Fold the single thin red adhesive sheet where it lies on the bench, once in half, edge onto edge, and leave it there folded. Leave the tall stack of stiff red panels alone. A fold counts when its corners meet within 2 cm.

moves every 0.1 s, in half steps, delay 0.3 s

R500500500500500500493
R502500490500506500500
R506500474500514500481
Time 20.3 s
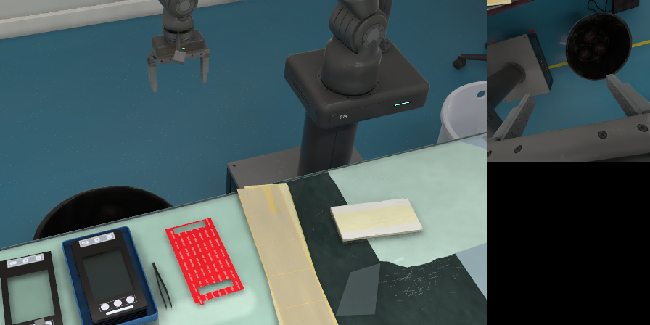C543 R467762587500600500407500464110e545656629

R509502453500524500500
R511504439500532500468
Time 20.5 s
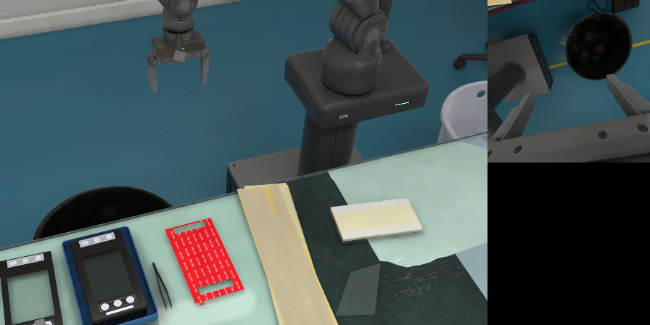C543 R467762587500600500407500464110e545656629

R513508431500536500500
R513512429500538500473
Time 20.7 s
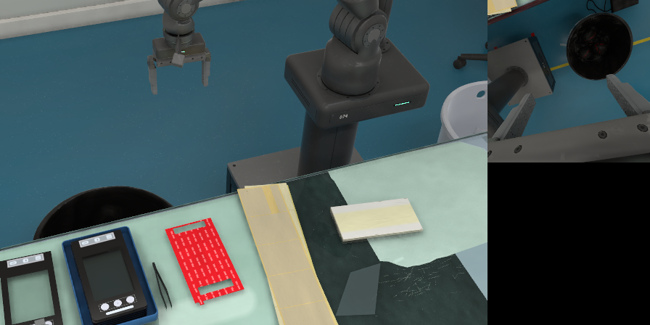C543 R468762583500600500404500471107e545656628

R515516430500540500500
R513518431498538499478
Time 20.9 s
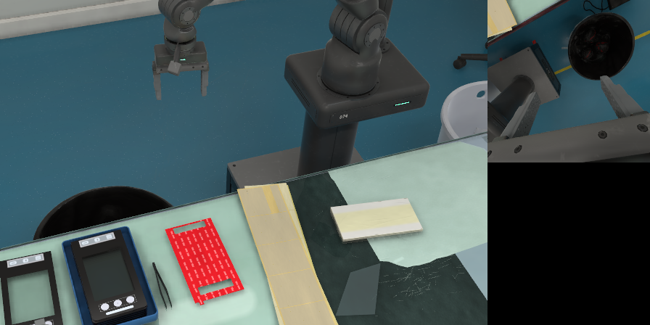C543 R469763576500600501401500483089e544657625

R513522431498538499500
R513526433500538500484
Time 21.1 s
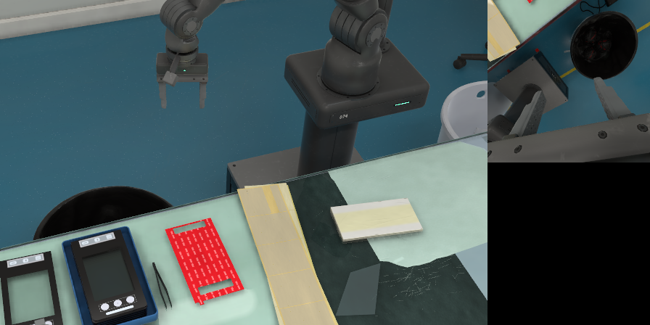C543 R471764569500600501400500498071e543659621

R513530435500538500500
R512532437499538502484
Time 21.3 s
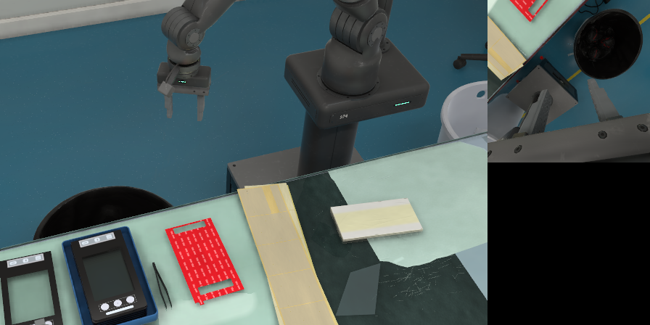C543 R472766561501600500401500513054e542660616

R511538439500538500500
R512542442498538499484
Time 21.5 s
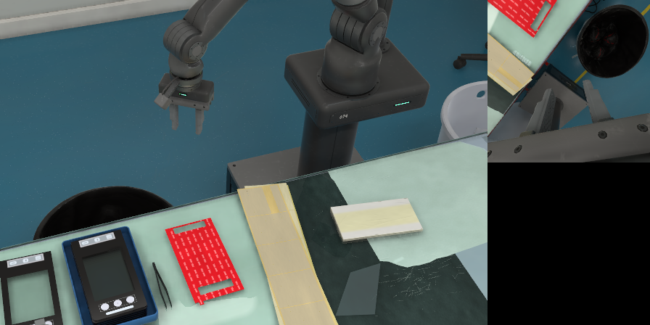C543 R474769554500600501404500527042e541663611

R509548447498538499500
R510550450500538500496
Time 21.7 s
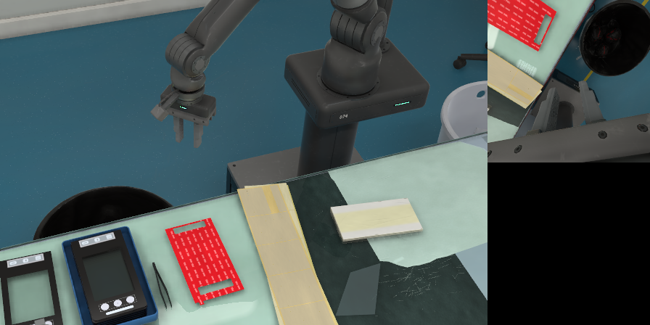C543 R475773547500600501409500541029e541665606

R510556456500538500500
R507560461499538502500
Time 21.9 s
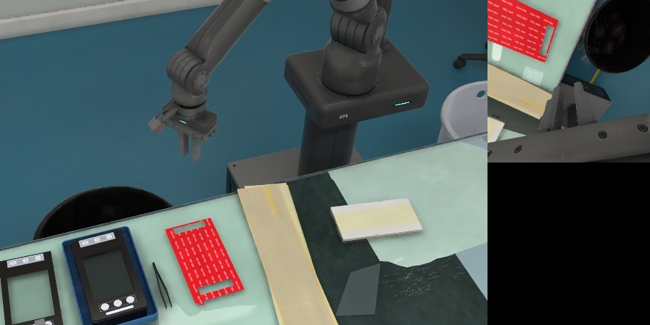C543 R476778541500600500415500553017e540668601

R506564468499538502500
R506566472500538500500
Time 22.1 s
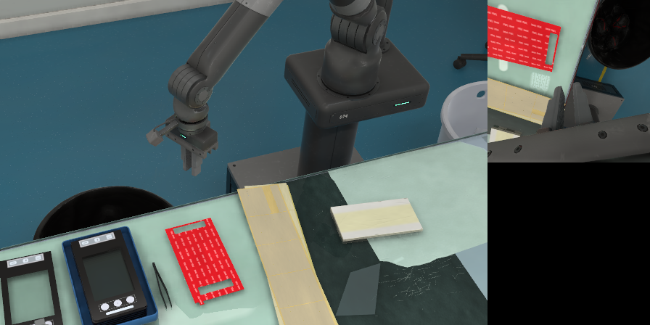C543 R477784535500600501424500565015e539672595

R503564479498536499500
R501558487498532499500
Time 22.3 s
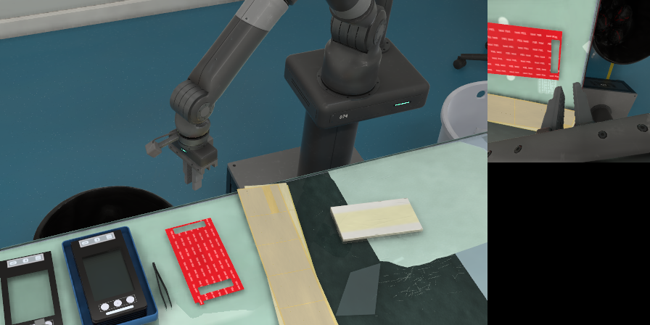C543 R478791532500600500434500575015e539676590

R500548496500526500500
R502536496500518500500
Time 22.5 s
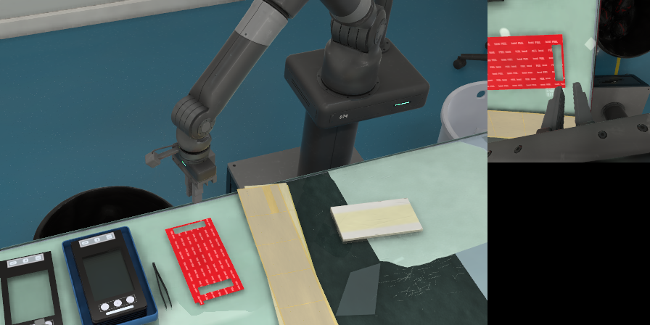C543 R479798529500600501446500584015e538680585

R501520498499512502500
R500508500
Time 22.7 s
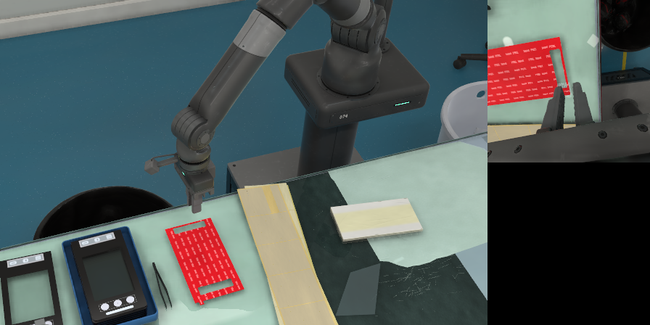C543 R478804528501600500456500590015e537683582

R500502500500500500500
hold
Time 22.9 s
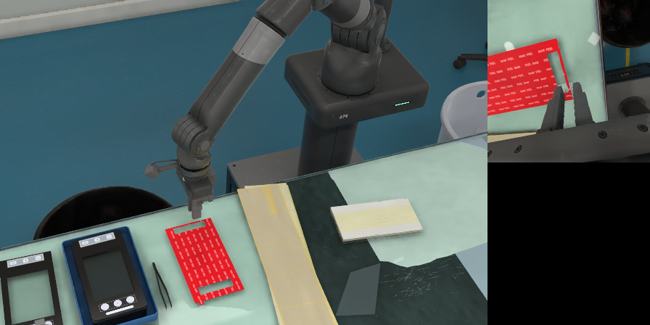C543 R479807527500600500461500592015e537686580

hold
R498504499
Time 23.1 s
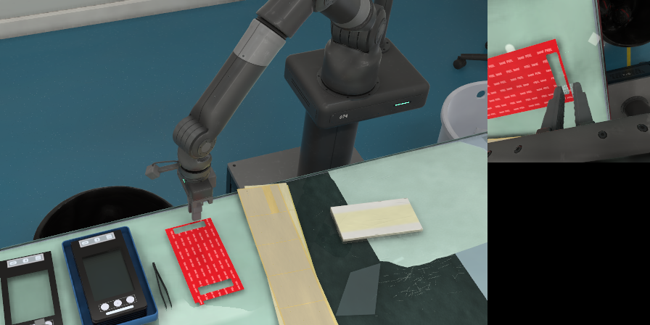C543 R479808527500600500463500593015e537686579

R496514498
R497520496
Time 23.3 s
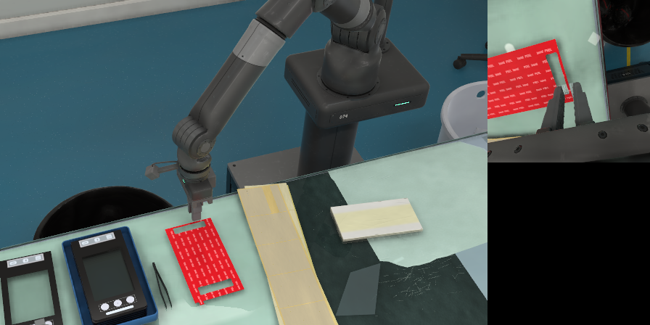C543 R479808527500600500462500593015e537686579

R497518496
R499516497
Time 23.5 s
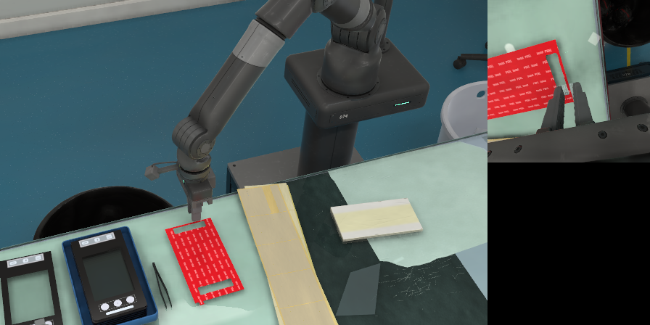C543 R478809527500600500462500593015e537686579

R498514499
R500512500
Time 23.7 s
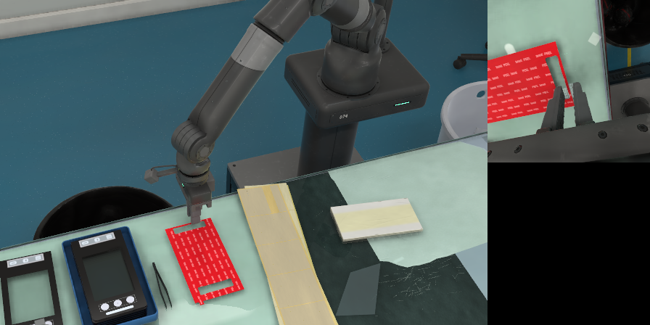C543 R478811527500600500462500593015e536688578

R500508500
R500504500500500500493
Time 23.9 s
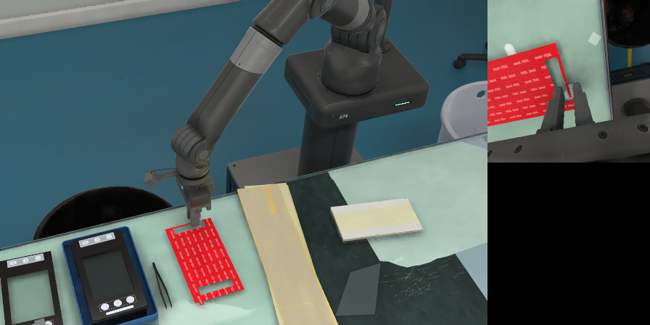C543 R478813527500600500462500593015e535689577

hold
hold
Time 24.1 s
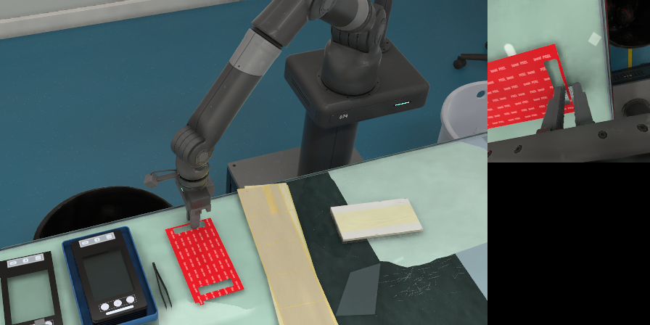C543 R478814527500600500462500593015e535690577

hold
hold
hold
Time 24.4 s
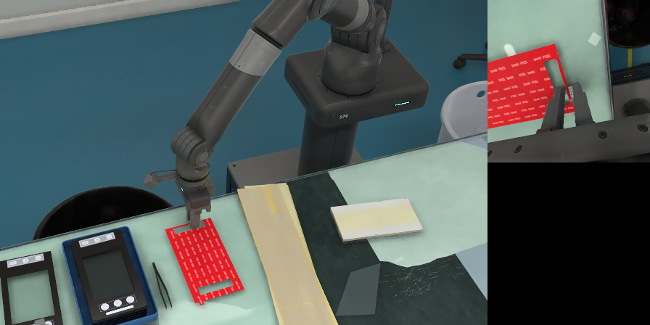C543 R478814527500600500462500593015e535690577

R501506498500500500492
hold
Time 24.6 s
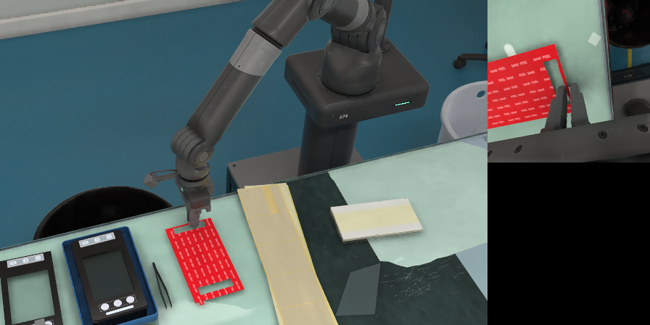C543 R478814527500600500462500593008e535690577

hold
hold
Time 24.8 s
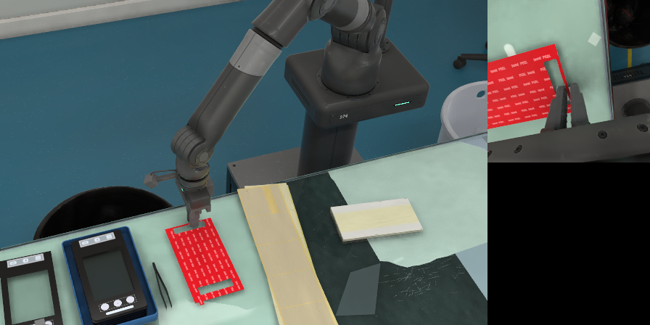C543 R478814527500600500462500593005e535690577

hold
hold
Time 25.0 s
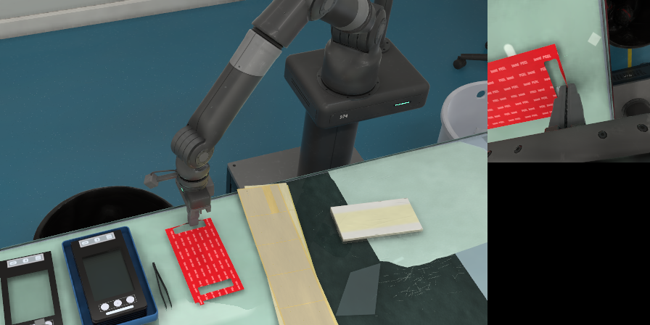C543 R478814527500600500462500593001e535690577

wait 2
R503488495
R505472489498500499500
R508454477
R513446467496500498500
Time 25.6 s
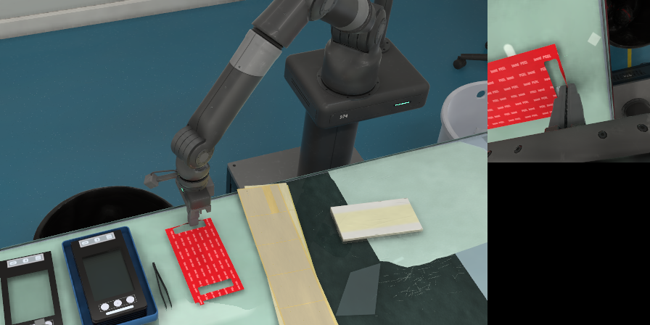C543 R478814527500600501463499593001e535690576

R521446450493500497500
R524446439489500495500
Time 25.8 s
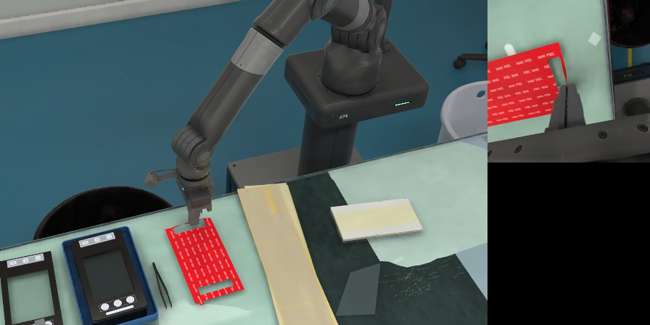C543 R478812525500600500463500593001e536689577

R529454429486500493500
R529466428481500493500
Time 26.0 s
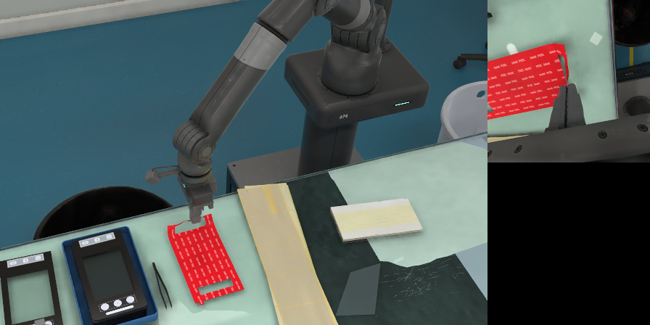C543 R480806522500600499463501593001e538687578

R528480431479500492500
R526488435481500493500
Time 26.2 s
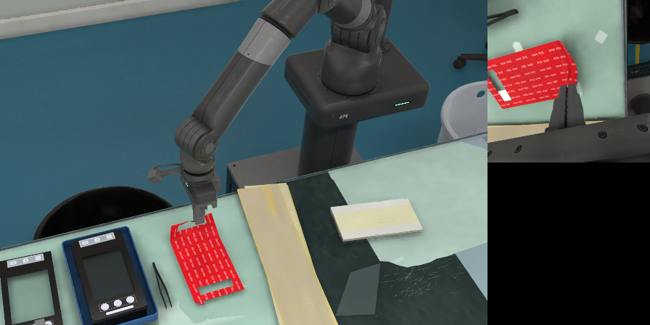C543 R482800515502600495463505593001e539686578

R522500444486500493500
R519506456487500494500
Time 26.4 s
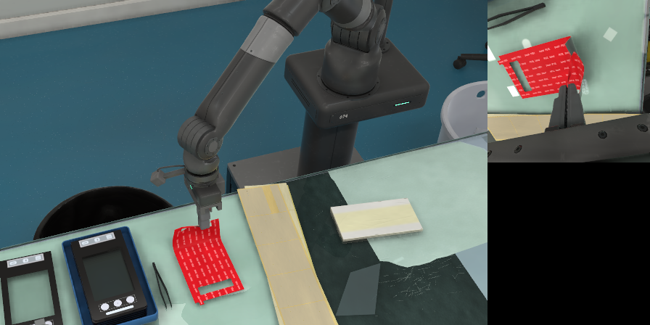C543 R486797508505599488463512592001e539686578

R507506475
hold
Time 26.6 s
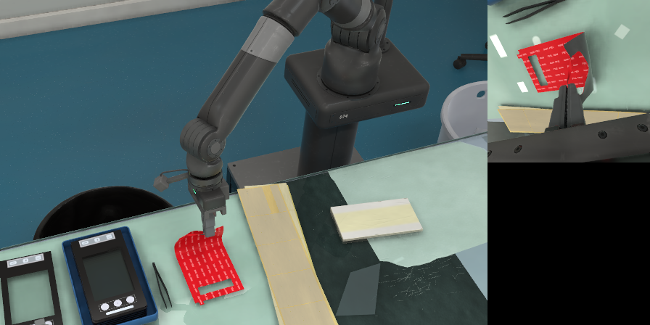C543 R488795500507598482463520591001e539686578

hold
hold
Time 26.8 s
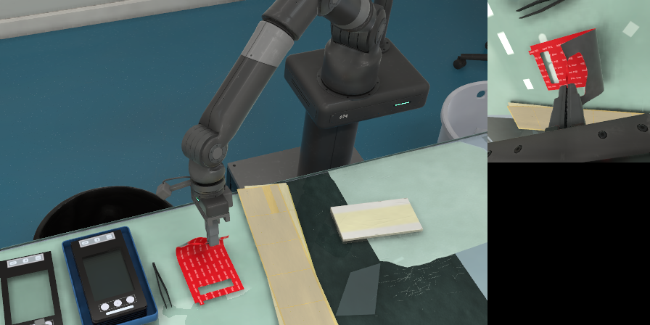C543 R491796495509597477464525590001e538688577

R501508498498500499514
R502518496498500499528
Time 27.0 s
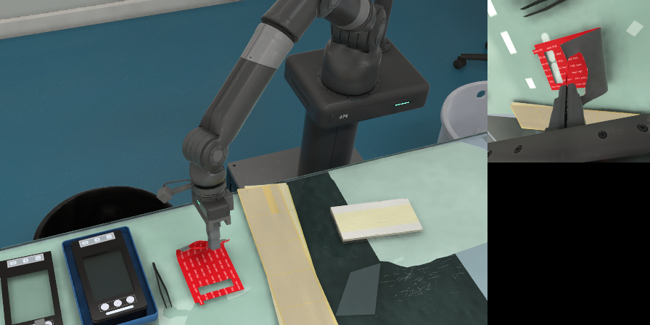C543 R491796494510597476464525590001e537688577

R503520495500500500500
R504514491500500500540
R505508489500500500539
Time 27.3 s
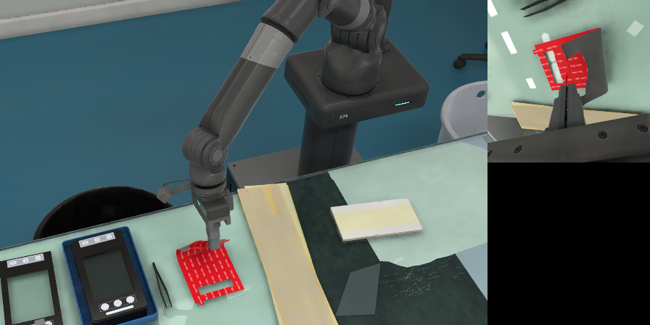C543 R491797494510597476464526590001e537689577

R506504487499498502540
R510500487498484504537
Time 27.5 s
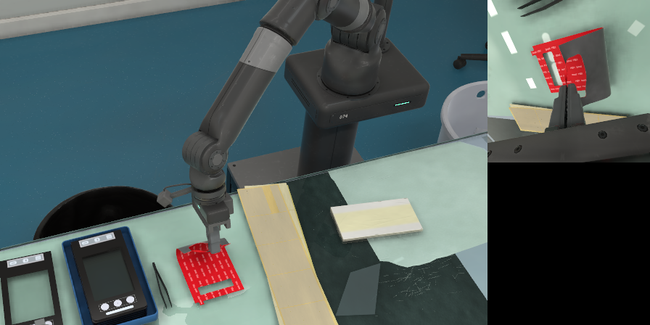C543 R491799494510597476464526590005e537690576

R514496489497470507540
R518496495497452512533e491494509
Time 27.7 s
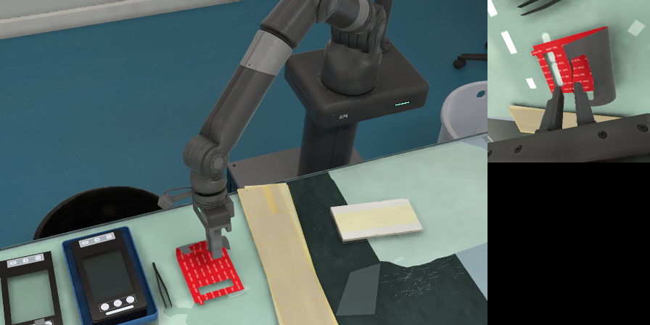C543 R492800492510597476464526590023e537691575

R522498499497436516538e491492514
R525500507497420521500
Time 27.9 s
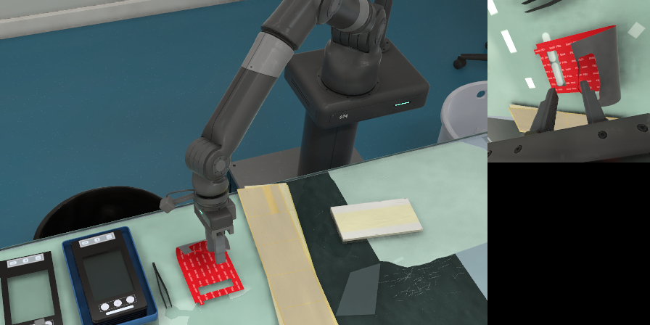C543 R493801491510597476459526588041e537691574

R528502515498410523535
R525504527500402524500
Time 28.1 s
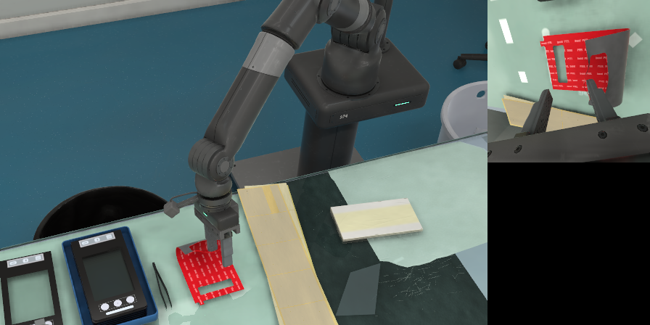C543 R495800490510597476444525579059e536691575

R521508536500398524520
R508508544501398522500
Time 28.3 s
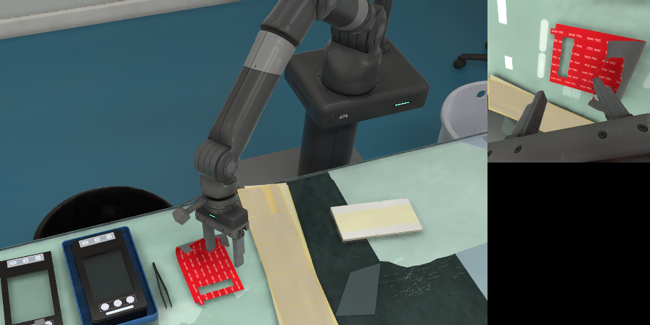C543 R497800491509597478422521559077e535690577

R494506546501398521500
R479506545504398520500
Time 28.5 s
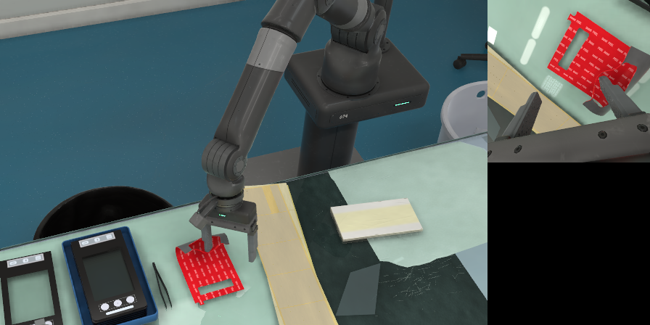C543 R500801494508598481404513526095e535688579

R469506543505396518500
R462504535507396514500
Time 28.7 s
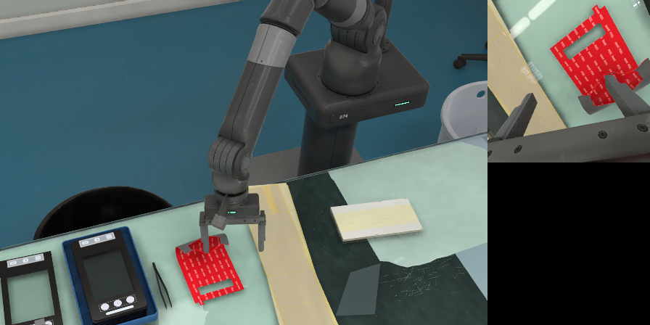C543 R501802498506598484401504488106e533686582

R454500527506398511495
R452498513507400510500
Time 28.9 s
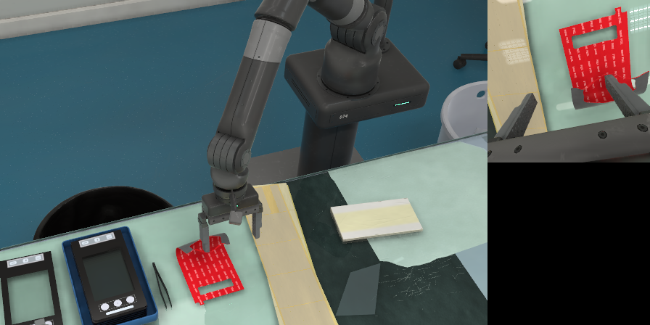C543 R499802503505599487413498452106e530685585

R450498499507402510491
R457498484507408508500
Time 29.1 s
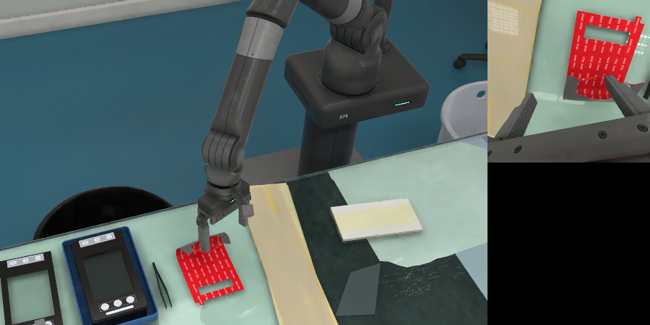C543 R495803507503600491438495422106e525686588

R464496472506418505483
R480498458503434504500
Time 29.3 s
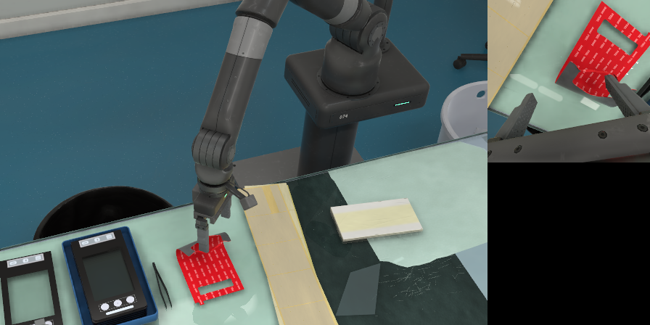C543 R490803509503600495472496404106e520689589

R493500448499450502486
R502502448499460502500
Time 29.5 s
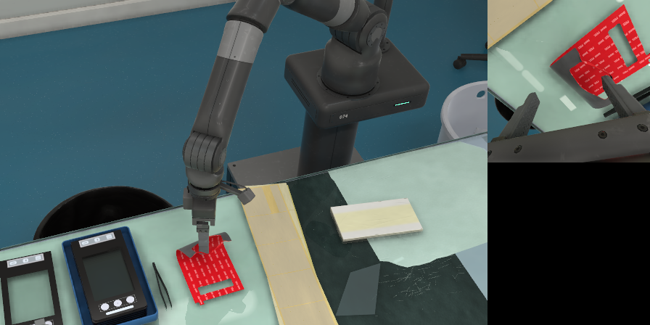C543 R485803507501600498507498400097e516693589

R502506453500468500490
R504510458500474500500
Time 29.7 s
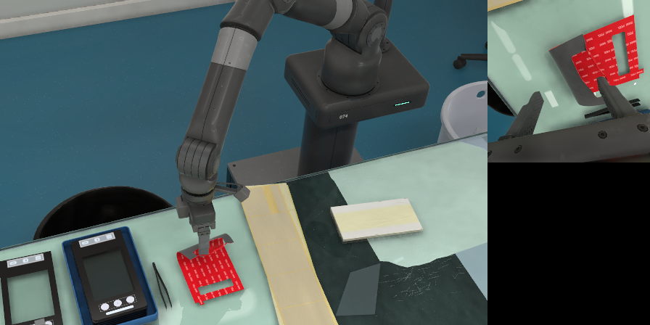C543 R482802503500600500533500405083e514698586

R506514468499478502500
R504510482
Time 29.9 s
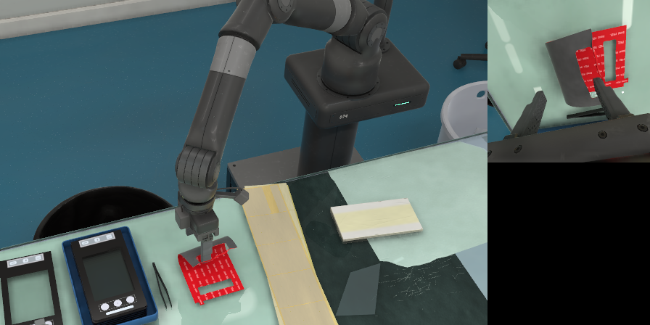C543 R482803497500600500547500412074e513702583

R501504494498496499500
hold
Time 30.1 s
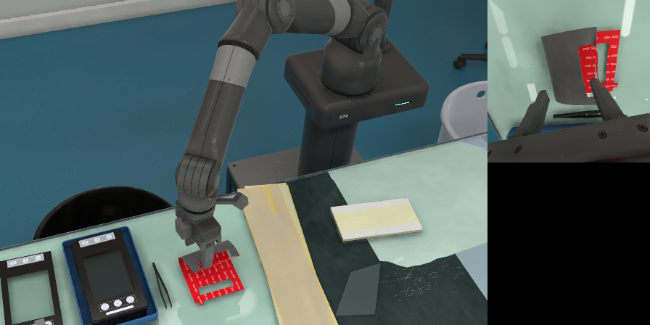C543 R483804493500600501556500417064e513707580

hold
R499516497500510500500
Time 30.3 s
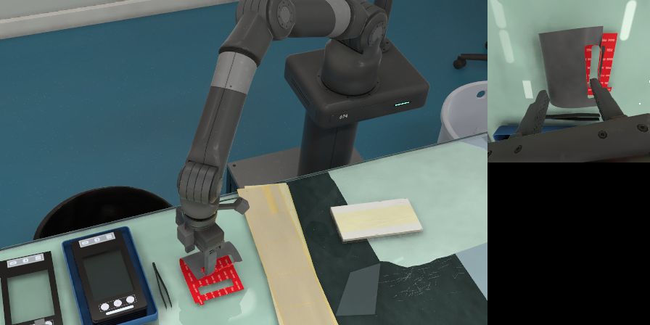C543 R483805490500600500560501420064e514709578

R495532496500518500500
R496534498500512500500
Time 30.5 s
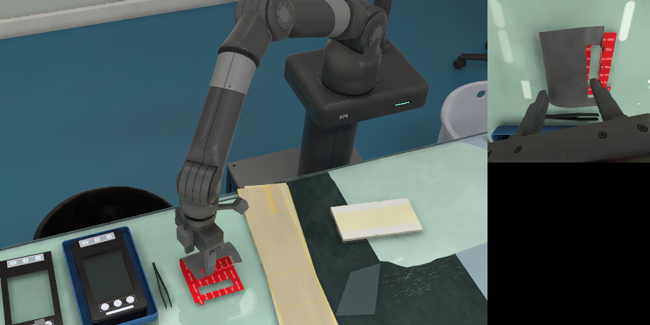C543 R483805490500600500561500421064e513709579

R498524504500504500500
R497516507500502500500
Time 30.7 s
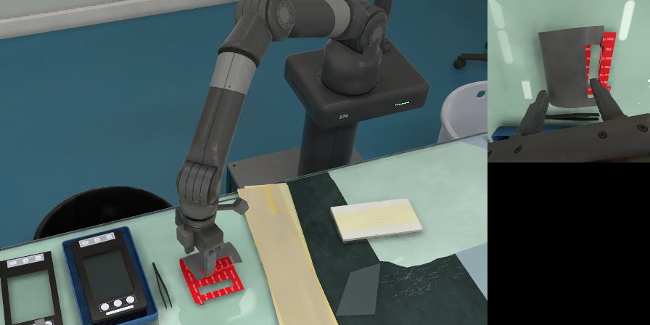C543 R483806490500600500558500419064e513709578

R496514509
R497514507
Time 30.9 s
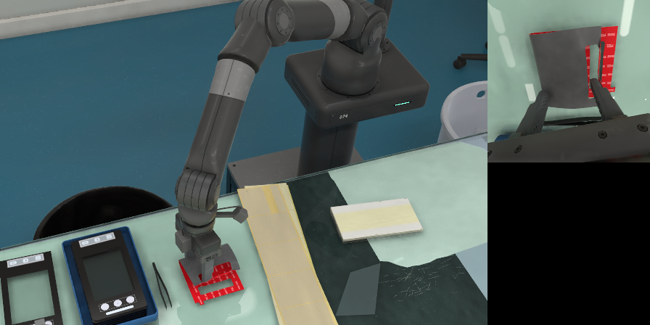C543 R483810490500600500554500416064e513711577

R497512505
R498508504
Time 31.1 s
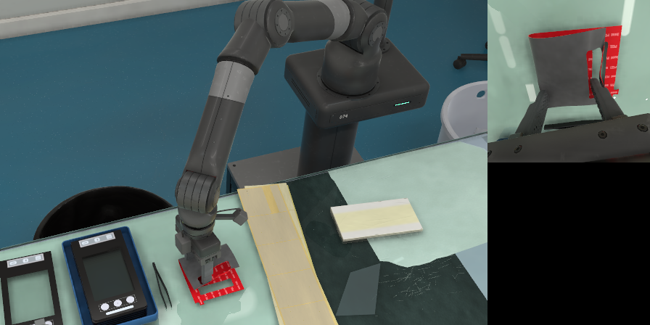C543 R482812490500600500554500416064e513712577

R498502504
R498484504
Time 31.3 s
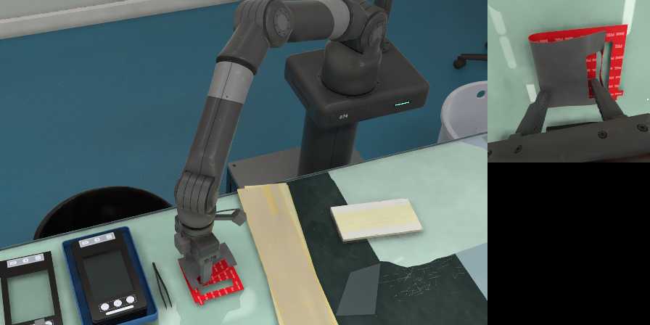C543 R482813491500600500553500415064e512712577

R499466502500502500503
R504464502500508500500
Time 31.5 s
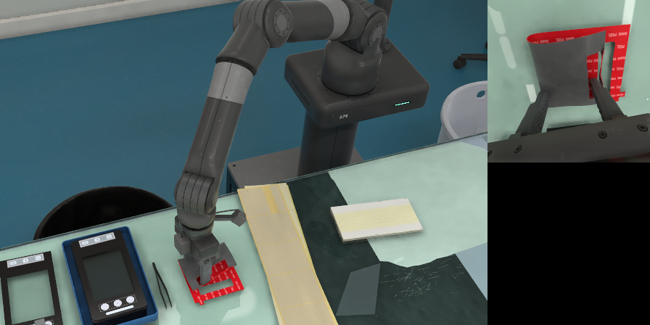C543 R482814492500600500553500415064e512712577

R509472504500522500508
R521484508500556500500
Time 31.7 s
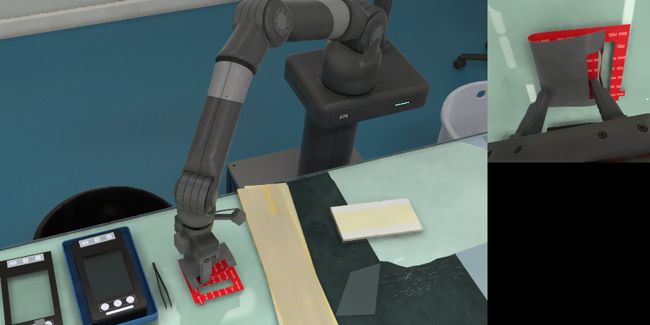C543 R482812492500600500553500415064e512711578

R534490507501584498505
R538496504501586498500e529472494
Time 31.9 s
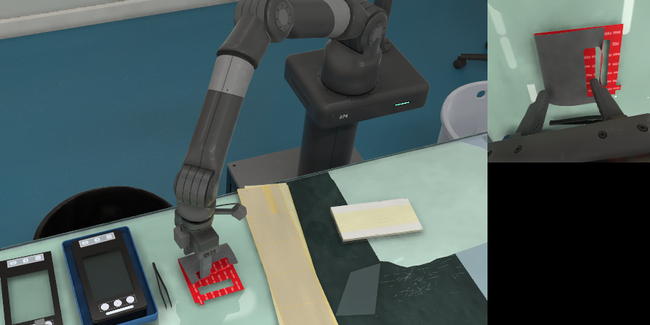C543 R482808492500600500551500414065e513709579

R531500504500572500500
R517514501500542500500
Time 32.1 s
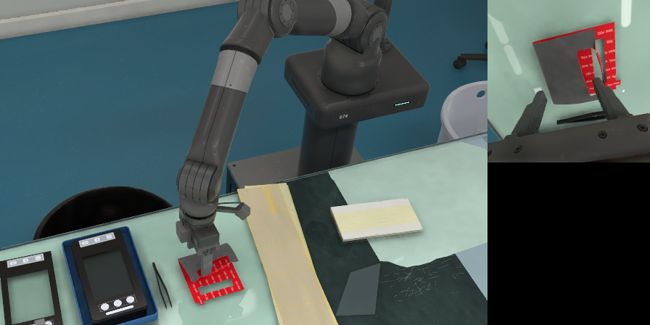C543 R484806493500600500534500406072e515706579

R507526499
R499532502
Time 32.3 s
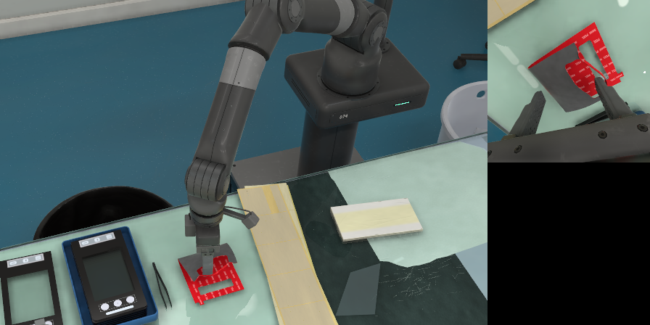C543 R488806494500600500502500400077e519702578

R501528503
R498522504500500500500
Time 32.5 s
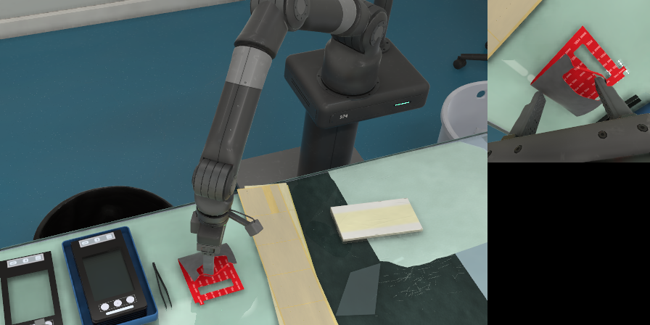C543 R490807494500600500484499401077e521701578

R497520505
hold
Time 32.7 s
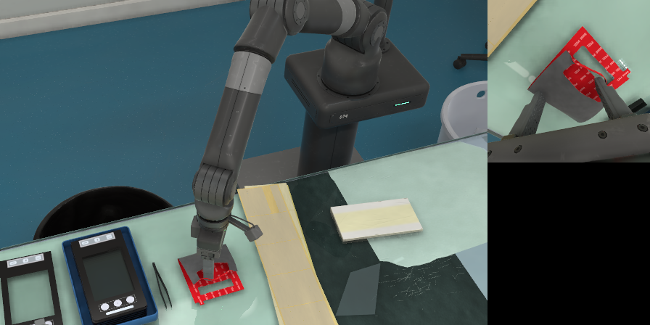C543 R490810494500600500483500401077e520703577

R497512507
R496492509500498500500
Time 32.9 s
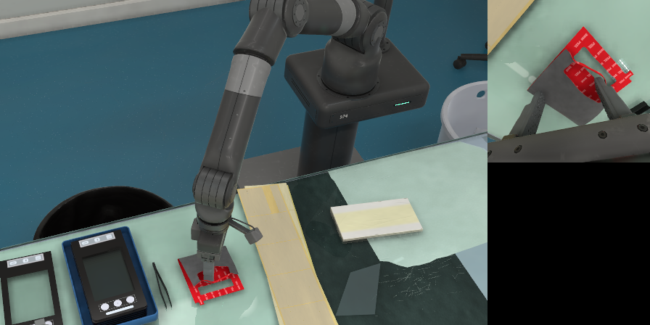C543 R491812494500600500483500401076e520704576

R496472509500498500492
R498450508500510500490
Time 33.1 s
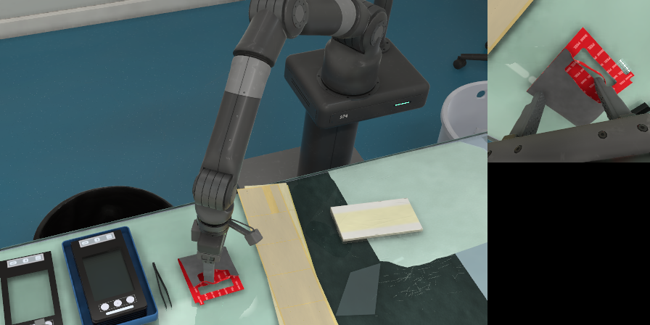C543 R491812494500600500483500402076e520704576

R502436510500526500490
R504432520500546500500
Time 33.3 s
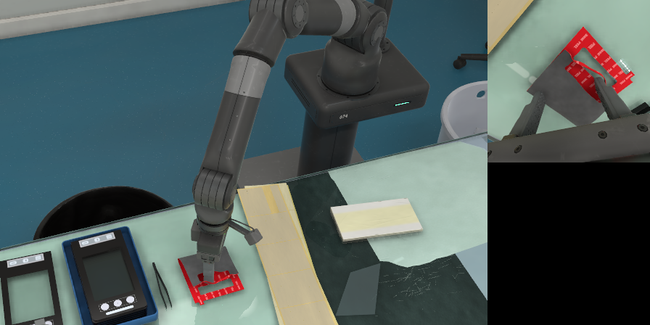C543 R490811494500600500483500401077e520703576

R503432528500564500500
R499440535500572500488
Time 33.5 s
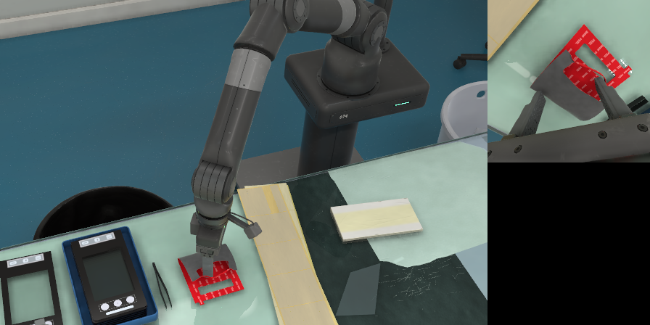C543 R490807495500600500480500402077e521700578

R496450538501574498500
R493464539501566498500
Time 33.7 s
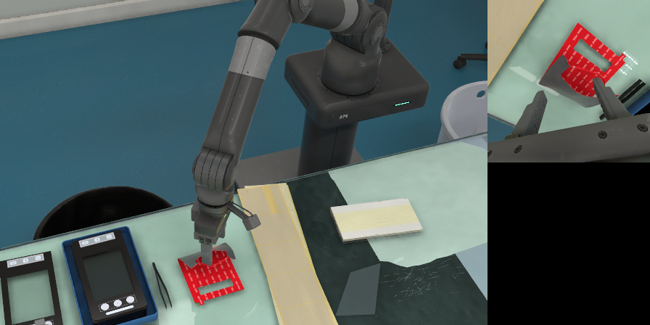C543 R491799497500600500464500407067e523695580

R493478539503556499500
R492488536503548499500
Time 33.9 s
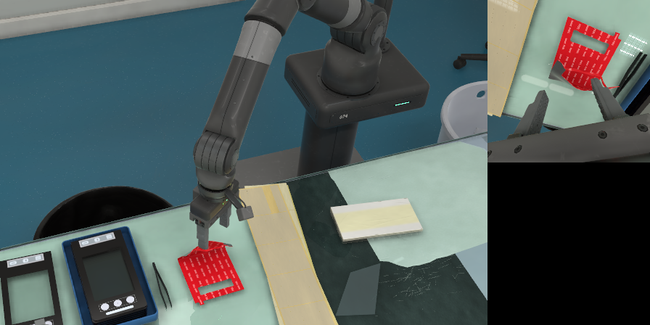C543 R490793501500600499440499420067e527689583

R493492530500538500500
R494498517500522500500
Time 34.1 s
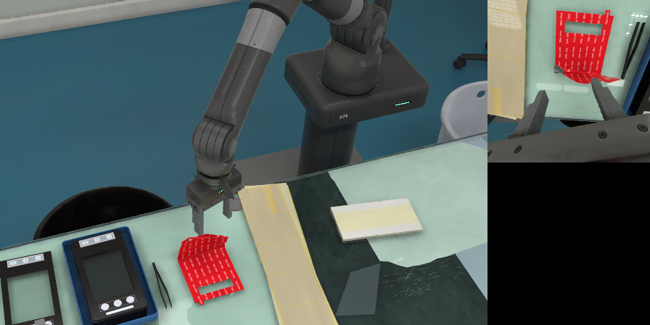C543 R490788505500600499422500438067e529685586

hold
hold
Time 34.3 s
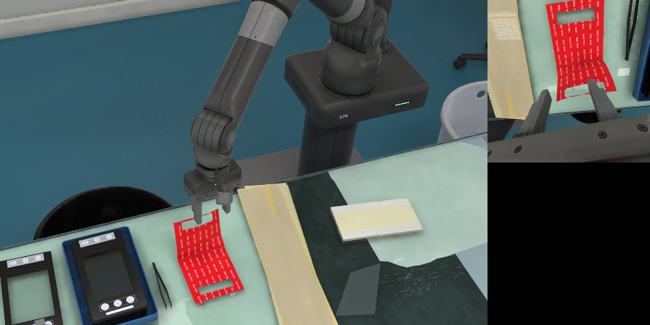C543 R489787509500600500411500454055e531682587

hold
hold
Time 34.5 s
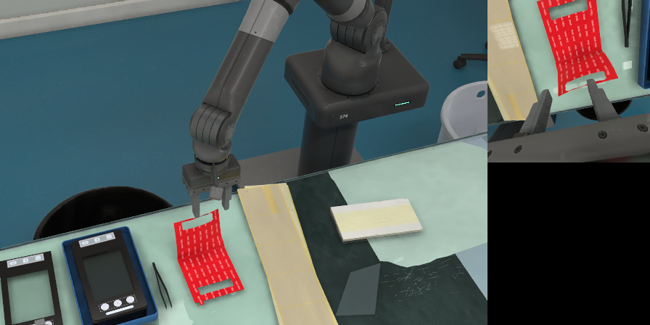C543 R488787511500600500407500462055e532681588

hold
hold
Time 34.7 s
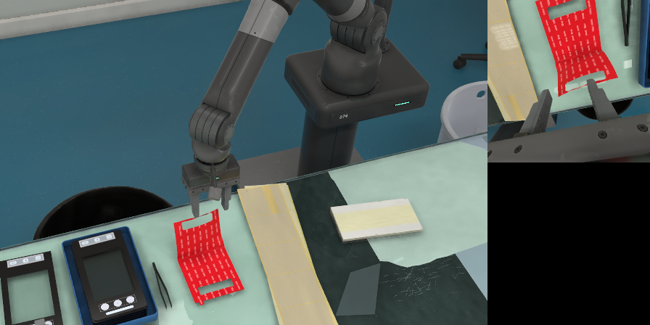C543 R488787511500600500407500463055e532681588

hold
hold
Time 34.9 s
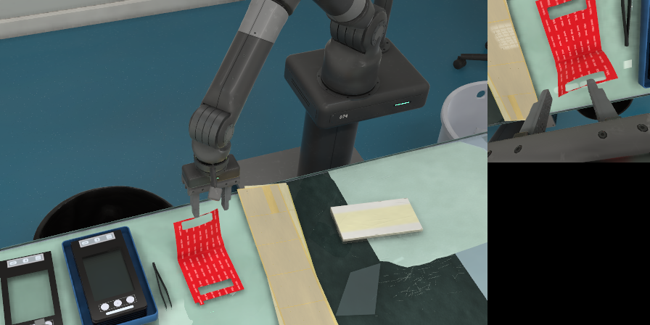C543 R488787511500600500407500463055e532681588

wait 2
R498498504498500499500
R490500517488500497500
R480502533477500492500
R469508543470500488500
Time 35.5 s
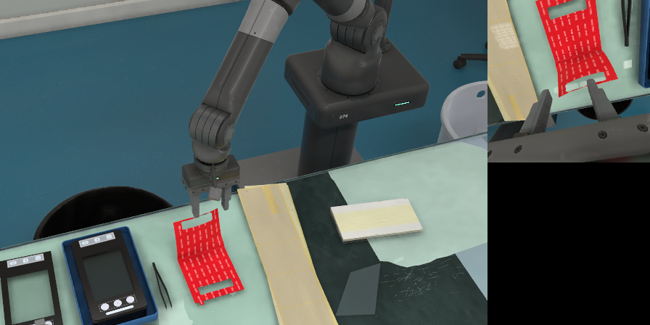C543 R488787511500600500407500462055e532681588

R464520545468500487500
R466542530468500487500
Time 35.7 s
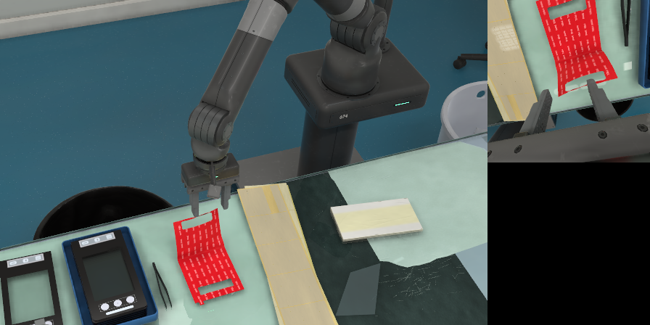C543 R487787512501600497407500462055e531680590

R474562508470500488500
R489574482476500491500
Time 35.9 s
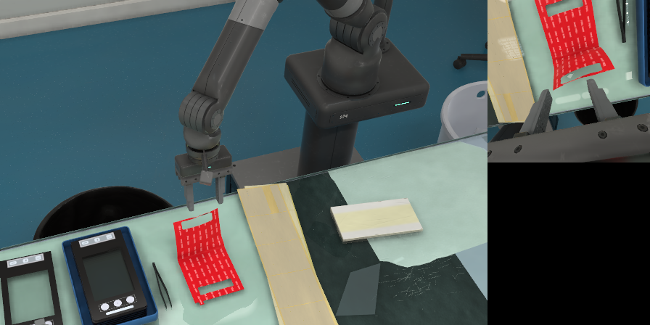C543 R484788517506599486407500462055e527677597

R500576462484500492500
R512564450495500497500
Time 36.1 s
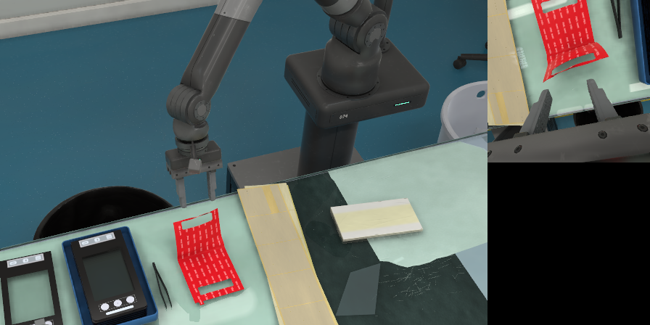C543 R480792521510596474407500462055e520678604

R519546449505502503500
R519524454518500508500
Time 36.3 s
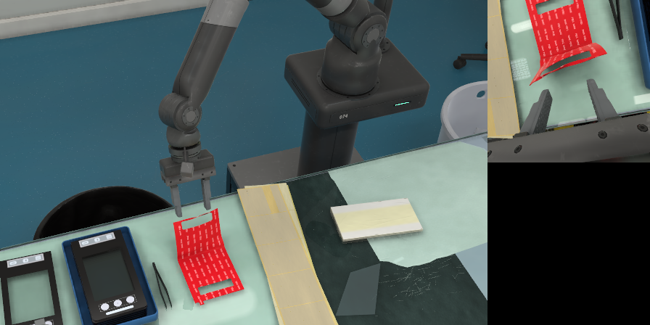C543 R479800519514593466407500462055e512683606

R514510465528500511500
R512504470532500513500
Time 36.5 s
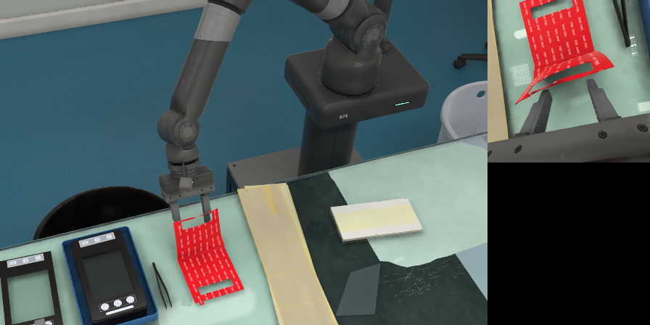C543 R480808514515592463407501462055e509689602

R509508476533500513500
R508516484533500513500
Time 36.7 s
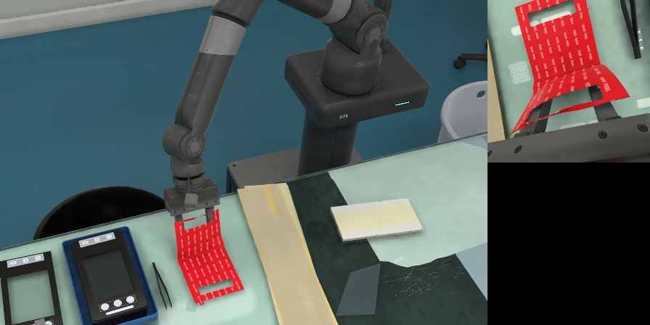C543 R482811509513594469407500462055e512692595

R507520490530500512500
R503514495518500508500
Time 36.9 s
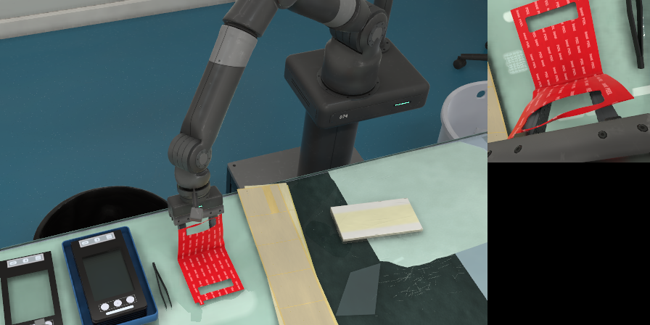C543 R483811506509598480407501462055e519693586

hold
R502504501502500501500
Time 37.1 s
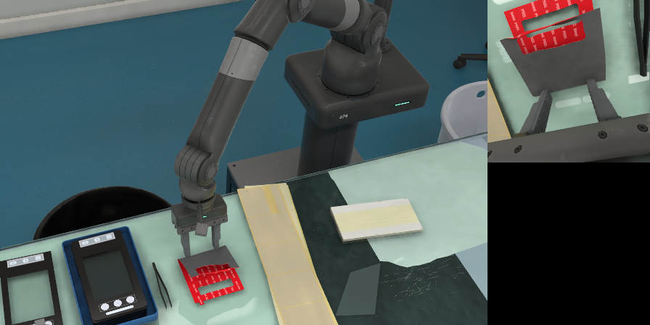C543 R484812503504600492407501462055e524696579

hold
R501502498
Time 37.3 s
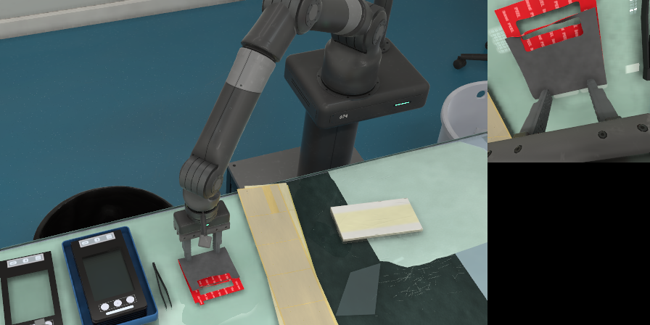C543 R484813503501600499407500462055e527699575

R503496493
R507490486
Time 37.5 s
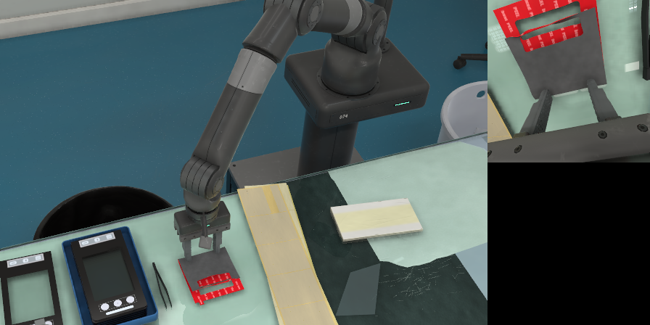C543 R484813503500600500407500462055e527699574

R509494480
R510504478
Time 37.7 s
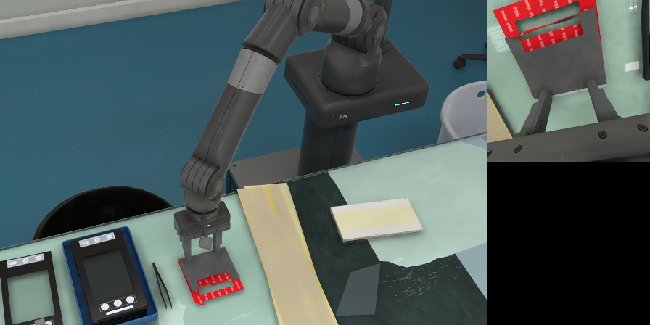C543 R484813503500600500407500462055e527699574

R509516480
R508522484
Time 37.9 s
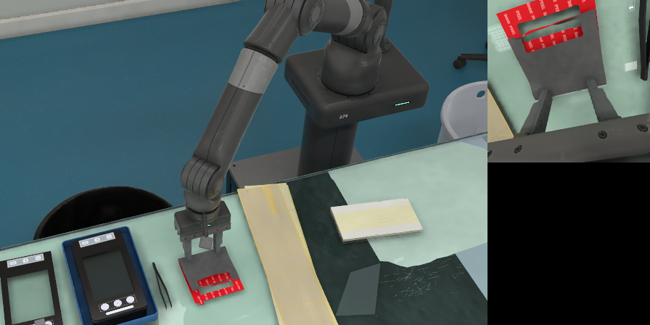C543 R484812502500600500407500463055e528699574

R505520494
R503512499
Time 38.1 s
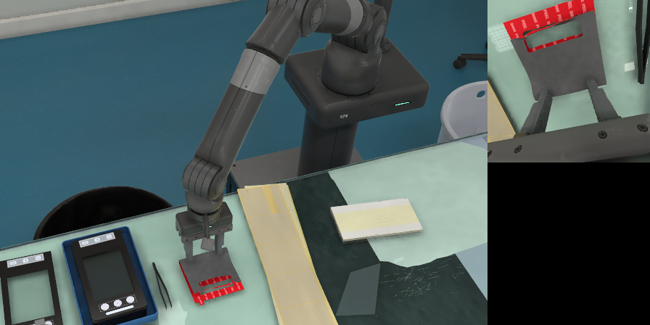C543 R485811500500600500407500462055e529699573

R504502495
R507496490
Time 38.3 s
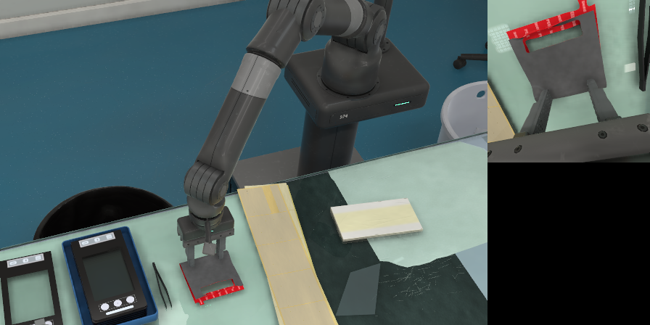C543 R486812497500600500407500462055e529701572

R508496484
R508500482
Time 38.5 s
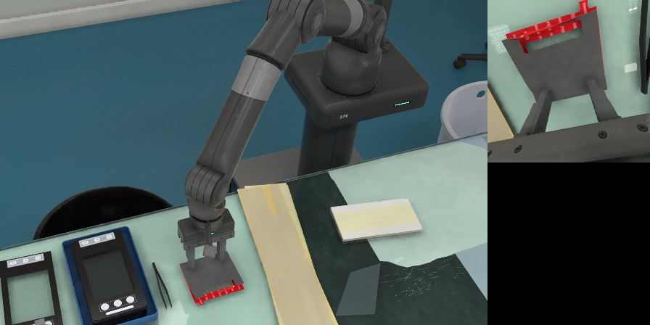C543 R486813497500600500407500462055e529702571

R508510484
R507520486
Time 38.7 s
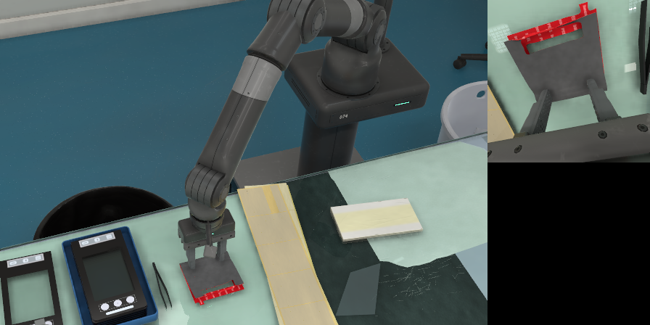C543 R487812496500600500407500462055e529702571

R506518492
hold
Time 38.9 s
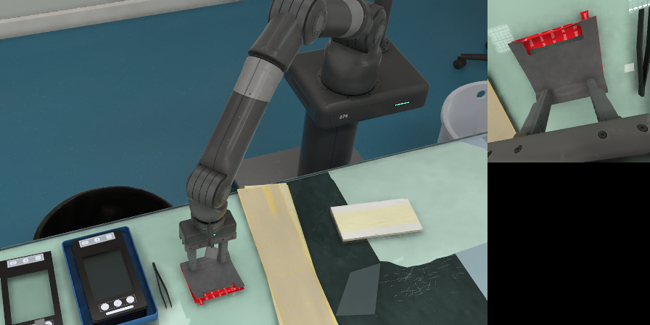C543 R487811495500600500407500462055e530702570

R503512499
hold
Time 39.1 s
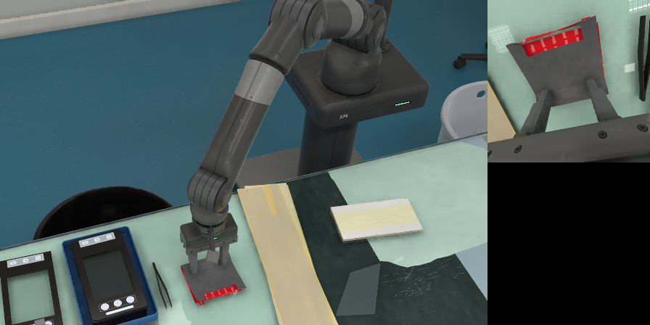C543 R488812493500600501407500462055e530704569

R503508499
R502492501
R502474501
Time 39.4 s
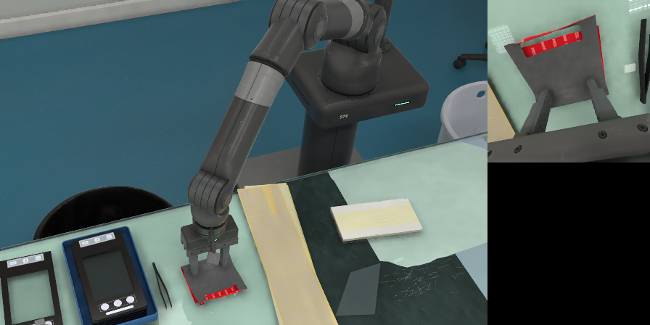C543 R488813493500600500407500462055e530704569

R501460503
R500454504
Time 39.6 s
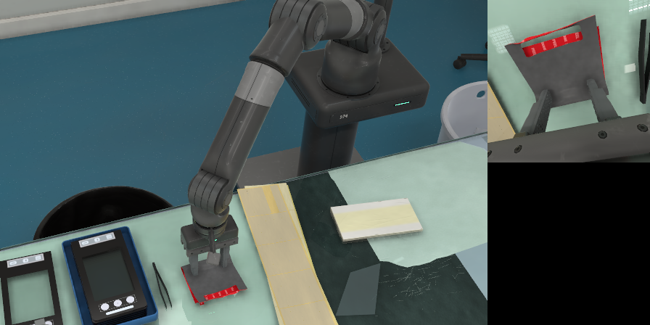C543 R488812493500600501407500462055e530704569

R495458511
R492468518
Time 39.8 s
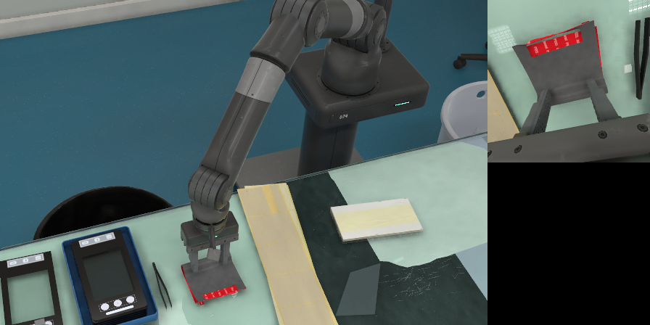C543 R488809493500600500407500462055e530703570

R493484514
R497494507
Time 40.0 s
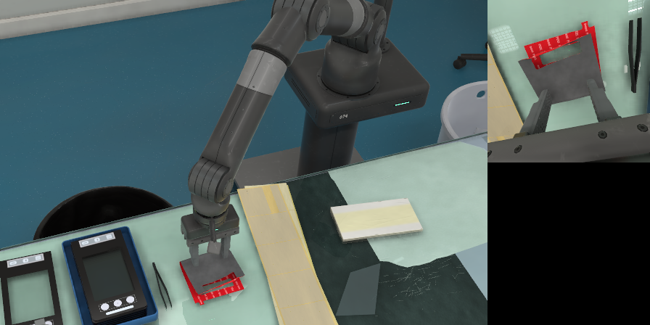C543 R488804493500600500407500462055e531700571

hold
R500498500
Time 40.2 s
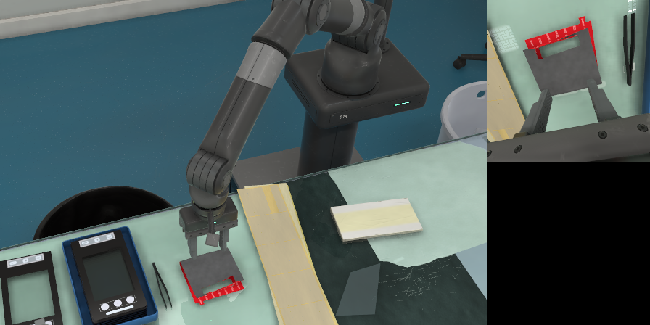C543 R487801495500600500407500462055e531697573

hold
hold
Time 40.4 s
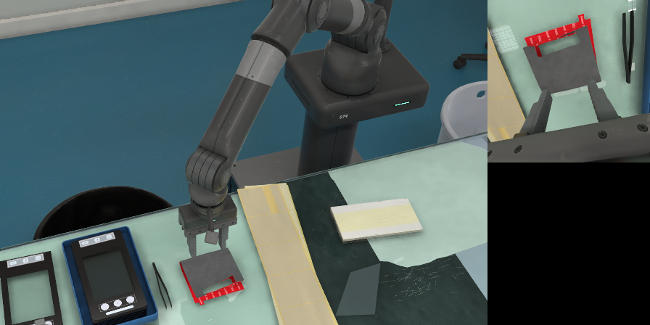C543 R487801496500600500407500462055e531697574

R495504515500502500500
R488510530500504500500
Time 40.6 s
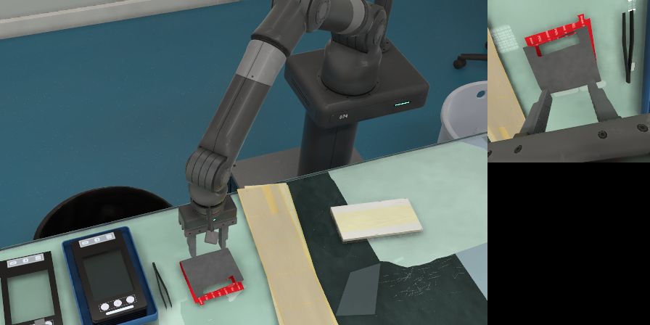C543 R487801495500600500407500462055e531697574

R487520533500506500500
R490530526
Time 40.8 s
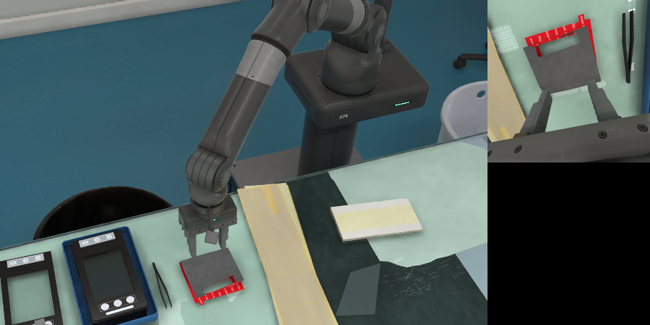C543 R487801496500600500407500462055e531697574

R494534517500502500500
R497532505
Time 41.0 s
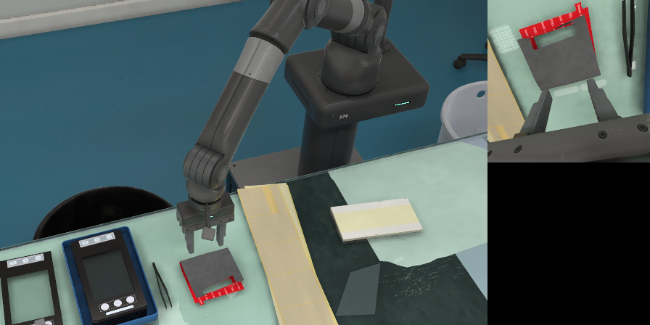C543 R486802500500600500407500464055e530695575

R504526491
R508516479
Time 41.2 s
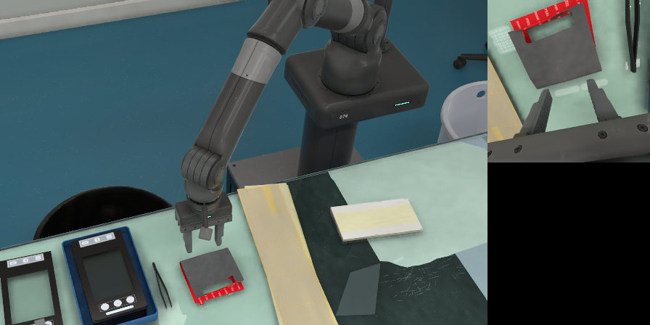C543 R485806502500600500406500465055e529695576

R512508475
R512508475
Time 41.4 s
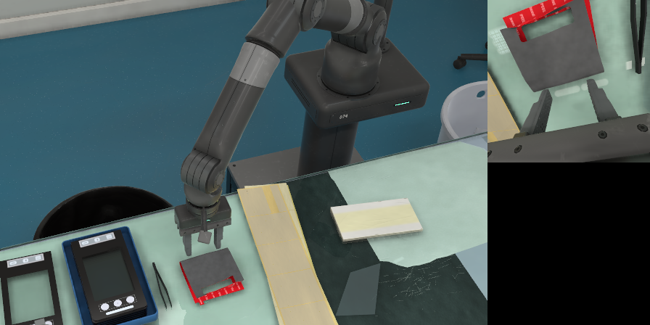C543 R484809502500600500406500466055e529697575

R510516478
R508522482
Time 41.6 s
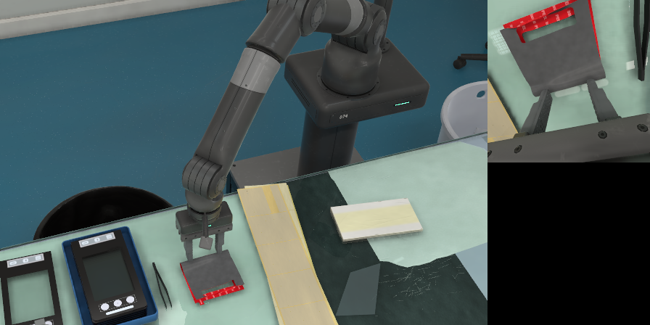C543 R485810500500600500406500466055e529699573

R504522491
hold
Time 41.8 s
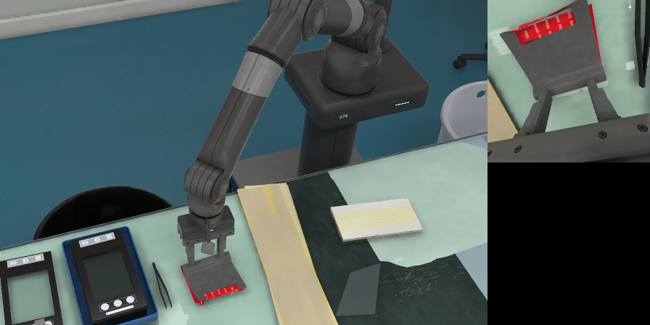C543 R487811497500600500406500466055e529700572

hold
R499498502
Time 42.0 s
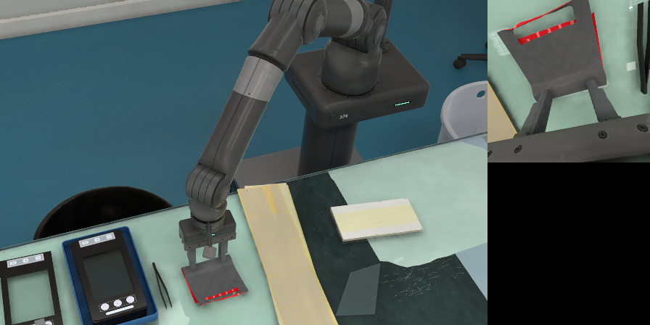C543 R487812495500600500406500466055e530702571

R500480500500498500515
R503458495
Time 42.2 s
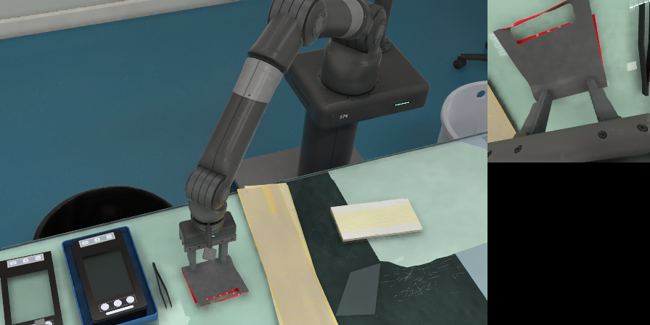C543 R487813495500600500406500466055e530702570

R505438489499500502531
R507420486
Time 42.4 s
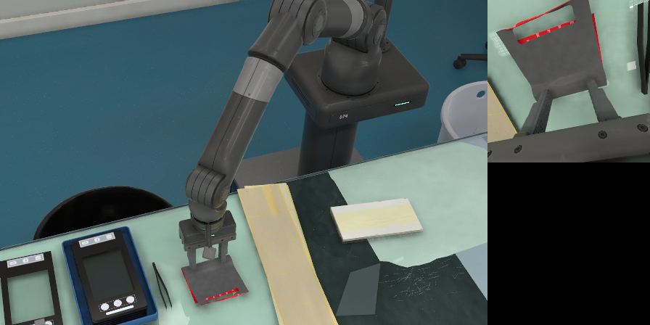C543 R487811496500600500406500466055e530702570

R505412485500500500535
R504414486
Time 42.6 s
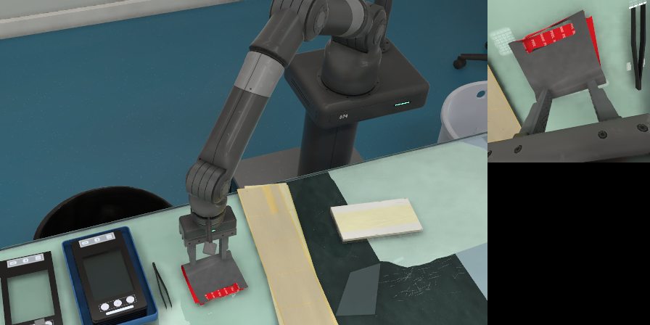C543 R488806495500600500406500466061e530700571

R505422489500498500527
R503442493
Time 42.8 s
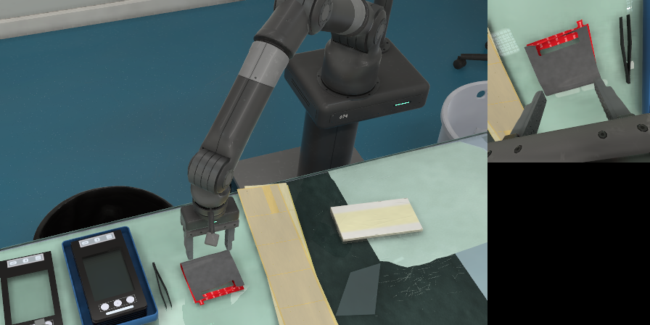C543 R488797493500600500406500466079e532697572

R502466496
R501484498
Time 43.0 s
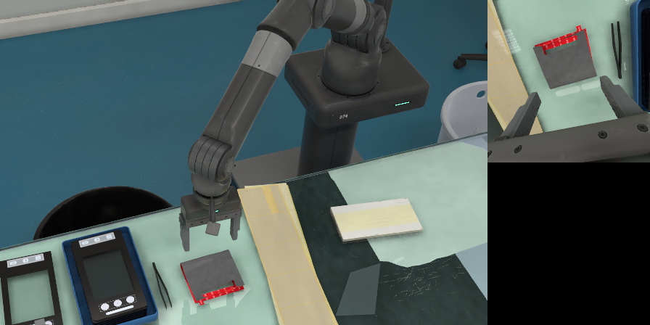C543 R489788492500600500406500466097e534694574

hold
hold
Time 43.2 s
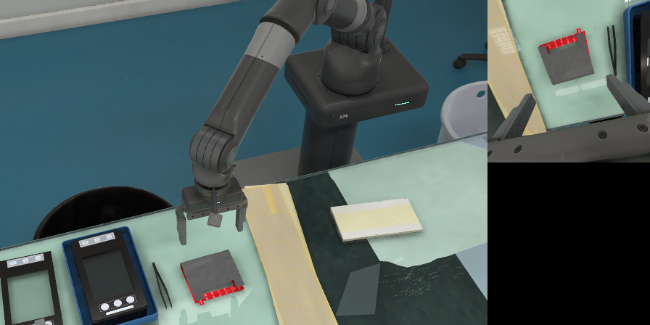C543 R489783491500600500406500465110e535692575

R499500502
hold
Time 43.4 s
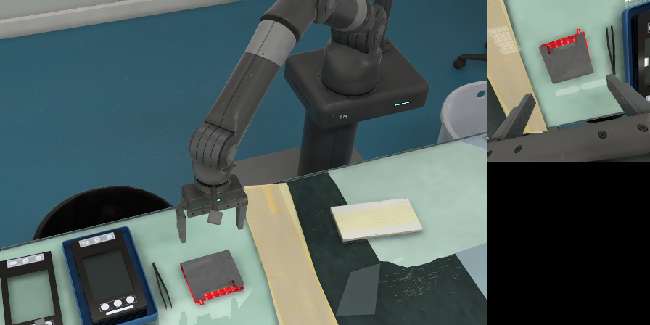C543 R489781491500600500406500465110e535692575

hold
hold
hold
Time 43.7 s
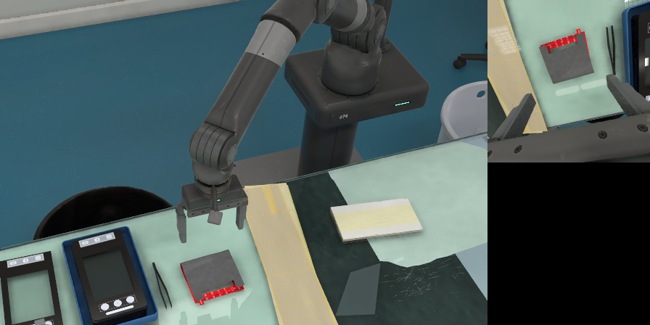C543 R489782491500600500406500465110e535692575

hold
hold
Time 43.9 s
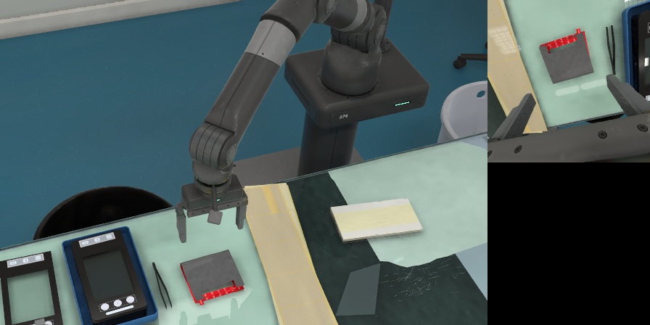C543 R489782491500600500406500465110e535692575

hold
hold
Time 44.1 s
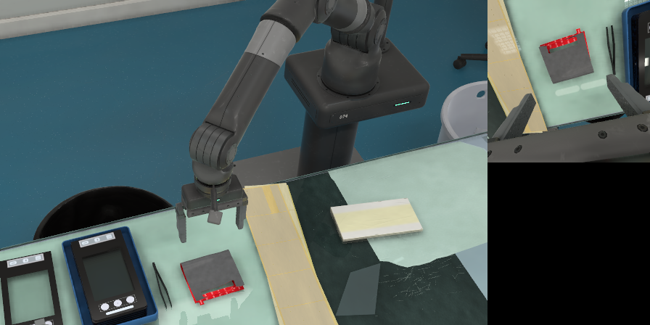C543 R489782491500600500406500465110e535692575

hold
hold
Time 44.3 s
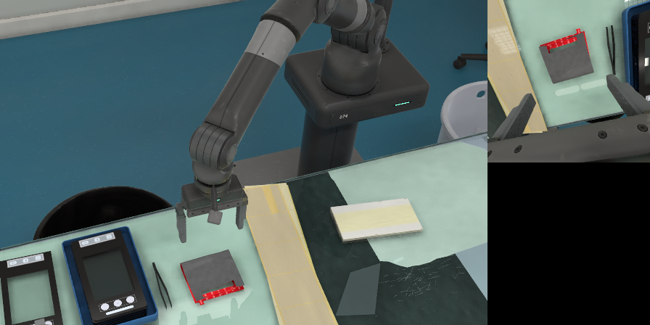C543 R489782491500600500406500465110e535692575

hold
hold
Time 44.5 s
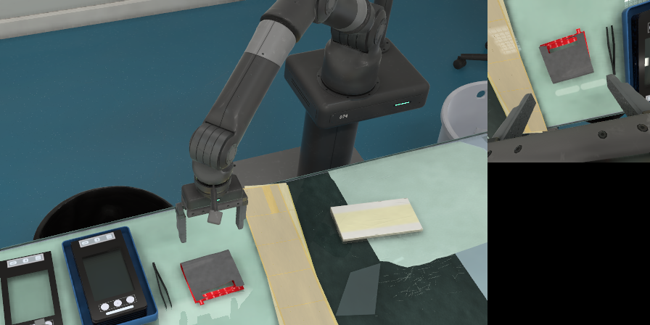C543 R489782491500600500406500465110e535692575

done
